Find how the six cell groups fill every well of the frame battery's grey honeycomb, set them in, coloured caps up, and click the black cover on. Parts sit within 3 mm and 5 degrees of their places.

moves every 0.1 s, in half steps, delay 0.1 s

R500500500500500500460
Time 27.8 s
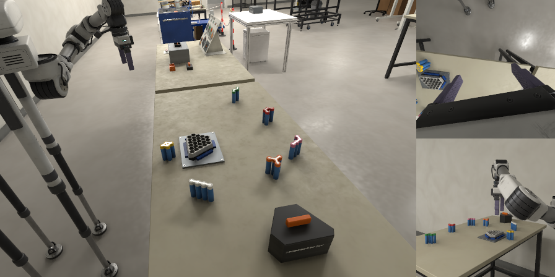C535 R406577516499600501449499586110e337553565

R502500495500494500460e496484495
R508500486500486500460e496468489
R517500472500470500500e506454483
R527500455500452500460e519444477
R536500439500436500465e535432469
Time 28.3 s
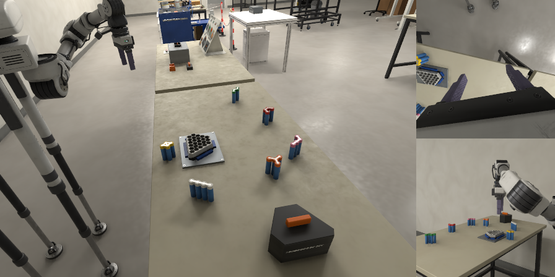C535 R408577512499600501437499578080e337547563

R542498427500424500500e561452474
R544498420499416498500e588486483
R546500420499414498500e599502483
R546500420499414498500e603508479
R546500420500414500500e600504471
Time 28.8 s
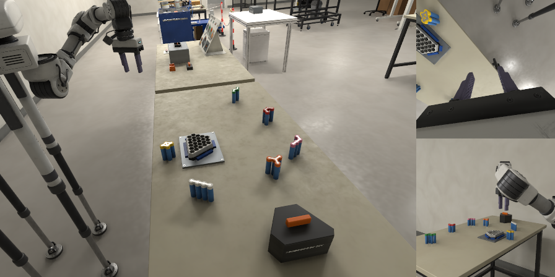C535 R419577494499600501402499520053e354538557

R545506418500412500500e596502466
R546516420499412498500e590504460
R546534420499414498500e588516461
R547554422499414498500e590530460
R547572422500414500500e587534459
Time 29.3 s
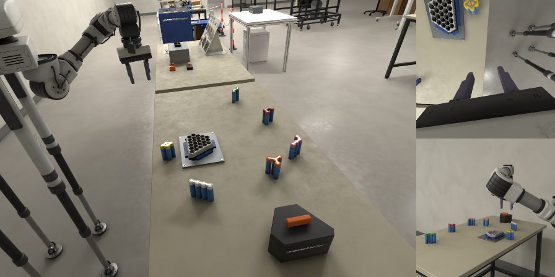C535 R431582474499600500415499448053e378540548

R546582420499414498500e583536454
R546588420499414498500e579536450
R548590421499412498500e578544446
R551590422499412498500e571536440
R547590423499414498500
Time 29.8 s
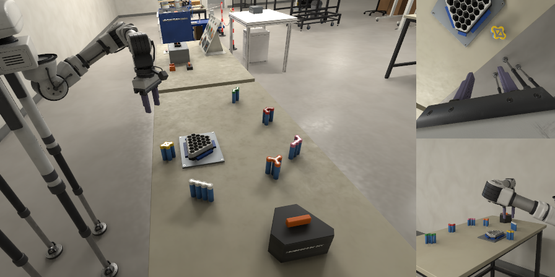C535 R443603454499600500474499404053e400549535

R542580427499420498500
R537568436499426498500
R530550450499442498500
R521534466499462498500
R512516482497480499500
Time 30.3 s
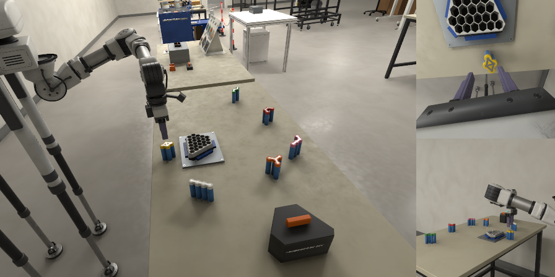C535 R452620438500600500534500406053e413553520

R504506494
hold
hold
R500500500
R500506500502500499500
R499514498502498499500
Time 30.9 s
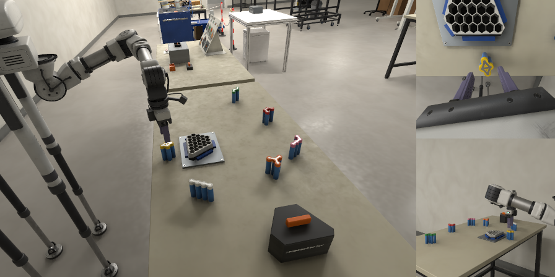C535 R453621437500600499539499408053e414554518

R499528496
R499540498
R500546500
R500542500
R500532500
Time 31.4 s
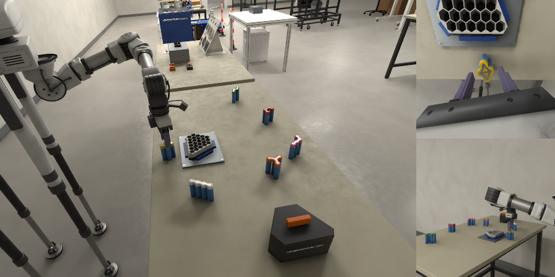C535 R453629436501600500540499408053e415557517

R500522500
hold
hold
hold
R500500500500500500460
R500500500500500500460
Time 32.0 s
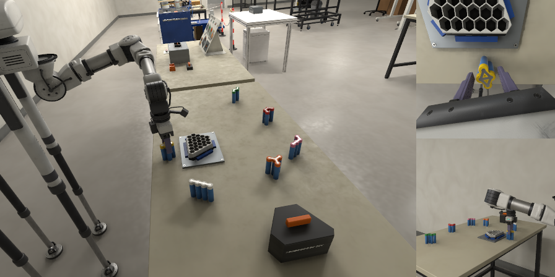C535 R453634436501600500540499408053e416559517

R502500499500500500460
hold
R500500500
R498500501500500500461
hold
R500500500
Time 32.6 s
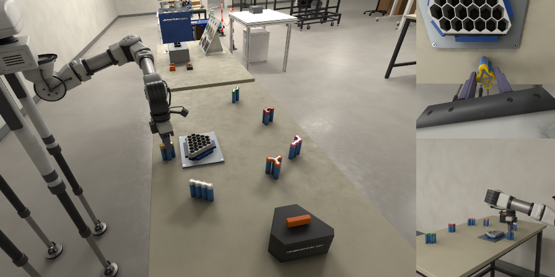C535 R453634436501600500540499408039e416559517

R500494500
R501486497
R501466497
R500448500
R499442503
R498452501
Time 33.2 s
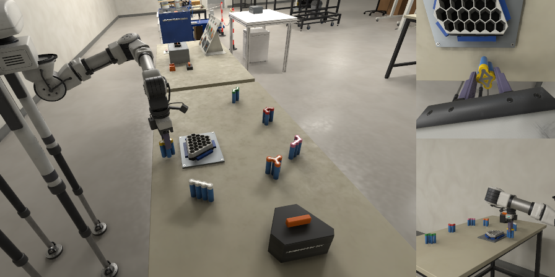C535 R453628436501600500540499408038e415556517

R500472500
hold
hold
R500498500
hold
R502498499500502500500
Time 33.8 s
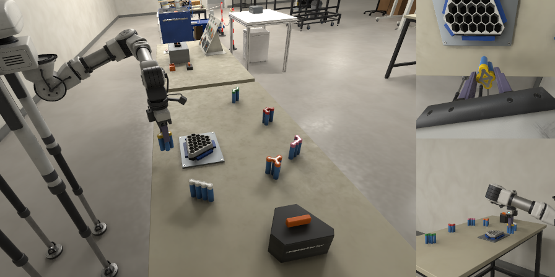C535 R453621436501600500540499408038e414553517

R508496503500510500500
R519492510500520500500
R540486519500538500500
R558484527500558500500
R573486533500576500500
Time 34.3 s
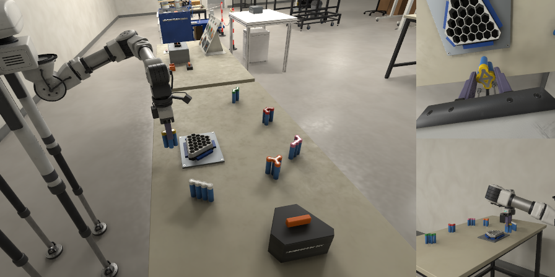C535 R458620439500600500521499402038e415554517

R582490539500586500500
R588494543500590500500
R588498545499590498500
R583500541499582498500
R570500535499572498500
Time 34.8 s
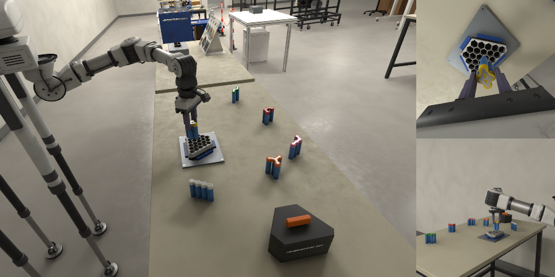C535 R479618449500600499450499414038e417561515

R551504525500552500500
R531512514500534500500
R513516506500516500500
R503516503
R501510502
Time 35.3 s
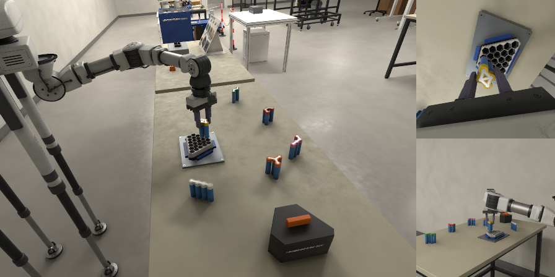C535 R489621453499600499424498435038e420565512

R501508502
R500506500
R500504500
hold
hold
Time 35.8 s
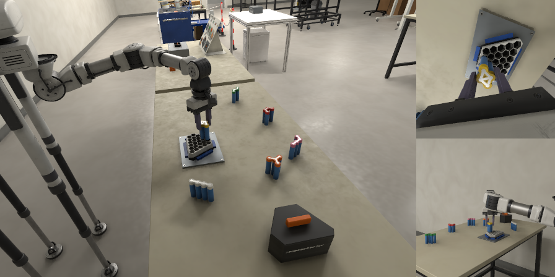C535 R489623454499600499424499435038e420566512

hold
R500500500499502498500
R501504502
R499508503
R501510502
R500510500
R502508499
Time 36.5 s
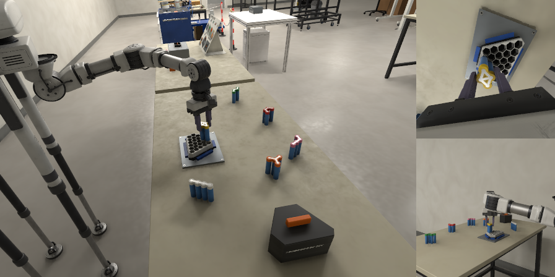C535 R489625454500600499424499436038e420567513

hold
hold
hold
R499502498
R499506498
R499512498
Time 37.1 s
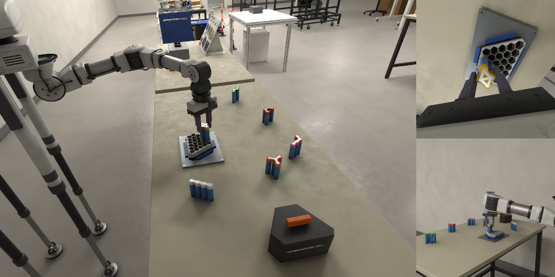C535 R489626454500600499424499436038e420567513

R500514500
R500512500
R499508503500500500515
R499504503500500500507
hold
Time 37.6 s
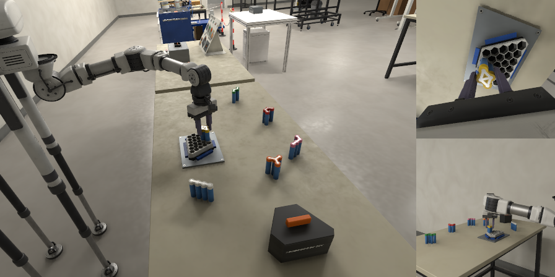C535 R489629454500600499423499436038e420569513

hold
R500498500
R500488500
R500474500
R500456500
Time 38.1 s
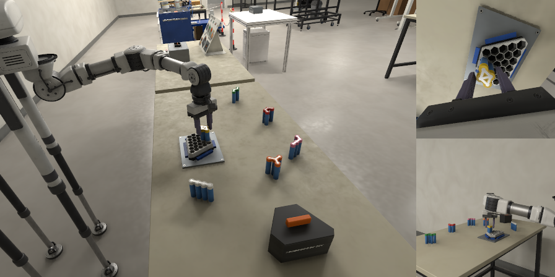C535 R489627454500600499423499436045e420569513

R501446497
R499452498
R497468499
R500484500
hold
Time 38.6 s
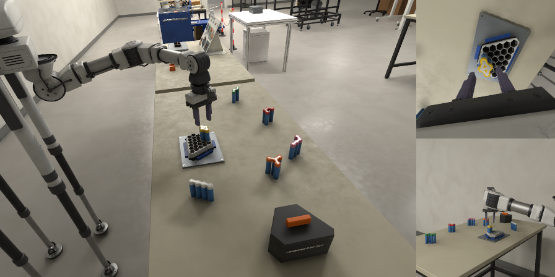C535 R489617454500600499424499436045e419563512

hold
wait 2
B502497498
B505492494
R500502500 B509486489
B513480485
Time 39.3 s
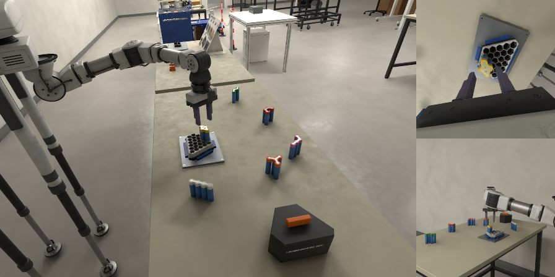C535 R490616452500600499423499436045e421563511

B517474480
B520469477
B522465473
B524461471
B526458468
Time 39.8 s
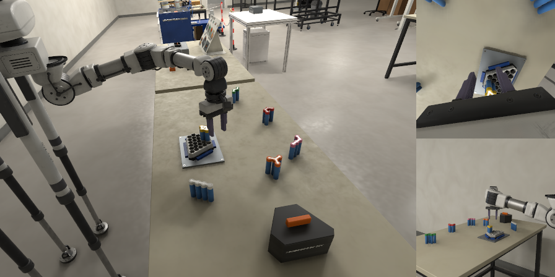C535 R504617430500600499419499442045e439563494

B527455467
B528454465
B528453465
B528454465
B528455466
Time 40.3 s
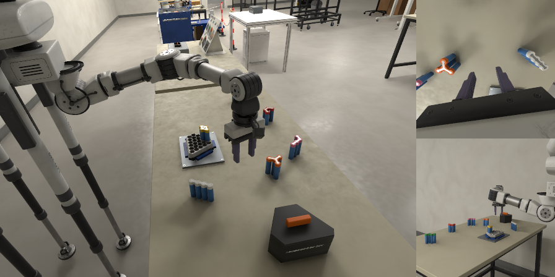C535 R523617392500600499412499452045e466563462

B527457467
B525459469
B523463472
B520467475
B518472479
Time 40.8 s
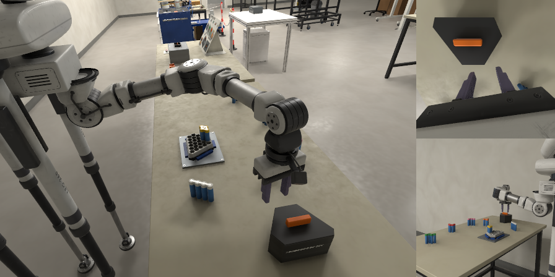C535 R537617353499600499408499462045e488563430

B514477483
B511483487
B507489491
hold
hold
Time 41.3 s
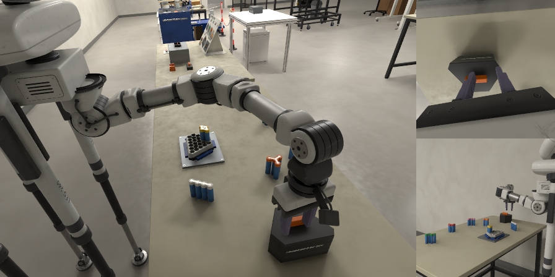C535 R542617333499600499406499467045e498563412

hold
hold
hold
R501500508500492500521
R501498519500482500500
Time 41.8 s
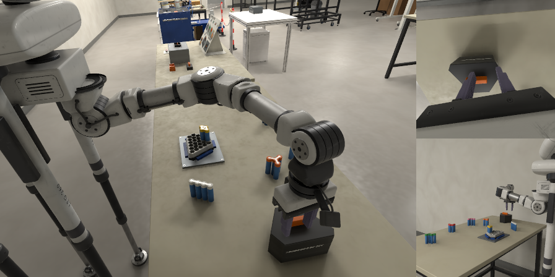C535 R542617333499600499406499467045e498563412

R503498535500462500500
R504500548500446500500
R505500562500430500500
R506500569500422500500
R505500573500418500500
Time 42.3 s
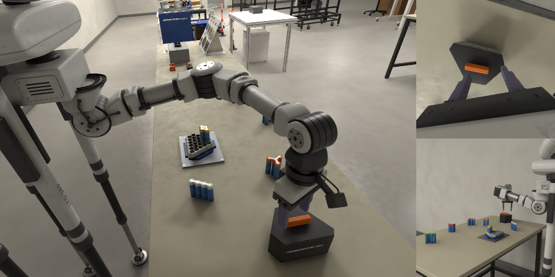C535 R543617342500600499423499436066e497561421

R505502573500418500500
R506500575500416500500
R506500575500416500500
R507500577501416502500
R506500575501416502500
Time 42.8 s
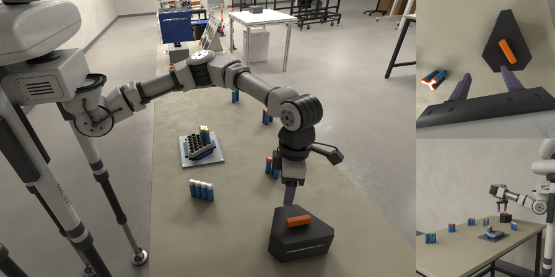C535 R545617361501600499485499401066e493558436

R505500573500416500500
R504502571500418500500
R504500571500418500500
R506498571500416500500
R507502572500416500500
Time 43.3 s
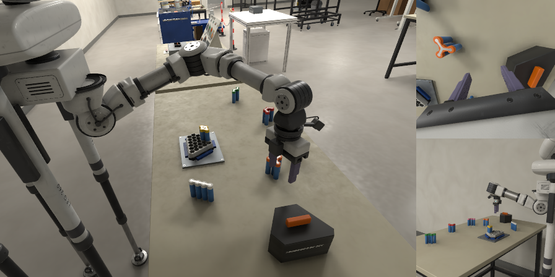C535 R546617379501600500555499416066e487553448

R507506577501416502500
R505510578499418503500
R505514578500418500500
R504514569500426500500
R506512558500436500500
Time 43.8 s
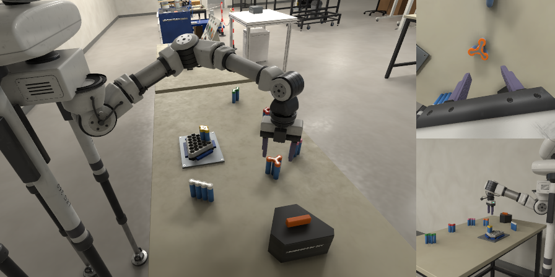C535 R547619399501600500597499474066e480550458

R505510541500452500500
R504506526500470500500
R502502510501486502500
hold
R500500500500500500500
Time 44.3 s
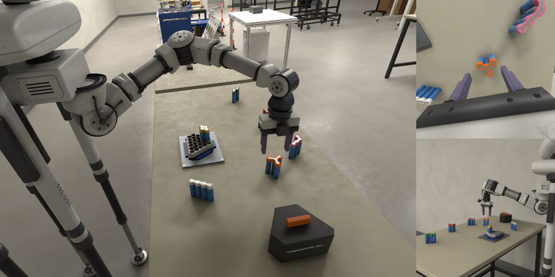C535 R548621408501600500599499511066e477549461

hold
hold
R503508501500498500500
R505516502500496500500
R505530502500496500500
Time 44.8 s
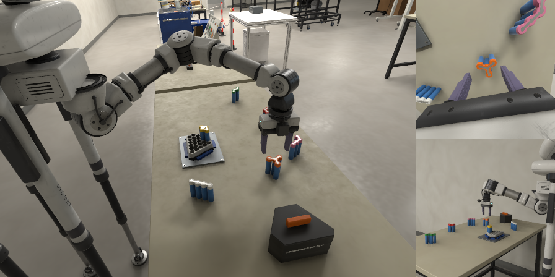C535 R548621408501600500599499512066e477549462

R503540501
R502546499
R500546500
R500536500
R500524500
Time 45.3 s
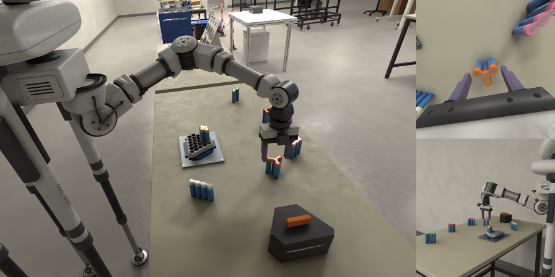C535 R549631408500600500599500513066e479553462

R500510500
R500504500
hold
R500500500500500500460
R500500500500500500460
R500500500500500500460
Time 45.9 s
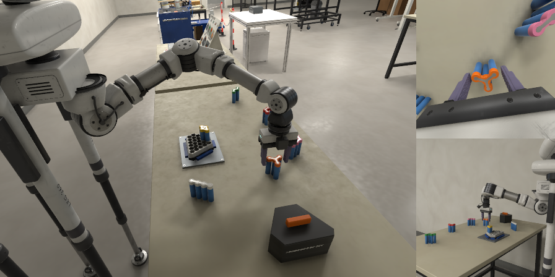C535 R549634409501600500599499513066e479555462

hold
R500500500500500500460
R500500500500500500490
R500494500500500500490
R502484499500500500490
R501464497
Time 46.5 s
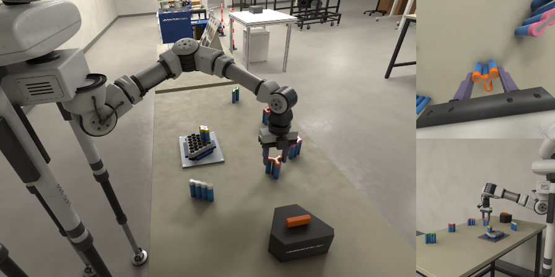C535 R549633409501600500599499513053e479555462

R500444500e492480501
R500438500
R500452500
R499474498
R500490500
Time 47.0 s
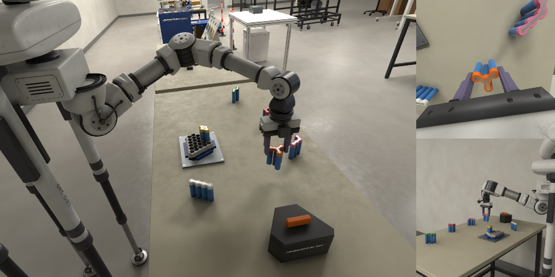C535 R549622408501600500599499513053e477550461

hold
hold
hold
R490488506500504500500e491508514
R476474516500510500500e480512531
R452452532500522500500e459500548
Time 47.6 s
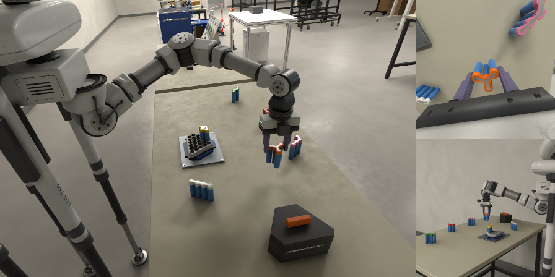C535 R548620409501600501599499512053e477550462

R430436545500532500500e441500564
R409430559500540500500e420496575
R398436568500544500500
R392454570501548502500
R389472567501550502500
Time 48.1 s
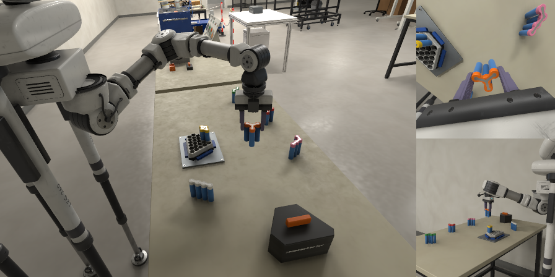C535 R528605422502600500598498481053e460550478

R391490567499550503500
R392498568499548503500
R394500570501548502500
R395500567501548502500
R402504562501546502500e382524529
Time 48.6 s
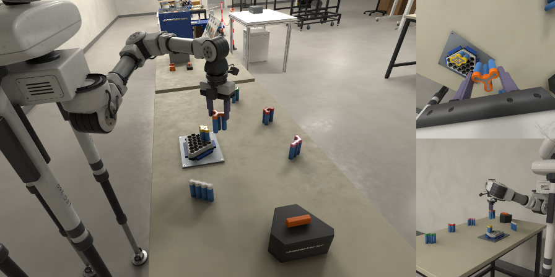C535 R501603439502600500582499442053e432552493

R414510555499540503500
R438520539501528502500
R462530524500518500500
R481528512
R493520505
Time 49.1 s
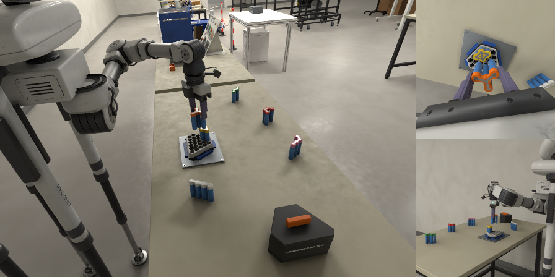C535 R485608450502600500564499423053e409559498

R500510500
hold
hold
R500500500
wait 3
R498498501499500503500
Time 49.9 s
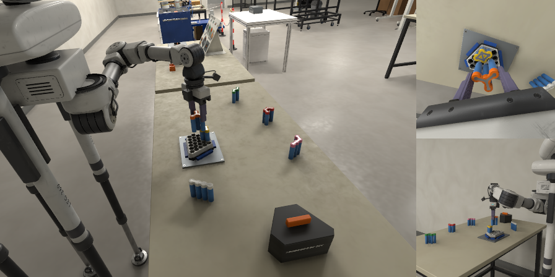C535 R484610450501600500564499423053e408561498

R499500503
R499504503
R498512501
R498524501
R498536501
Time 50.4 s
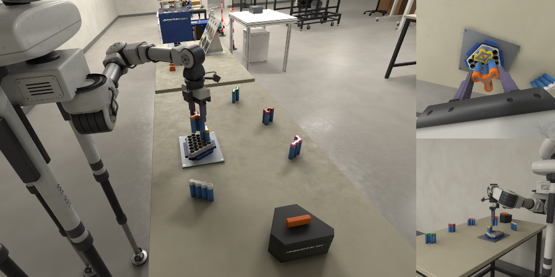C535 R484612450500600499564499423053e408561498

R500542500
R499540498
R501530497
R500520500
R500512500
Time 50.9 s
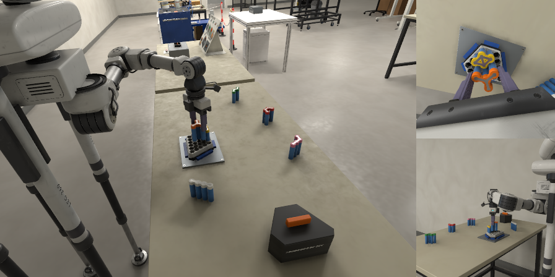C535 R484621450500600499564499423053e408566499

R500510500
R500506500
R501504502
hold
hold
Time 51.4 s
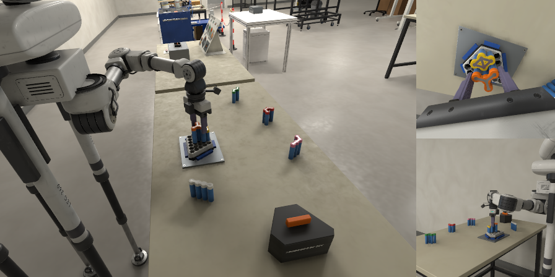C535 R484623450500600499564499423053e408567499

hold
R499498498
R497498499501500497500
R497502499
R500508500
R499512498
R499510498
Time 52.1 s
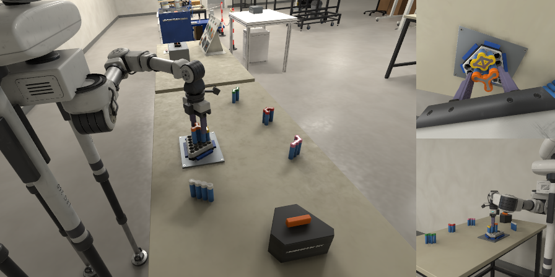C535 R484624450502600500564499423053e408567499

hold
R500502500
hold
hold
hold
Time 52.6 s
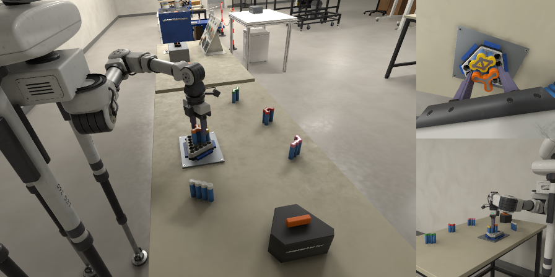C535 R484626450502600500564499423053e408568499

R500502500
R500506500
R500512500
R500514500
R500510500
R500508500500500500514
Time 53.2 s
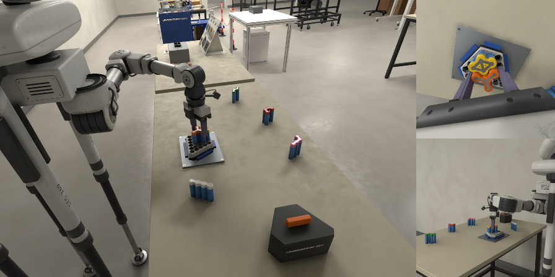C535 R484628450501600500564499423053e408569499

R500504500500500500508
hold
hold
hold
hold
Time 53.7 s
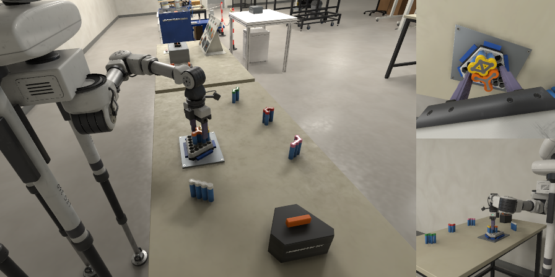C535 R484629450502600500564499423061e408569500

R500498500
R500486500
R500472500
R500454500
R501444497500500500531
R501452487500498500500
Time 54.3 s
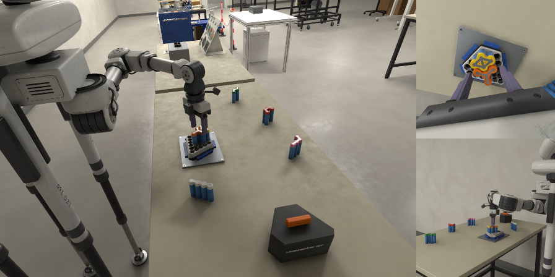C535 R484622450502600500564499423061e408567499

R504468471500494500500e523484498
R503486443499490503500
R506496416499486503500
R507500392500484500500
R508500379500480500500
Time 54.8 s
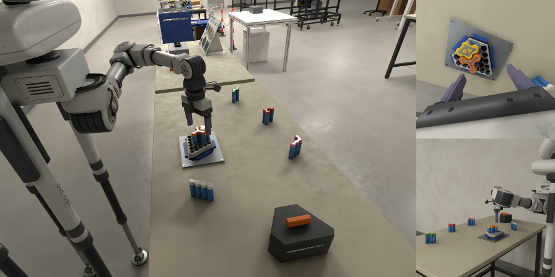C535 R485616437501600500569499428092e416561498

R505500371500480500500
R504502369498480501500e623466452
R504510369498480501500e625472440
R505518371498478501500e625474429
R504522380499480498500e620500429
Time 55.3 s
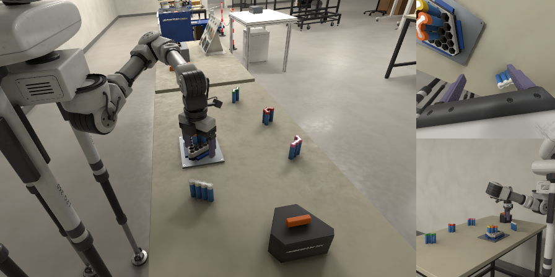C535 R486618405500600500581500441092e446552488

R501520394499484498500e609524433
R500518425498488501500e576524448
R503510454498492501500e544508465
R503504480
hold
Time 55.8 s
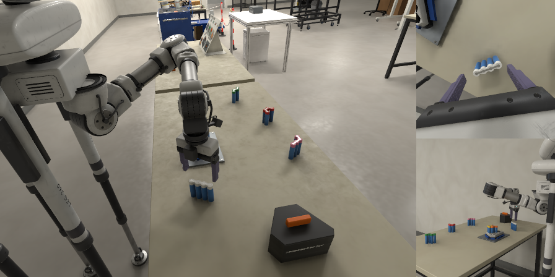C535 R487622385500600500587500451092e469553473

hold
R500500500
hold
R499504498500498500500
R499508498500492500500
R497518499500490500500
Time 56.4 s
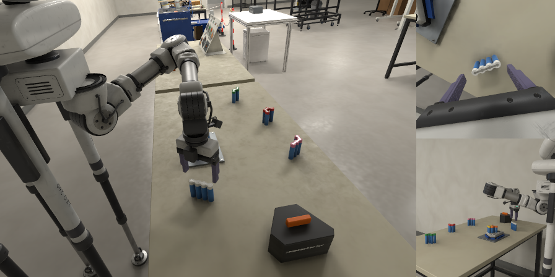C535 R487622384501600500588499452092e470553472

R498530501
R498540501
R500544500
R498538501
R499526503
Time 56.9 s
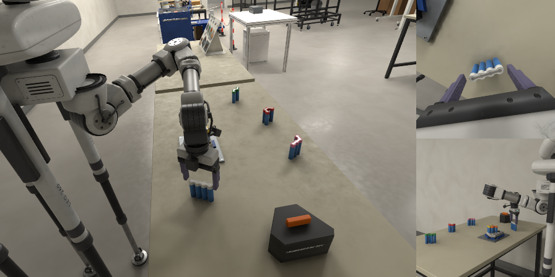C535 R487631384501600500589499455092e471556471

R501514502
R502508499
R502506499
hold
hold
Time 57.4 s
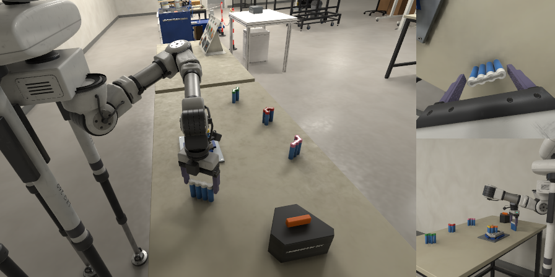C535 R487634384501600500589499455092e472558471

R500500500500500500460
R500500500500500500460
R500500500500500500460
hold
R500500500500500500460
R500500500500500500490
R500498500500500500490
R500490500500500500490
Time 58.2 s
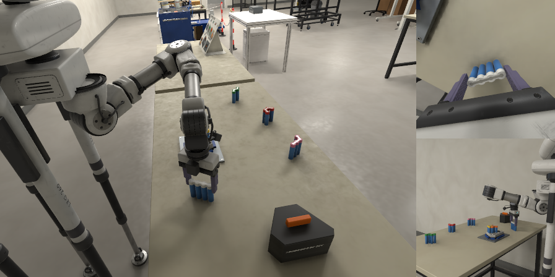C535 R487634384501600500589499455079e472558471

R500476500
R500456500
R500442500
R500446500
R500462500
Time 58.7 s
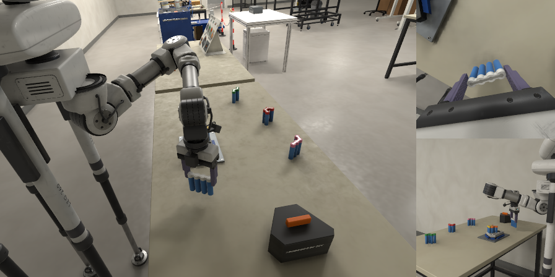C535 R487625384501600500589499455079e470554472

R500482500
R500494500
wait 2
R500490506500508500500
R500478517500520500500
R502458533500538500500e469510531
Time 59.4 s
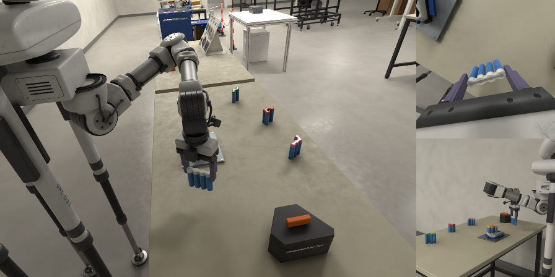C535 R487621384501600500589499454079e469552472

R504444548500554500500e459516542
R503440563500570500500e449524550
R502446570500580500500e445532552
R500462575500584500500
R500476577500586500500
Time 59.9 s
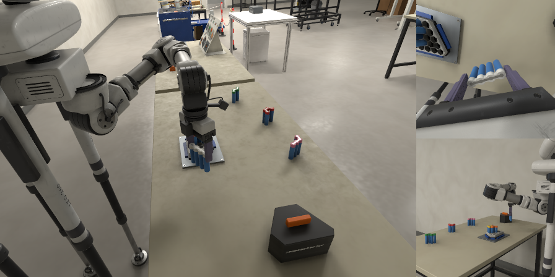C535 R487609397501600499556499417079e458556482

R501488579500586500500e433530543
R501496579502586499500e427516539
R501498579502586499500e421500535
R502500577500586500500e423496528
R504500576500586500500e426498525
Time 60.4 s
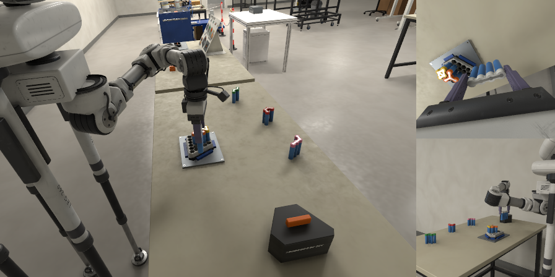C535 R488605417500600499485499401079e441564493

R503500574501584497500e428494520
R504498569501578497500e439504515
R503500561502568499500e449502512
R500510545500550500500e461494505
R501518530500530500500e473494502
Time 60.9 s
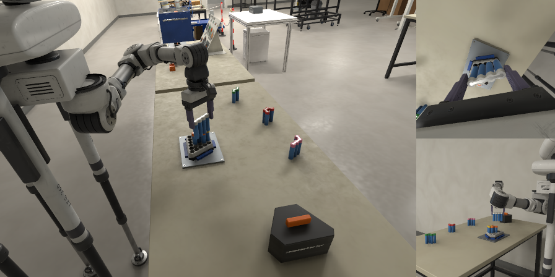C535 R488606434500600499425499433079e424564497

R500538515500514500500
R498554507
R496558506
R490552508
R492538507
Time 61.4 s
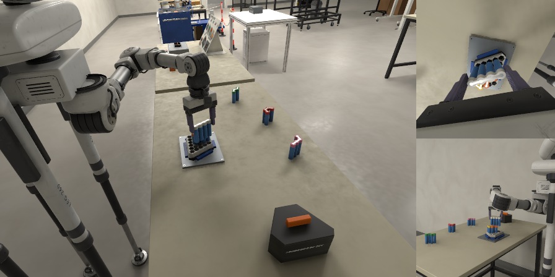C535 R488616439500600499417499445079e420567499

R495526504
R500516500
R500510500
hold
R500502500
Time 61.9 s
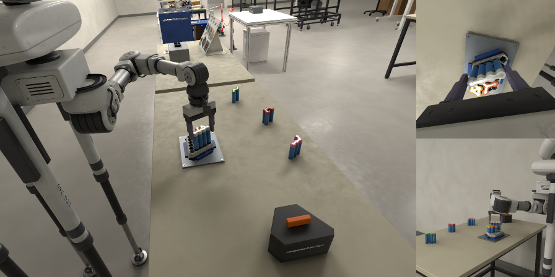C535 R487623440500600498417499444079e418571499

hold
R500500500
hold
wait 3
R500498500502500499500
R500502500
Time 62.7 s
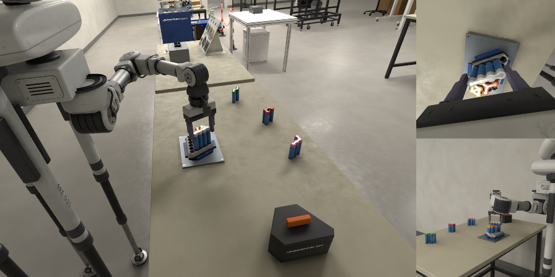C535 R487623440500600498417499444079e418571499

R500508500
R500512500
R500512500
hold
hold
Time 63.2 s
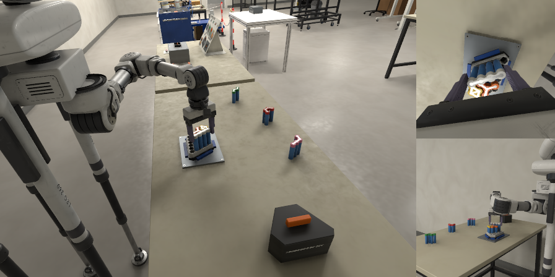C535 R487625440500600499417500444079e418572499

hold
R500502500
R500506500
R500512500
R500514500
R500512500
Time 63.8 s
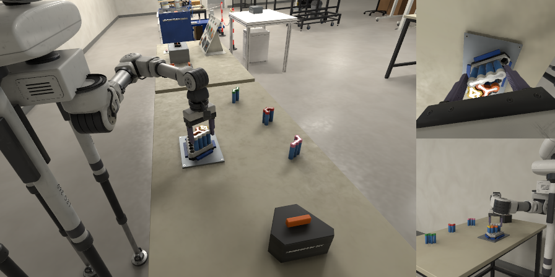C535 R487627440500600499417500444079e418573499

R500510500500500500514
R500504500500500500508
hold
hold
R500500500
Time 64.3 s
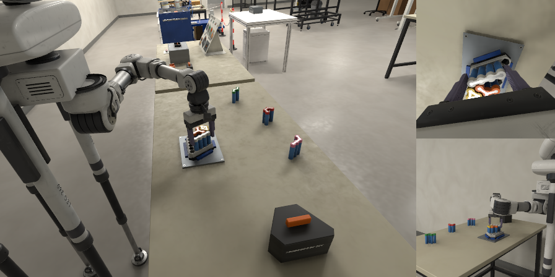C535 R487629440500600499417500444086e418574500

hold
R500498500
R500488500
R500472500
R500452500
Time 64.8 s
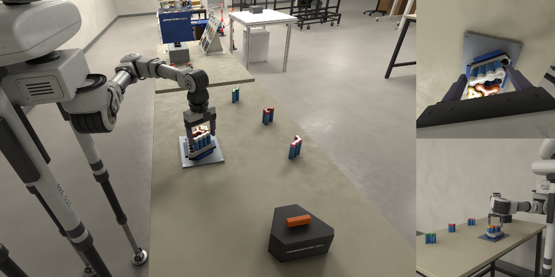C535 R487627440500600499417500444087e418573500

R502442499500502500465
R514450497500508500500
R529466497500516500500
R559484496501530502500
R584496495500544500500
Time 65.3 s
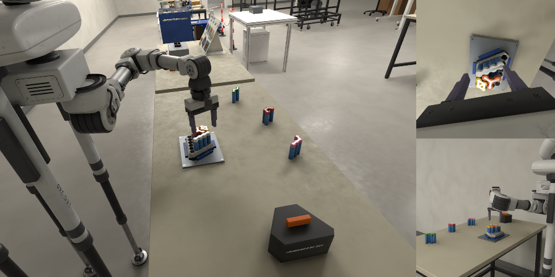C535 R491616440500600499413500451067e421568499

R609502494500558500500
R623504497500566500500
R632502496500570500500
R633500495501572497500
R632500496501572497500
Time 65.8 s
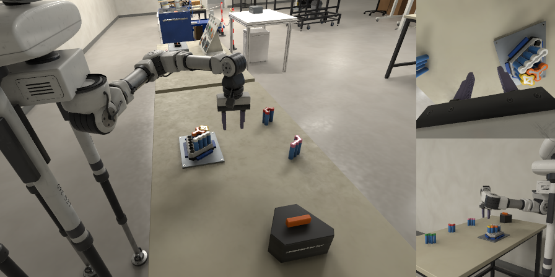C535 R520616438499600499400499502052e444569493

R630502498501572497500
R630504498502570499500
R630506498501570497500
R630512496501570497500
R625518496501570497500
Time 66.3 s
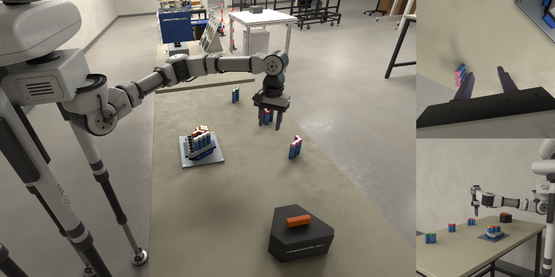C535 R549617437499600500416499554052e469571477

R614522496502564499500
R600520497501556497500
R574514501501540497500
R546508501501526497500
R522504502
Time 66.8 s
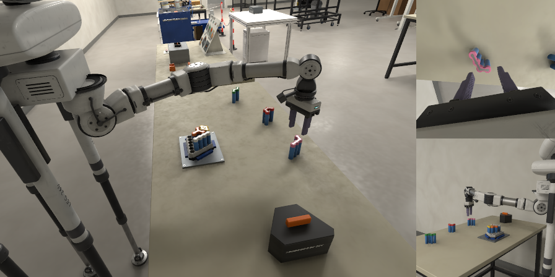C535 R576621437499600500455500589052e487572455

R510502503501504497500
hold
R501500502502500499500
hold
R499504498500504500500
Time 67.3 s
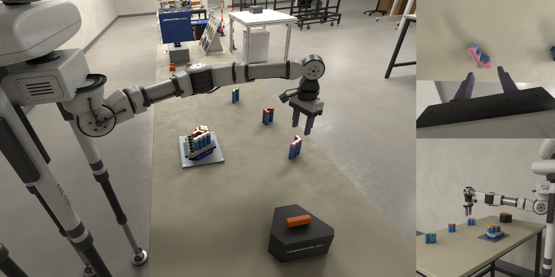C535 R578621437500600501458499591052e489572452

R500510496500510500500
R500522494500512500500
R500532496
R500540500
R500542500
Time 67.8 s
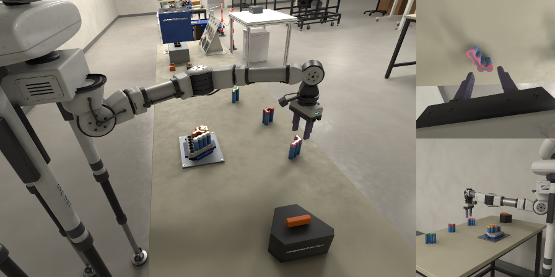C535 R578626436500600501464499593052e489574452

R500538500
R500526500
R500516500
R500510500
R500506500
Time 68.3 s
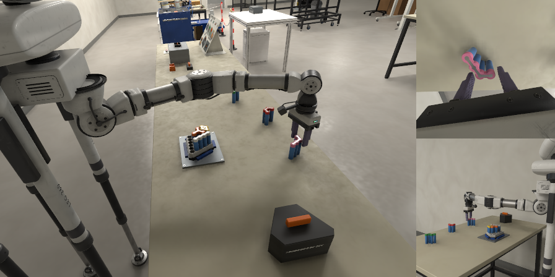C535 R578633436500600501464499593052e489578453

hold
R500500500500500500460
R500500500500500500460
R500500500500500500460
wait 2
R500500500500500500460
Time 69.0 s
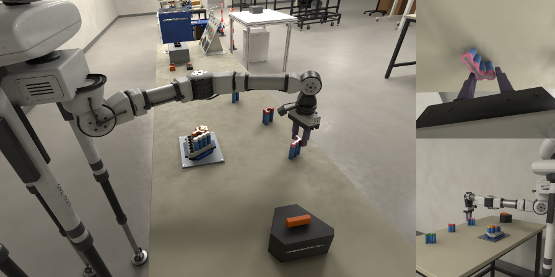C535 R578634436500600501464499593038e489579453

R500500500500500500490
R500500500500500500490
R500498500500500500490
R500488500
R500474500
R499450498
R499430498
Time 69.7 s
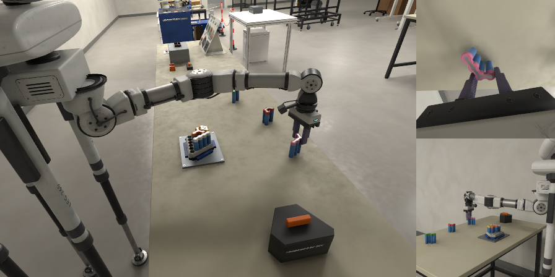C535 R578631436500600501464499593038e489578453

R499418498
R499420498
R500438500
R503458501
R503480501
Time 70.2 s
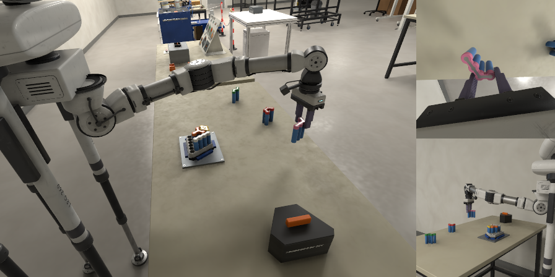C535 R578614436500600501464499593038e490569450

hold
hold
hold
B500503500
B500508500
B500514500
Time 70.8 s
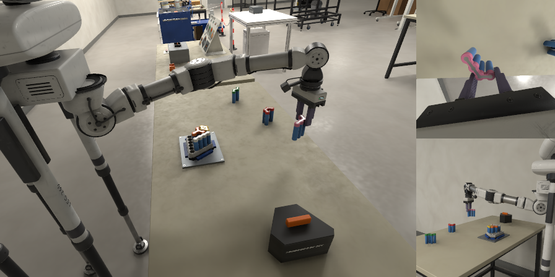C535 R578612436500600501464499593038e490567450

B500520500
B500525500
B500530500
B500534500
B500538500
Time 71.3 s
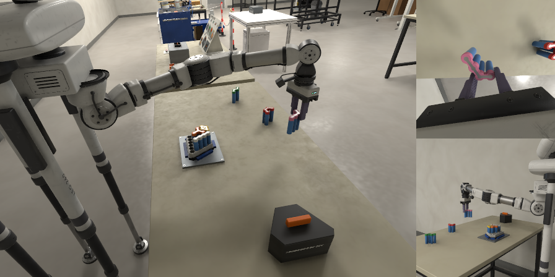C535 R577612446500600501464499593038e488568460

B500540500
B500543500
B500545499
B500546499
B500546500
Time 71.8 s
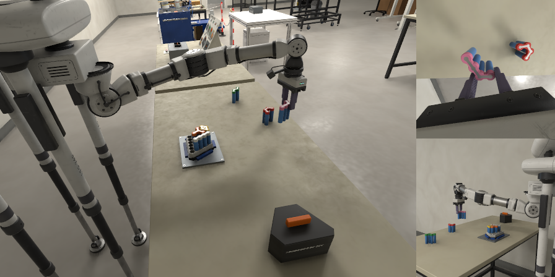C535 R573612469500600501464499593038e485568480

R499498498 B500545500
B500544500
B500542500
B500539500
B500535500
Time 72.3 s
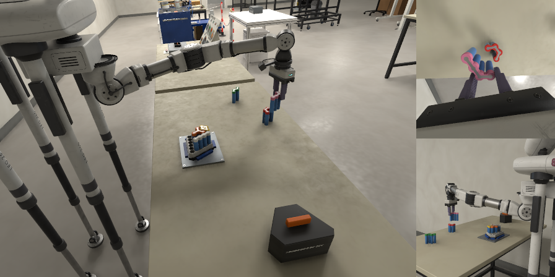C535 R569612490500600501464499593038e481567502

B501531500
B501526500
B500521499
B500516500
B500510500
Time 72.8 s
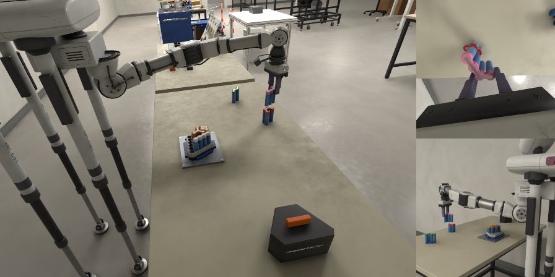C535 R567612504500600501464499593038e479567517

hold
hold
hold
hold
hold
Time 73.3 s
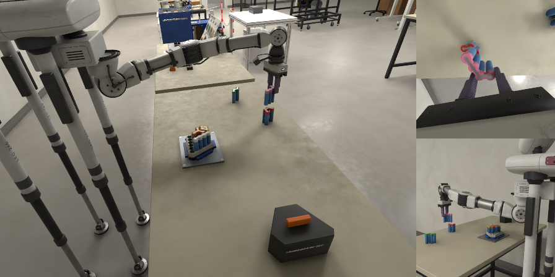C535 R567612505500600501464499593038e478567519

hold
hold
R491496493500492500500
R479492485500480500500
R460482470500460500500
R442476456500442500500
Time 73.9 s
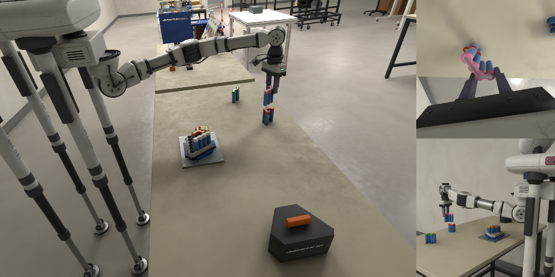C535 R564611503500600501456499590038e477567521

R424474444498426501500
R413476437498416501500
R408482431498410501500
R409490426499408503500
R409494428499408503500
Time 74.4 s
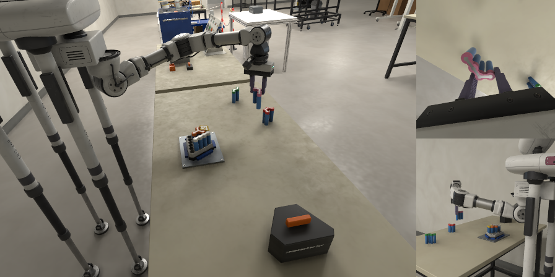C535 R545606488500600501409500542038e469563534

R410496430498408501500
R408496431498408501500
R408498431498410501500
R408502431498410501500
R410502430498408501500
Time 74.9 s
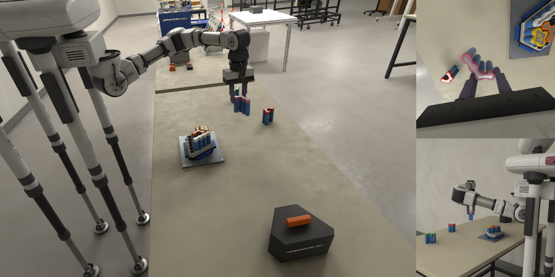C535 R522606471500600500406500465038e463558538

R407502427498408501500
R406502425498408501500
R406502425498410501500e509484484
R407500427498410501500e515492479
R407500427498410501500e524504473
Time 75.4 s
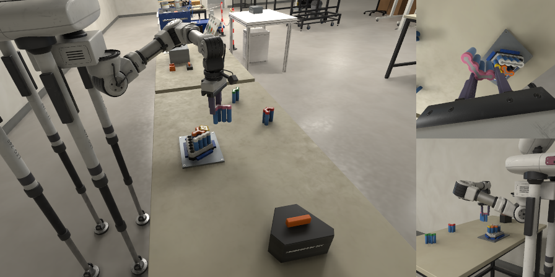C535 R499606453500600499459500409038e462550536

R408498429500410500500e527496464
R416500434500418500500e532508462
R429502444500428500500e526498462
R450508460498448501500
R468510474498466501500
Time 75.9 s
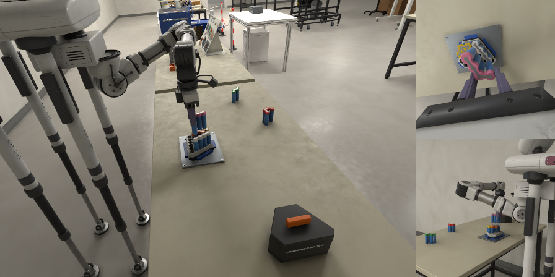C535 R478607437501600500527499404038e468551528

R486512486500484500500
R495514493500494500500
R499510498
R500506500
hold
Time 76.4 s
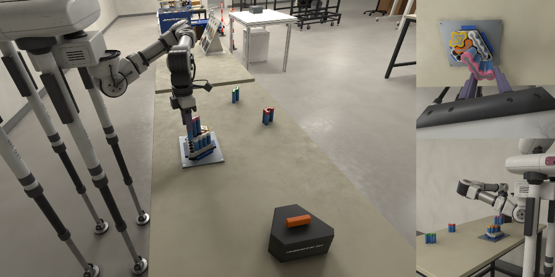C535 R475610435500600499537499407038e470549525

hold
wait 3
R500504500502500499500
R500512500
R501524502
R501534502
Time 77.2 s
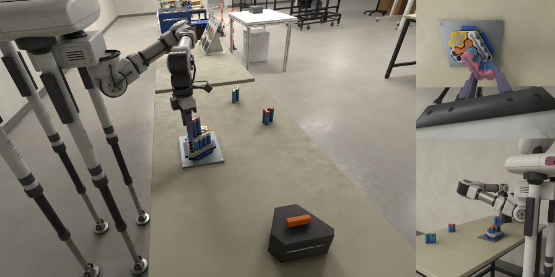C535 R475611435501600500537499407038e470549524

R500540500
R502538499
R500530500
R500520500
R500512500
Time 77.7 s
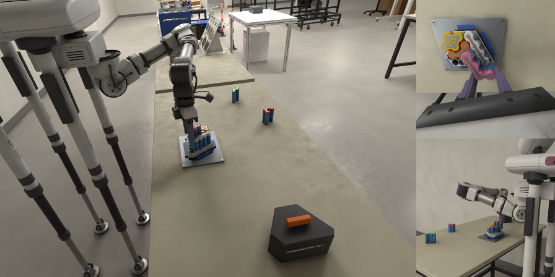C535 R476620435501600500537499407038e472553524

R500508500
R500506500
R500504500
hold
hold
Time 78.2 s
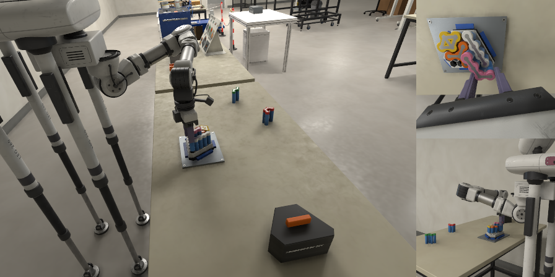C535 R476623435501600500537499407038e472554524

hold
R498500501499498498500
R498504501
R497508499
R497512499
R497510499
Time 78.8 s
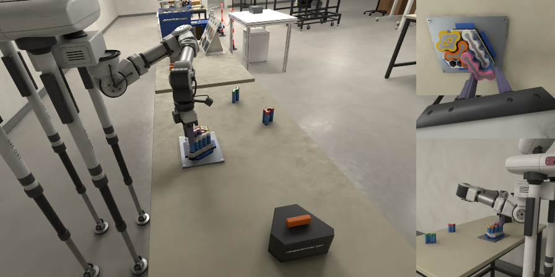C535 R475624435501600499538499408038e472554524

R498506501
R500502500
hold
hold
hold
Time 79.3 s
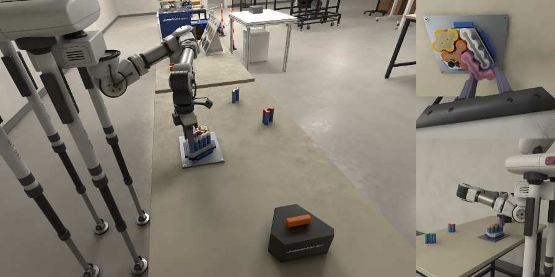C535 R475626435501600499538499408038e473555524

R500504500
R500508500
R498512501
R498512501
R500512500
R500508500498500501514
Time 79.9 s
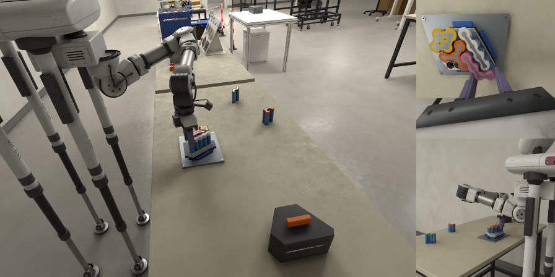C535 R475628435502600499538499408038e473556524

R500504500498500501508
hold
hold
R500498500
R500488500
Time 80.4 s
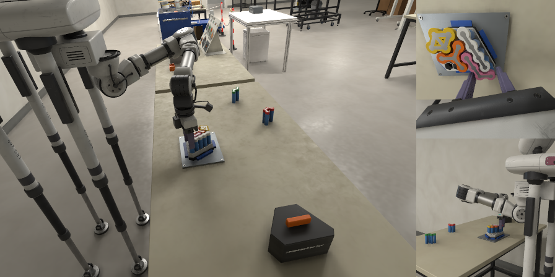C535 R475629435501600498538498407046e473556524

R500474500e498494501
R500456500e494486502
R501444502500498500486e491480504
R504450511500494500500
R512466525501490502500
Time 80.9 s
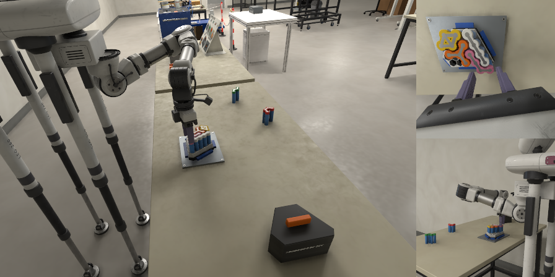C535 R475621435501600499538498408046e472554525

R526484554501478502500
R538494580500468500500
R549498603500458500500
R558496615500452500500
R562498624500448500500
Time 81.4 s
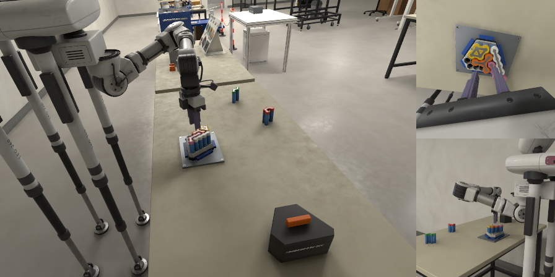C535 R482617450501600499557498418032e461552538

R559500627502448499500e423510567
R557502628502450499500
R557502628500450500500
R558502626500448500500
R559502623500448500500
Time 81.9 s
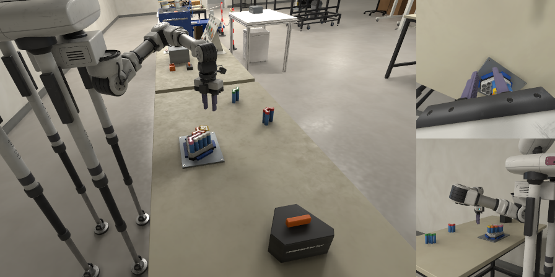C535 R497616482501600499587498451032e442554554

R561500622502450499500
R561498622502450499500
R558498621502450499500
R556502620500448500500
R556510622500448500500
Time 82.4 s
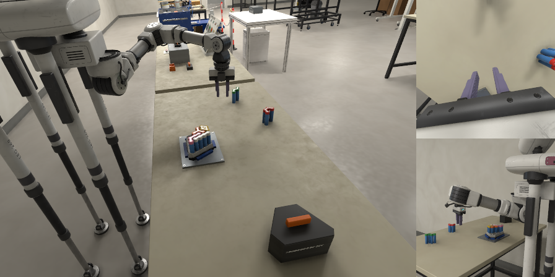C535 R511616513501600500600499493032e434555559

R556518622502450499500e512522502
R552522611502454499500
R545520594502460499500
R533514567502472499500
R521510543500484500500
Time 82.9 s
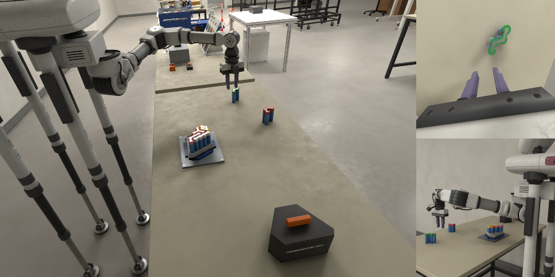C535 R524620541501600500594499535032e436559559

R512506519500492500500
hold
hold
hold
hold
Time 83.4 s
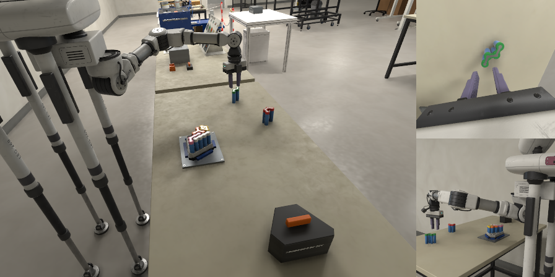C535 R527622547501600500591499542032e438561559

R499506503502506499500
R498514505502512499500
R498526505500510500500
R498536501
R500542500
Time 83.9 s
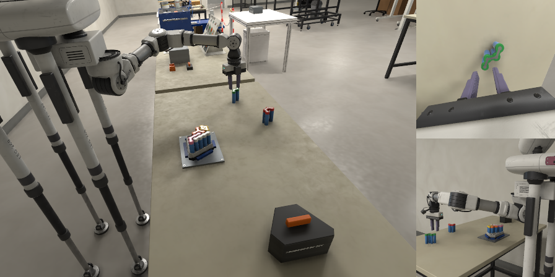C535 R527625548501600501593499537032e437562559

R500542500
R500532500
R499522498
R500514500
R501508502
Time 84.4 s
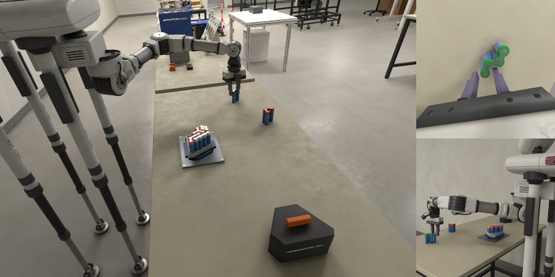C535 R527633548501600500593499537032e438566560

R501504502
hold
R500500500500502500468
hold
R500500500500500500500
hold
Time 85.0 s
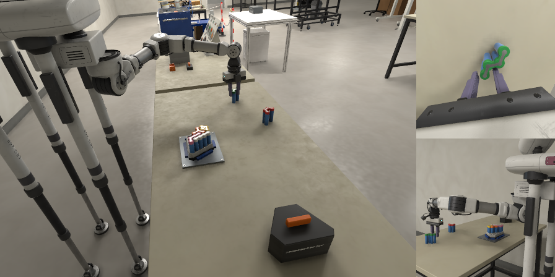C535 R527634548501600500593499536032e438566560

hold
hold
R500498500
R500490500
R500476500
R500456500
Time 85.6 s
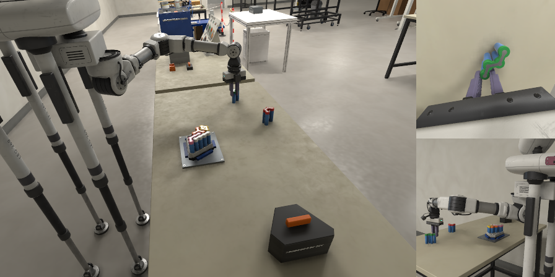C535 R527634548501600500593499536018e438566560

R500444500
R500448500
R500462500
R500482500
R500492500
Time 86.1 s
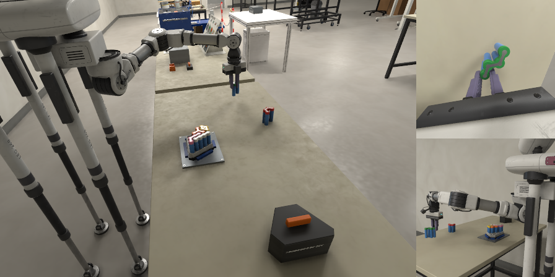C535 R527623548501600500593499537018e437561559

hold
hold
hold
R494490490502508499500
R487476477502520499500
R474456456500540500500
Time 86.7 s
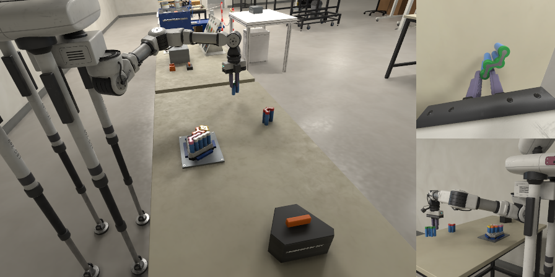C535 R526621547501600501594499533018e437560559

R462444437500558500500
R451440418500574500500
R444442408500584500500
R442458402500588500500e483492505
R443474400501590502500
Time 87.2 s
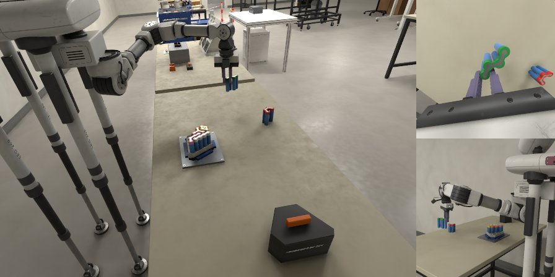C535 R515608528502600500597498476018e431553560

R441490399499590503500
R439496399499590503500
R439500399498590501500
R442500400500590500500
R442502400500590500500
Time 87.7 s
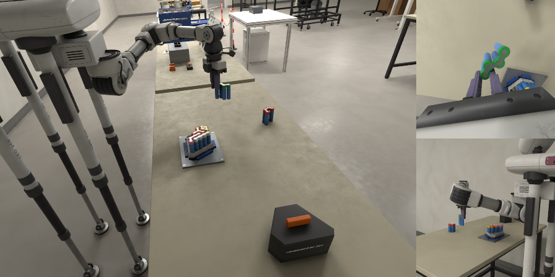C535 R501606503501600500552499414018e430554560

R442502400500590500500
R443502400498588501500
R443500398498588501500e556520478
R445498397500590500500e564520471
R445496399500588500500
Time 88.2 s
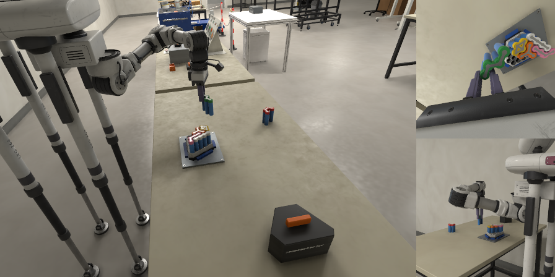C535 R486606478501600499477499403018e440558557

R450498410500580500500
R455500423498570501500
R465510445498550501500
R480522465498530501500
R492540484500514500500
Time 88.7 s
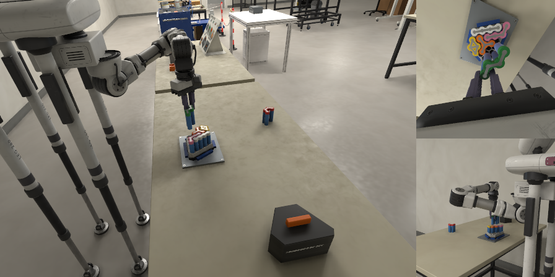C535 R476607459500600499426500433018e455560547

R499552492
R507556495
R513552495
R511538496
R506524498
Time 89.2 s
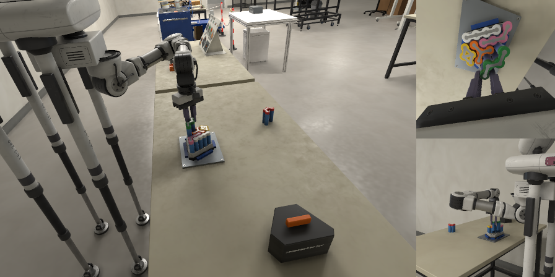C535 R477620457500600499423500436018e458565545

R501514502
R501510502
R501506502
R500504500
hold
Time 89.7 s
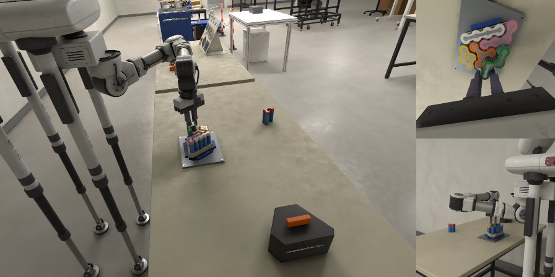C535 R477623457500600499423500436018e459567546

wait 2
R498498501498500501500
hold
R498502501
R498508501
R498512501
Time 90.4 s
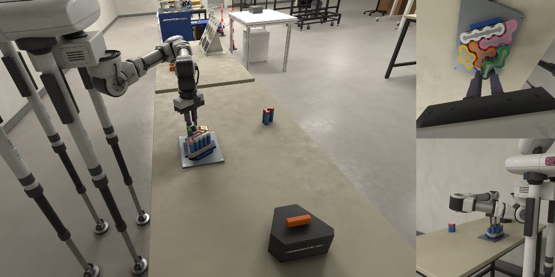C535 R477624457500600499423499436018e458568546

R498510501
R500506500
hold
hold
hold
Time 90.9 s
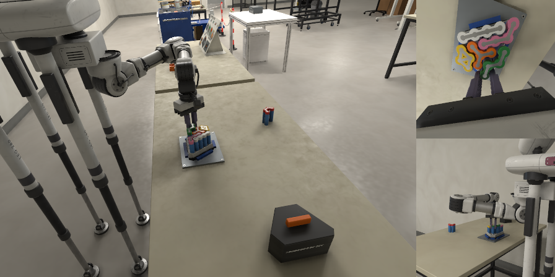C535 R476626457500600499423499436018e458569546

R500502500
R500506500
R500512500
R500514500
R500512500
R500508500500500500515
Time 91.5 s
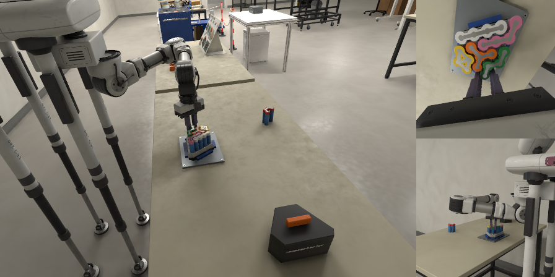C535 R476628457500600499423499436018e458570546

R500504500500500500508
hold
hold
hold
hold
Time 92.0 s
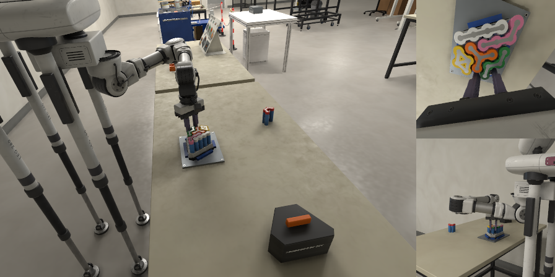C535 R476629457500600499423499436026e458570546

R500498500
R500490500
R500476500
R499460498
R502450499500500500526e499482498
R511456506e496488501
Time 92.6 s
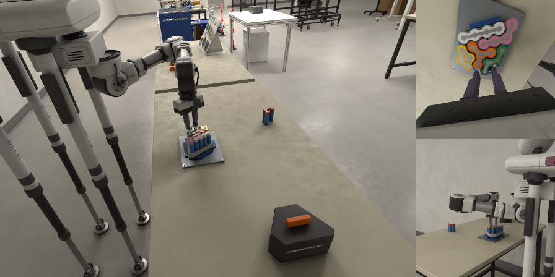C535 R476623457500600498423499436026e458568546

R525470514
R550486528500498500500
R573494538500496500500
R596498548500494500500
R609498554502494499500
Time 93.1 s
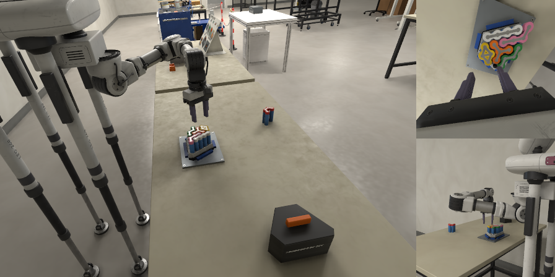C535 R488618463500600498425499434052e456567548

R616500555502494499500
R618502555502494499500
R618502555500494500500
R616502553500494500500
R616502555499494498500
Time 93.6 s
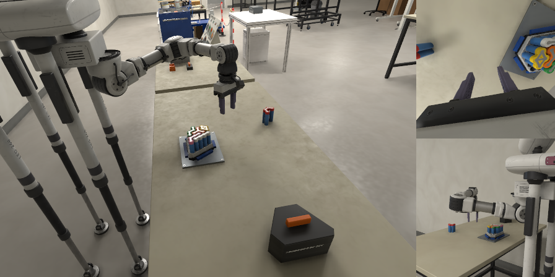C535 R517618477499600499428498430052e458568546

R617504557501494497500e531510470
R618506559501494497500e538512461
R614510556502494499500
R608512550501494497500
R594512543501494497500
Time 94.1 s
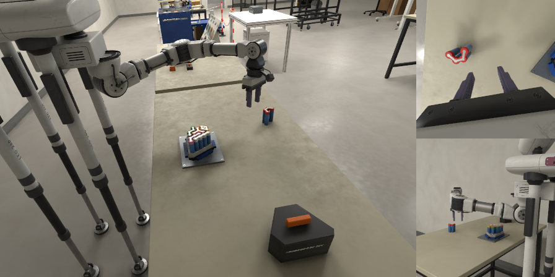C535 R546619491499600499432498427052e467570538

R568510531
R544506519
R521504509
hold
hold
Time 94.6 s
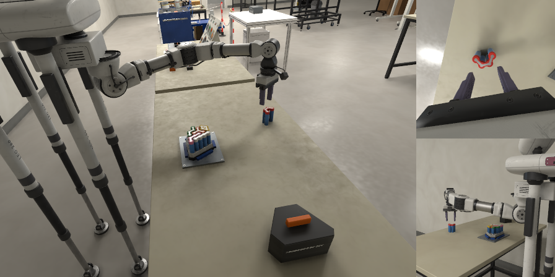C535 R558621497499600499434499425052e473571529

hold
R501506497
R501514497500502500500
R499528496
R499538498
R500544500
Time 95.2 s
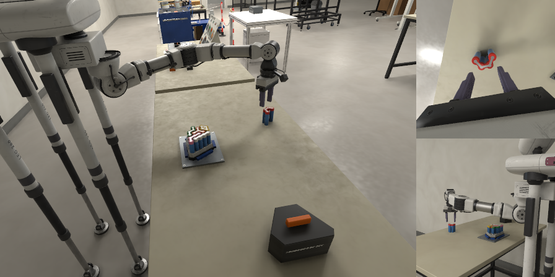C535 R558624497500600499433499426052e473573529

R500544500
R499534498
R501524497
R502512499
R500508500
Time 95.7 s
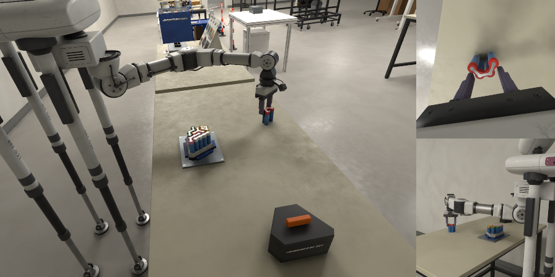C535 R558633497500600499433499426052e474577529

hold
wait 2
R500500500500500500460
R500500500500500500460
R500500500500500500460
R500500500500500500460
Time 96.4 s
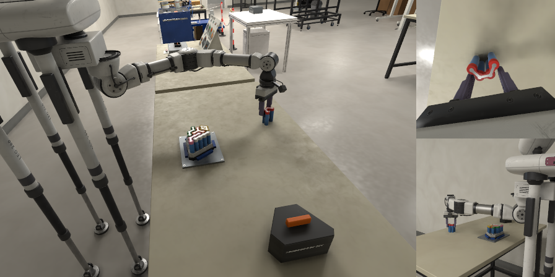C535 R558634497500600499433499426047e473578529

R500500500500500500490
R500500500500500500490
R500494500500500500490
R499482498
R501464497
R502444499
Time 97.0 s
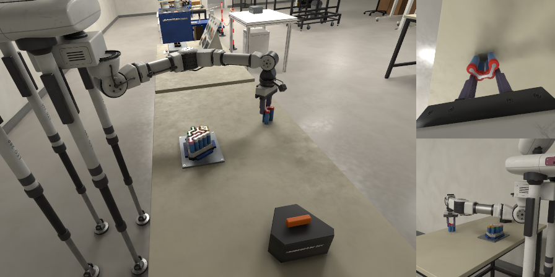C535 R558632497500600499433499426038e473577530

R503440501
R500452500
R500472500
R500488500
hold
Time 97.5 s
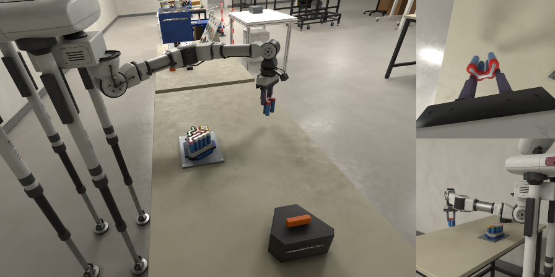C535 R558622497500600499433499426038e474572528

hold
R490490495
R474478489500502500500
R446458476
R421446464500504500500
R399444456500504500500
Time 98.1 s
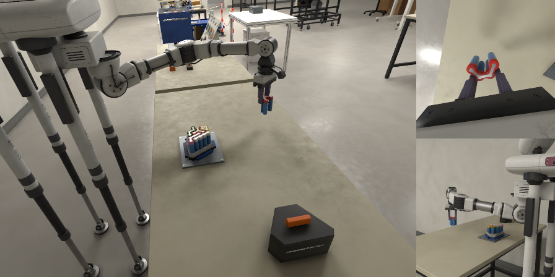C535 R553618494500600499432499427038e471569532

R384448451498506501500
R377462449e454486548
R374474448501504502500
R376490448501506502500
R377500449
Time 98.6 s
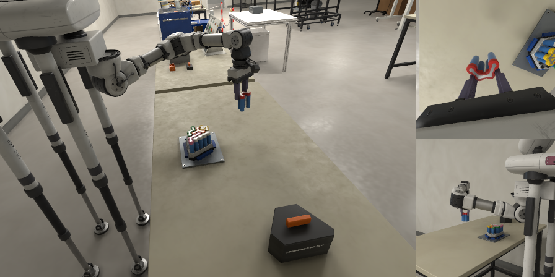C535 R525607482501600499429500429038e460563544

R379502449498504501500
R379502449498506501500
R379500449
R381500450499506503500
R391498453
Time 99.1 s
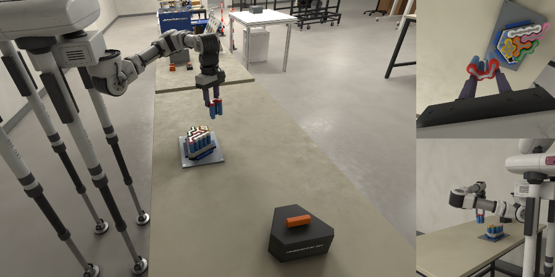C535 R495607470501600500426500433038e453561549

R406498457499504503500e504494494
R432504469
R455512479498502501500
R479516489
R492514497
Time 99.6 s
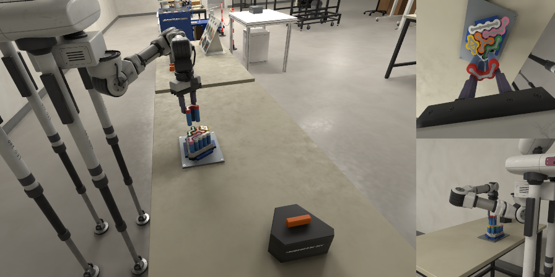C535 R474608461500600499424500435038e453559548

R500510500
R500506500
hold
hold
hold
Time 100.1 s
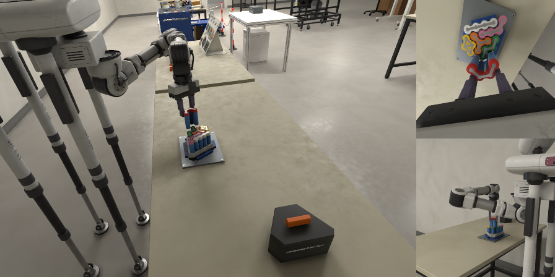C535 R473611460500600499424499435038e453561548

hold
R501500502
R501504502
R500512500
R500524500
R500534500
R501540502
R501538502
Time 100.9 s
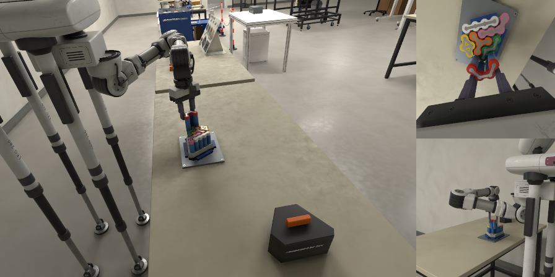C535 R473615460500600499424499435038e453563549

R501530502
R500520500
R500512500
R499510498
R500506500
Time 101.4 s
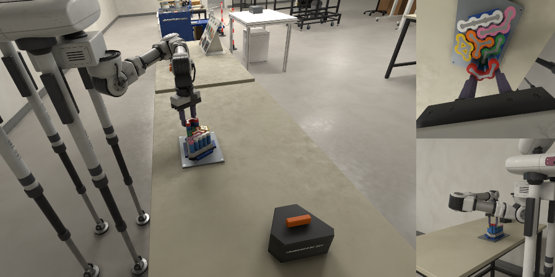C535 R474622461500600499424499435038e454566549

R500504500
hold
hold
hold
R499498498500502500500
hold
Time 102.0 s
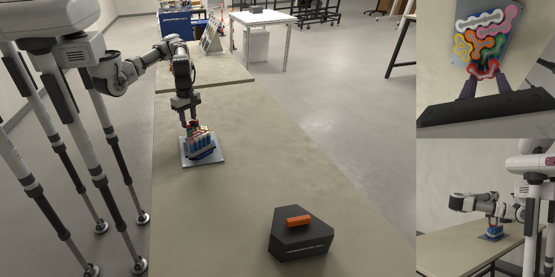C535 R474624460500600499424499435038e454566549

R500502500
R500508500
R500512500
R500510500
R500506500
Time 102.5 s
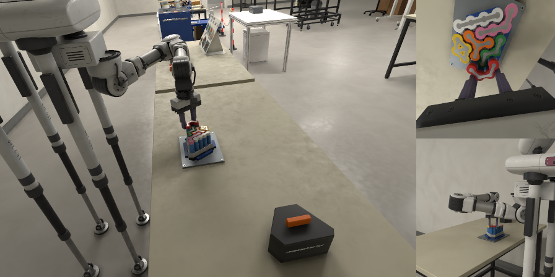C535 R474625460500600499424499436038e454567549

hold
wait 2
R500502500
R502508499
R502512499
R502514499
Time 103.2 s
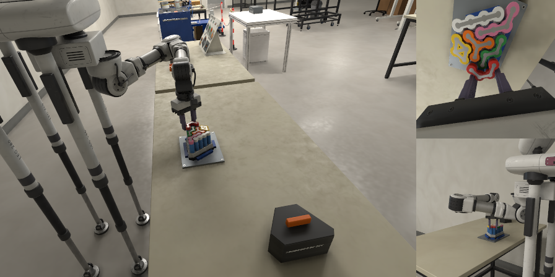C535 R474627460500600499424499436038e454568549

R500510500
R499508498500500500514
R499504498500500500508
hold
R500500500
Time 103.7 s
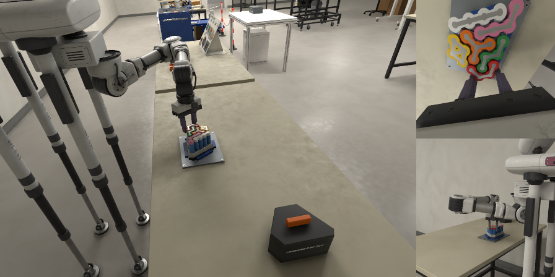C535 R474629460500600499424499435045e455569549

hold
hold
R500498500
R500490500
R501478502
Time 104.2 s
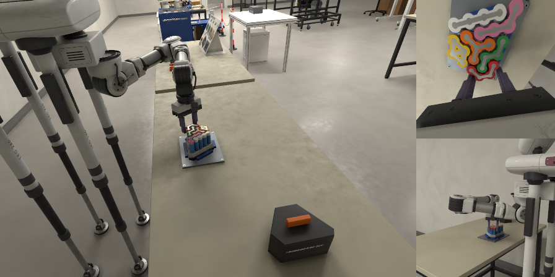C535 R474629460500600499424499436046e455569549

R503462501
R502452499
R501460497
R499474498
hold
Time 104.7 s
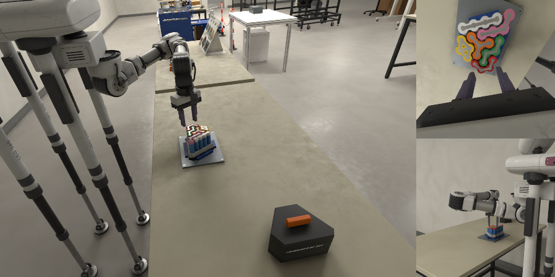C535 R474620460500600499424499435046e454564549

R500496500
hold
hold
B500498500
B499494500
R500500500 B499488500
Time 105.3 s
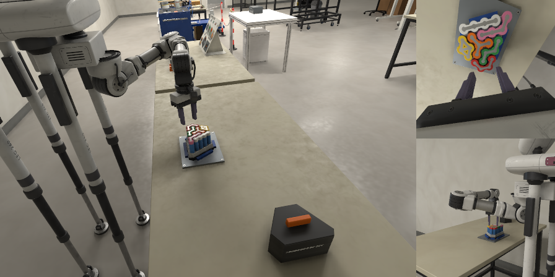C535 R474619460500600499424499436046e454564548

B498481500
B498474501
B497468501
B497463501
B496460500
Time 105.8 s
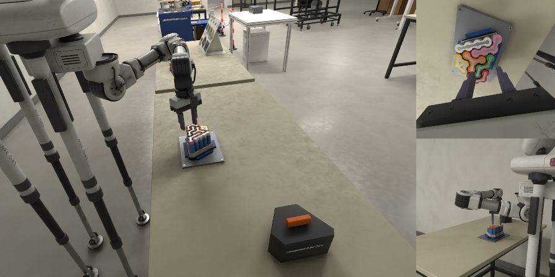C535 R475619448500600499424499435046e455564538

B496458500
B496457500
B496456501
B496456501
B497458501
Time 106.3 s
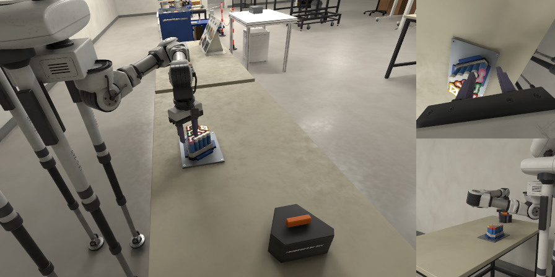C535 R476619427500600499424499435046e456564517

B497462500
B497467500
B497471500
B498477501
B498483501
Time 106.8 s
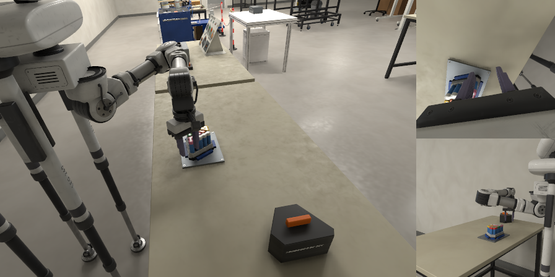C535 R478619409500600499424499435046e458564499

B499490500
hold
hold
hold
hold
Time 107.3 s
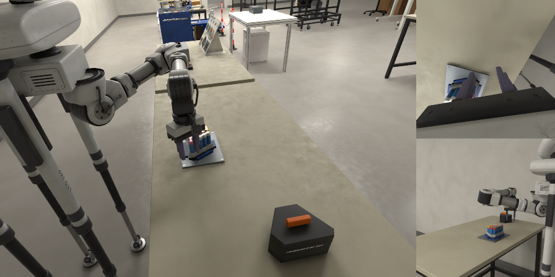C535 R478619406500600499424499435046e458564494

hold
R510498492500496500486
R522496480500490500500
R544490459500480500500
R563488441500472500500
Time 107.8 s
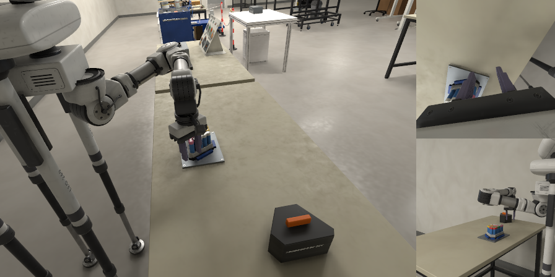C535 R481619403500600499427499432046e460563493

R582486425500466500500
R592490417500460500500
R598492410500458500500
R598494410499456498500
R600498411499456498500
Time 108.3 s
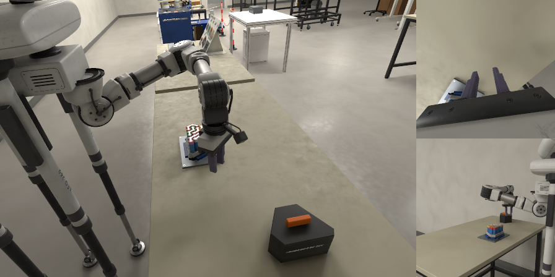C535 R503616384499600499452499412032e476558473

R601500413499458498500
R601502413499458498500
R600502411499458498500
R600502411499456498500
R599504412499458498500
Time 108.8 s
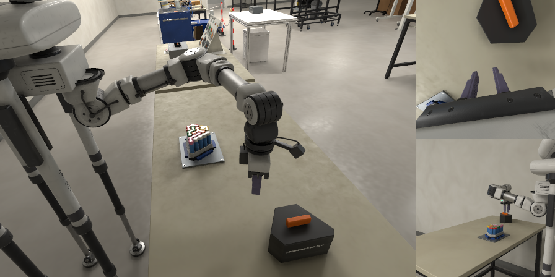C535 R528616362499600499488499401032e487558446

R590502417499460498500
R577500429499466498500
R556498450499476498500
R535500469499484498500
R518500486
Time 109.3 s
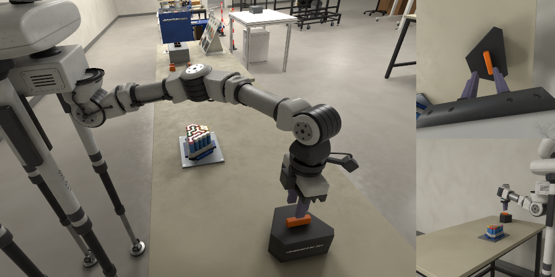C535 R546616345499600499516499401032e490562417

hold
hold
hold
R499510498502502499500
R499520496
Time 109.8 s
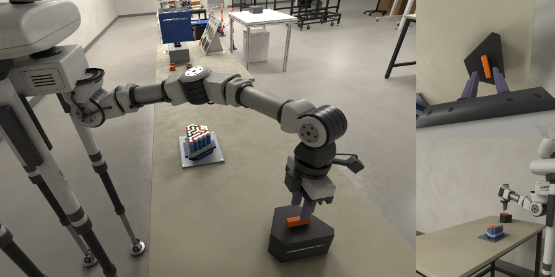C535 R548616344500600499518499402032e490563413

R499538496500502500500
R499548498
R500546500
R500532500
R501514502
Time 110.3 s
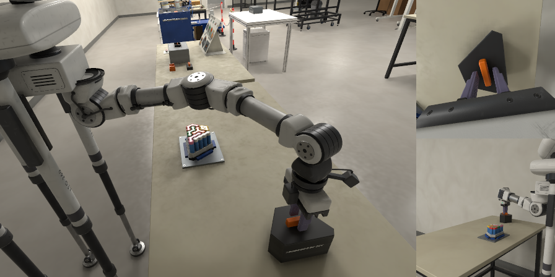C535 R548625343500600499517499402032e491567413

hold
hold
R500500500500500500468
hold
hold
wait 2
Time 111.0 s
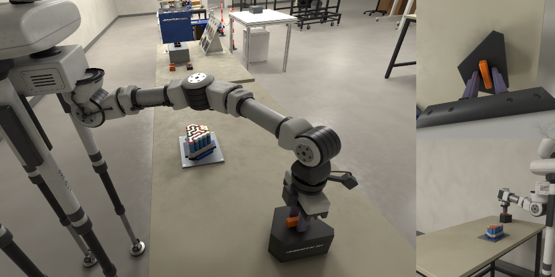C535 R548626343500600499517499402022e491568414

hold
R500498500
R500490500
R500476500
R500456500
R500442500
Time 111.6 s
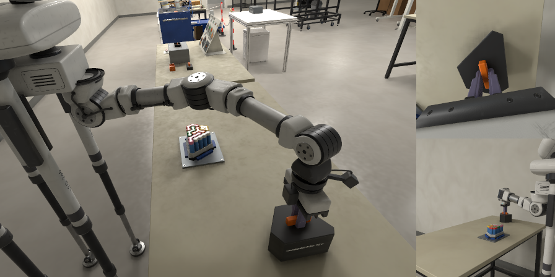C535 R548625343500600499517499402013e491567414

R498446501
R497462499
R499480498
hold
hold
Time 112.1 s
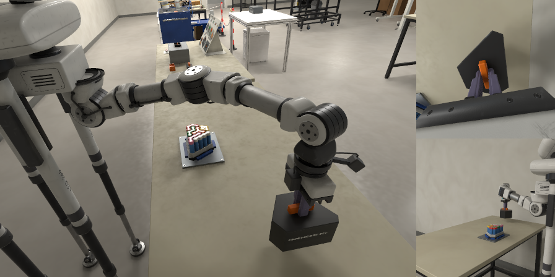C535 R547614343500600499517499402013e490562413

hold
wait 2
R494490511500506500500
R484478526500512500500
R468460551500522500500
R454448574500532500500
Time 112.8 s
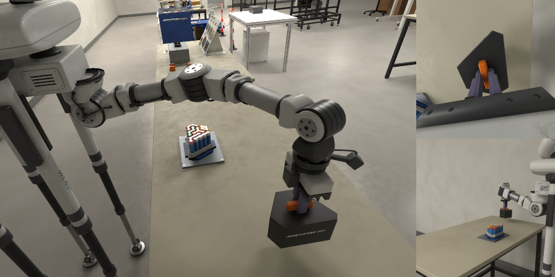C535 R546612345500600499513499401013e490561416

R442444598500540500500e488466627
R432446612500546500500
R426458619501550502500
R425470620501550502500
R425484620501550502500
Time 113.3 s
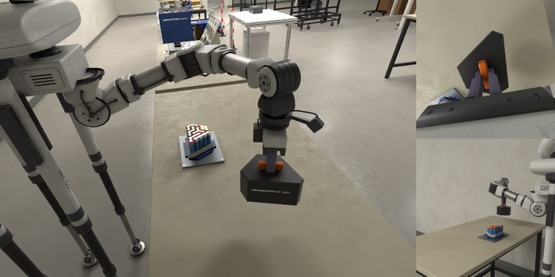C535 R532600369501600499479499402013e485552447

R428492623501550502500
R426500624501550502500
R425502622501550502500
R425502622501550502500e423532610
R426500619501552502500
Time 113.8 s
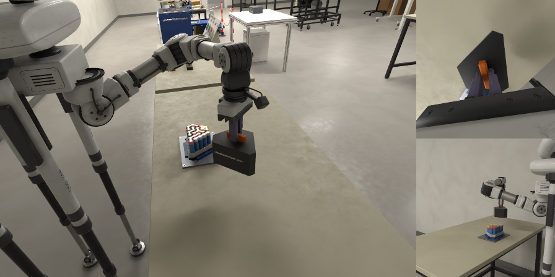C535 R513598399501600499440500420013e470553478

R427500621501550502500e396514597
R426500619501550502500e385502590
R426500617501550502500e371492581
R428500612501550502500e372506568
R436500605501546502500e373502554
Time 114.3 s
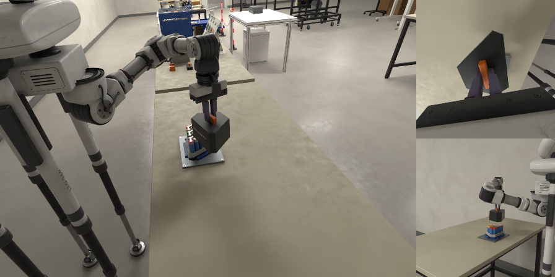C535 R495598428500600499412500453013e444557502

R444500593501540502500e384502539
R460504567500528500500e416506527
R473514541500518500500
R488516520
R495516509
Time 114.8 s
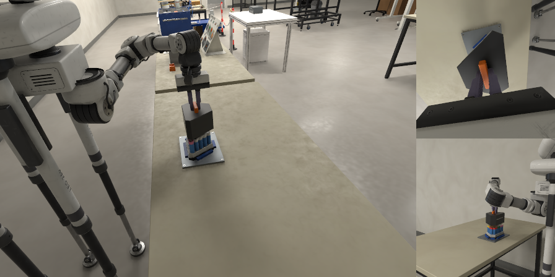C535 R482600448500600499402500481013e419560512

R499508503
R500504500
hold
hold
hold
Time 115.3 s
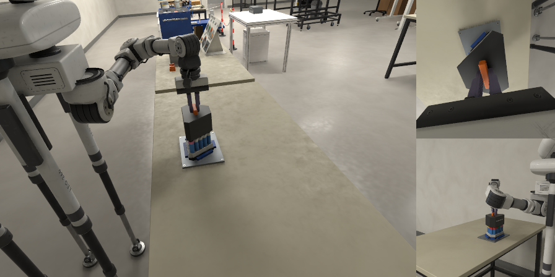C535 R482602449500600499402500482013e418561512

R500500496500502500500
R502500493
R500506494
R499512498
R500526500
R501536502
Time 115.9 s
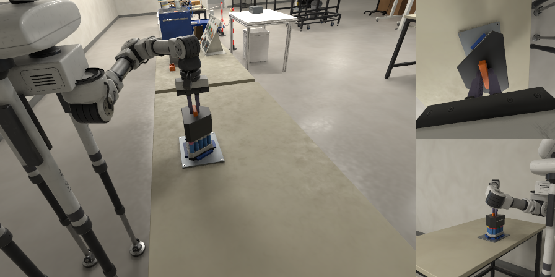C535 R482604448500600499401500483013e419562512

R500542500
R501540502
R500532500
R500522500
R499512498
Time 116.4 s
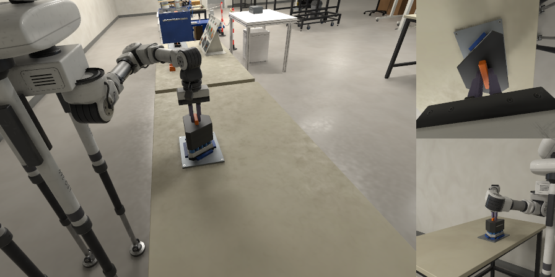C535 R482613448500600499401499483013e419566513

R500508500
R499506498
R499504498
hold
R500500500
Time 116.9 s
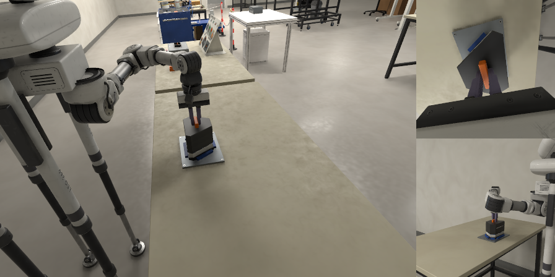C535 R482616448500600499401500483013e419568513

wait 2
R502502499
R502504499
R500508500
R500510500
R500510500
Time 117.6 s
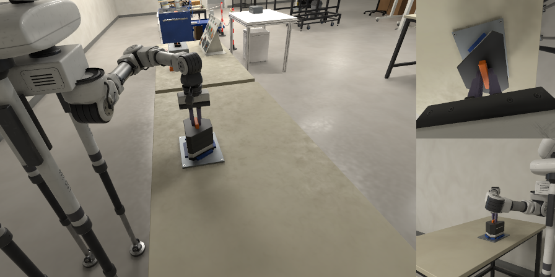C535 R482617448500600499401499483013e419568513

R500508500
hold
hold
hold
R500502500
R500508500
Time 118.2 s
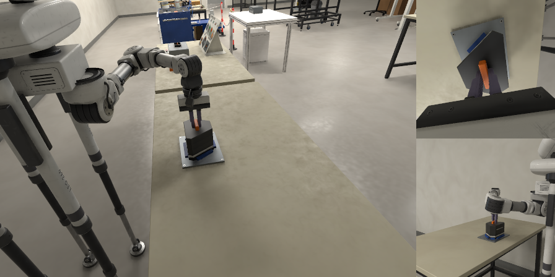C535 R482618448500600499401499483013e419569513

R500514500
R498518501
R498516501
R500514500
R500514500
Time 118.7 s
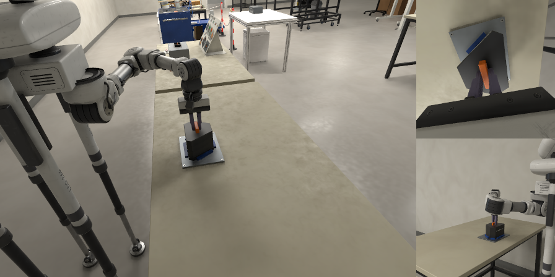C535 R482621448500600499401500483013e419570513

R501516502
hold
hold
R501510502
R501504502
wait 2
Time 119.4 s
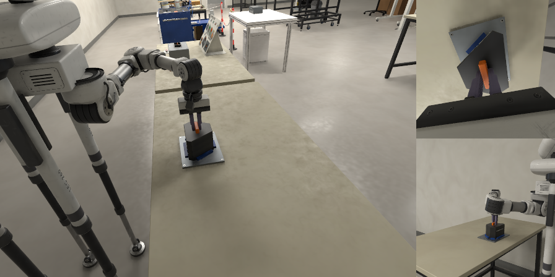C535 R482621448500600499401500483013e419570513

R501498502
R501496502
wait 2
R501498502
R499500503500500500519
R499502503
hold
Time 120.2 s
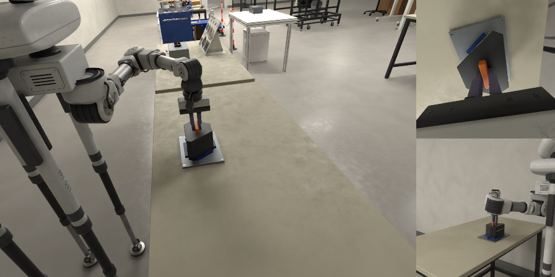C535 R482621448500600499401500483013e419570513

hold
R500500500
hold
R500498500500500500538
R500488500
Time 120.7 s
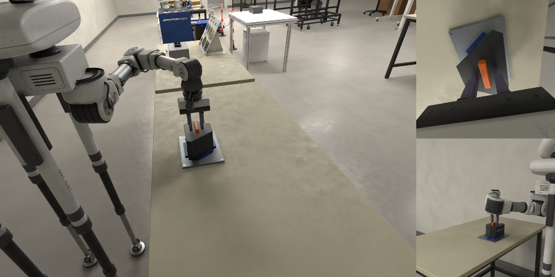C535 R482621448500600499401500483039e419570514

R502474499
R502452499
R500434500
R500422500
R500420500
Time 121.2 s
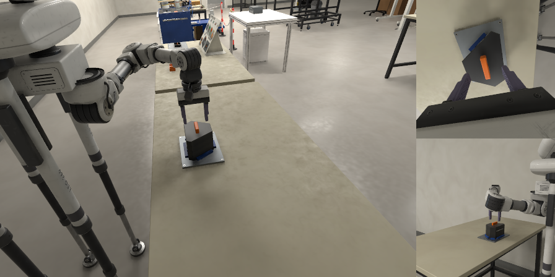C535 R482611448500600499401500483070e419566513

R500426500
R501436502
R500454500
R502472499
R502488499
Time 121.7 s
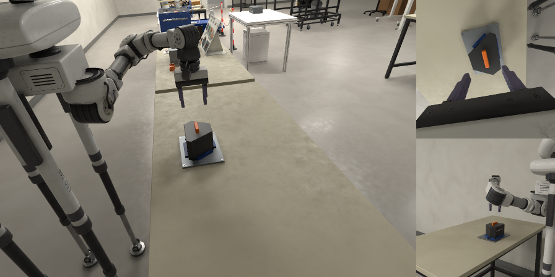C535 R482595448500600499401500483070e419557511

hold
hold
hold
hold
hold
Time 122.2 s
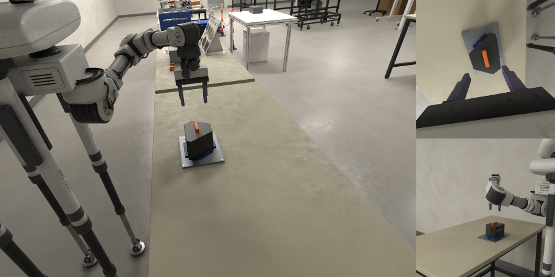C535 R482594448500600499401500483070e419557511

hold
hold
hold
hold
hold
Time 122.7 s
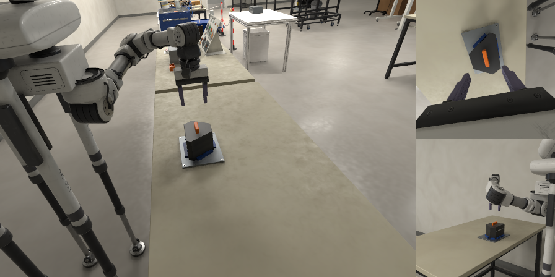C535 R482594448500600499401500483070e419557511

done
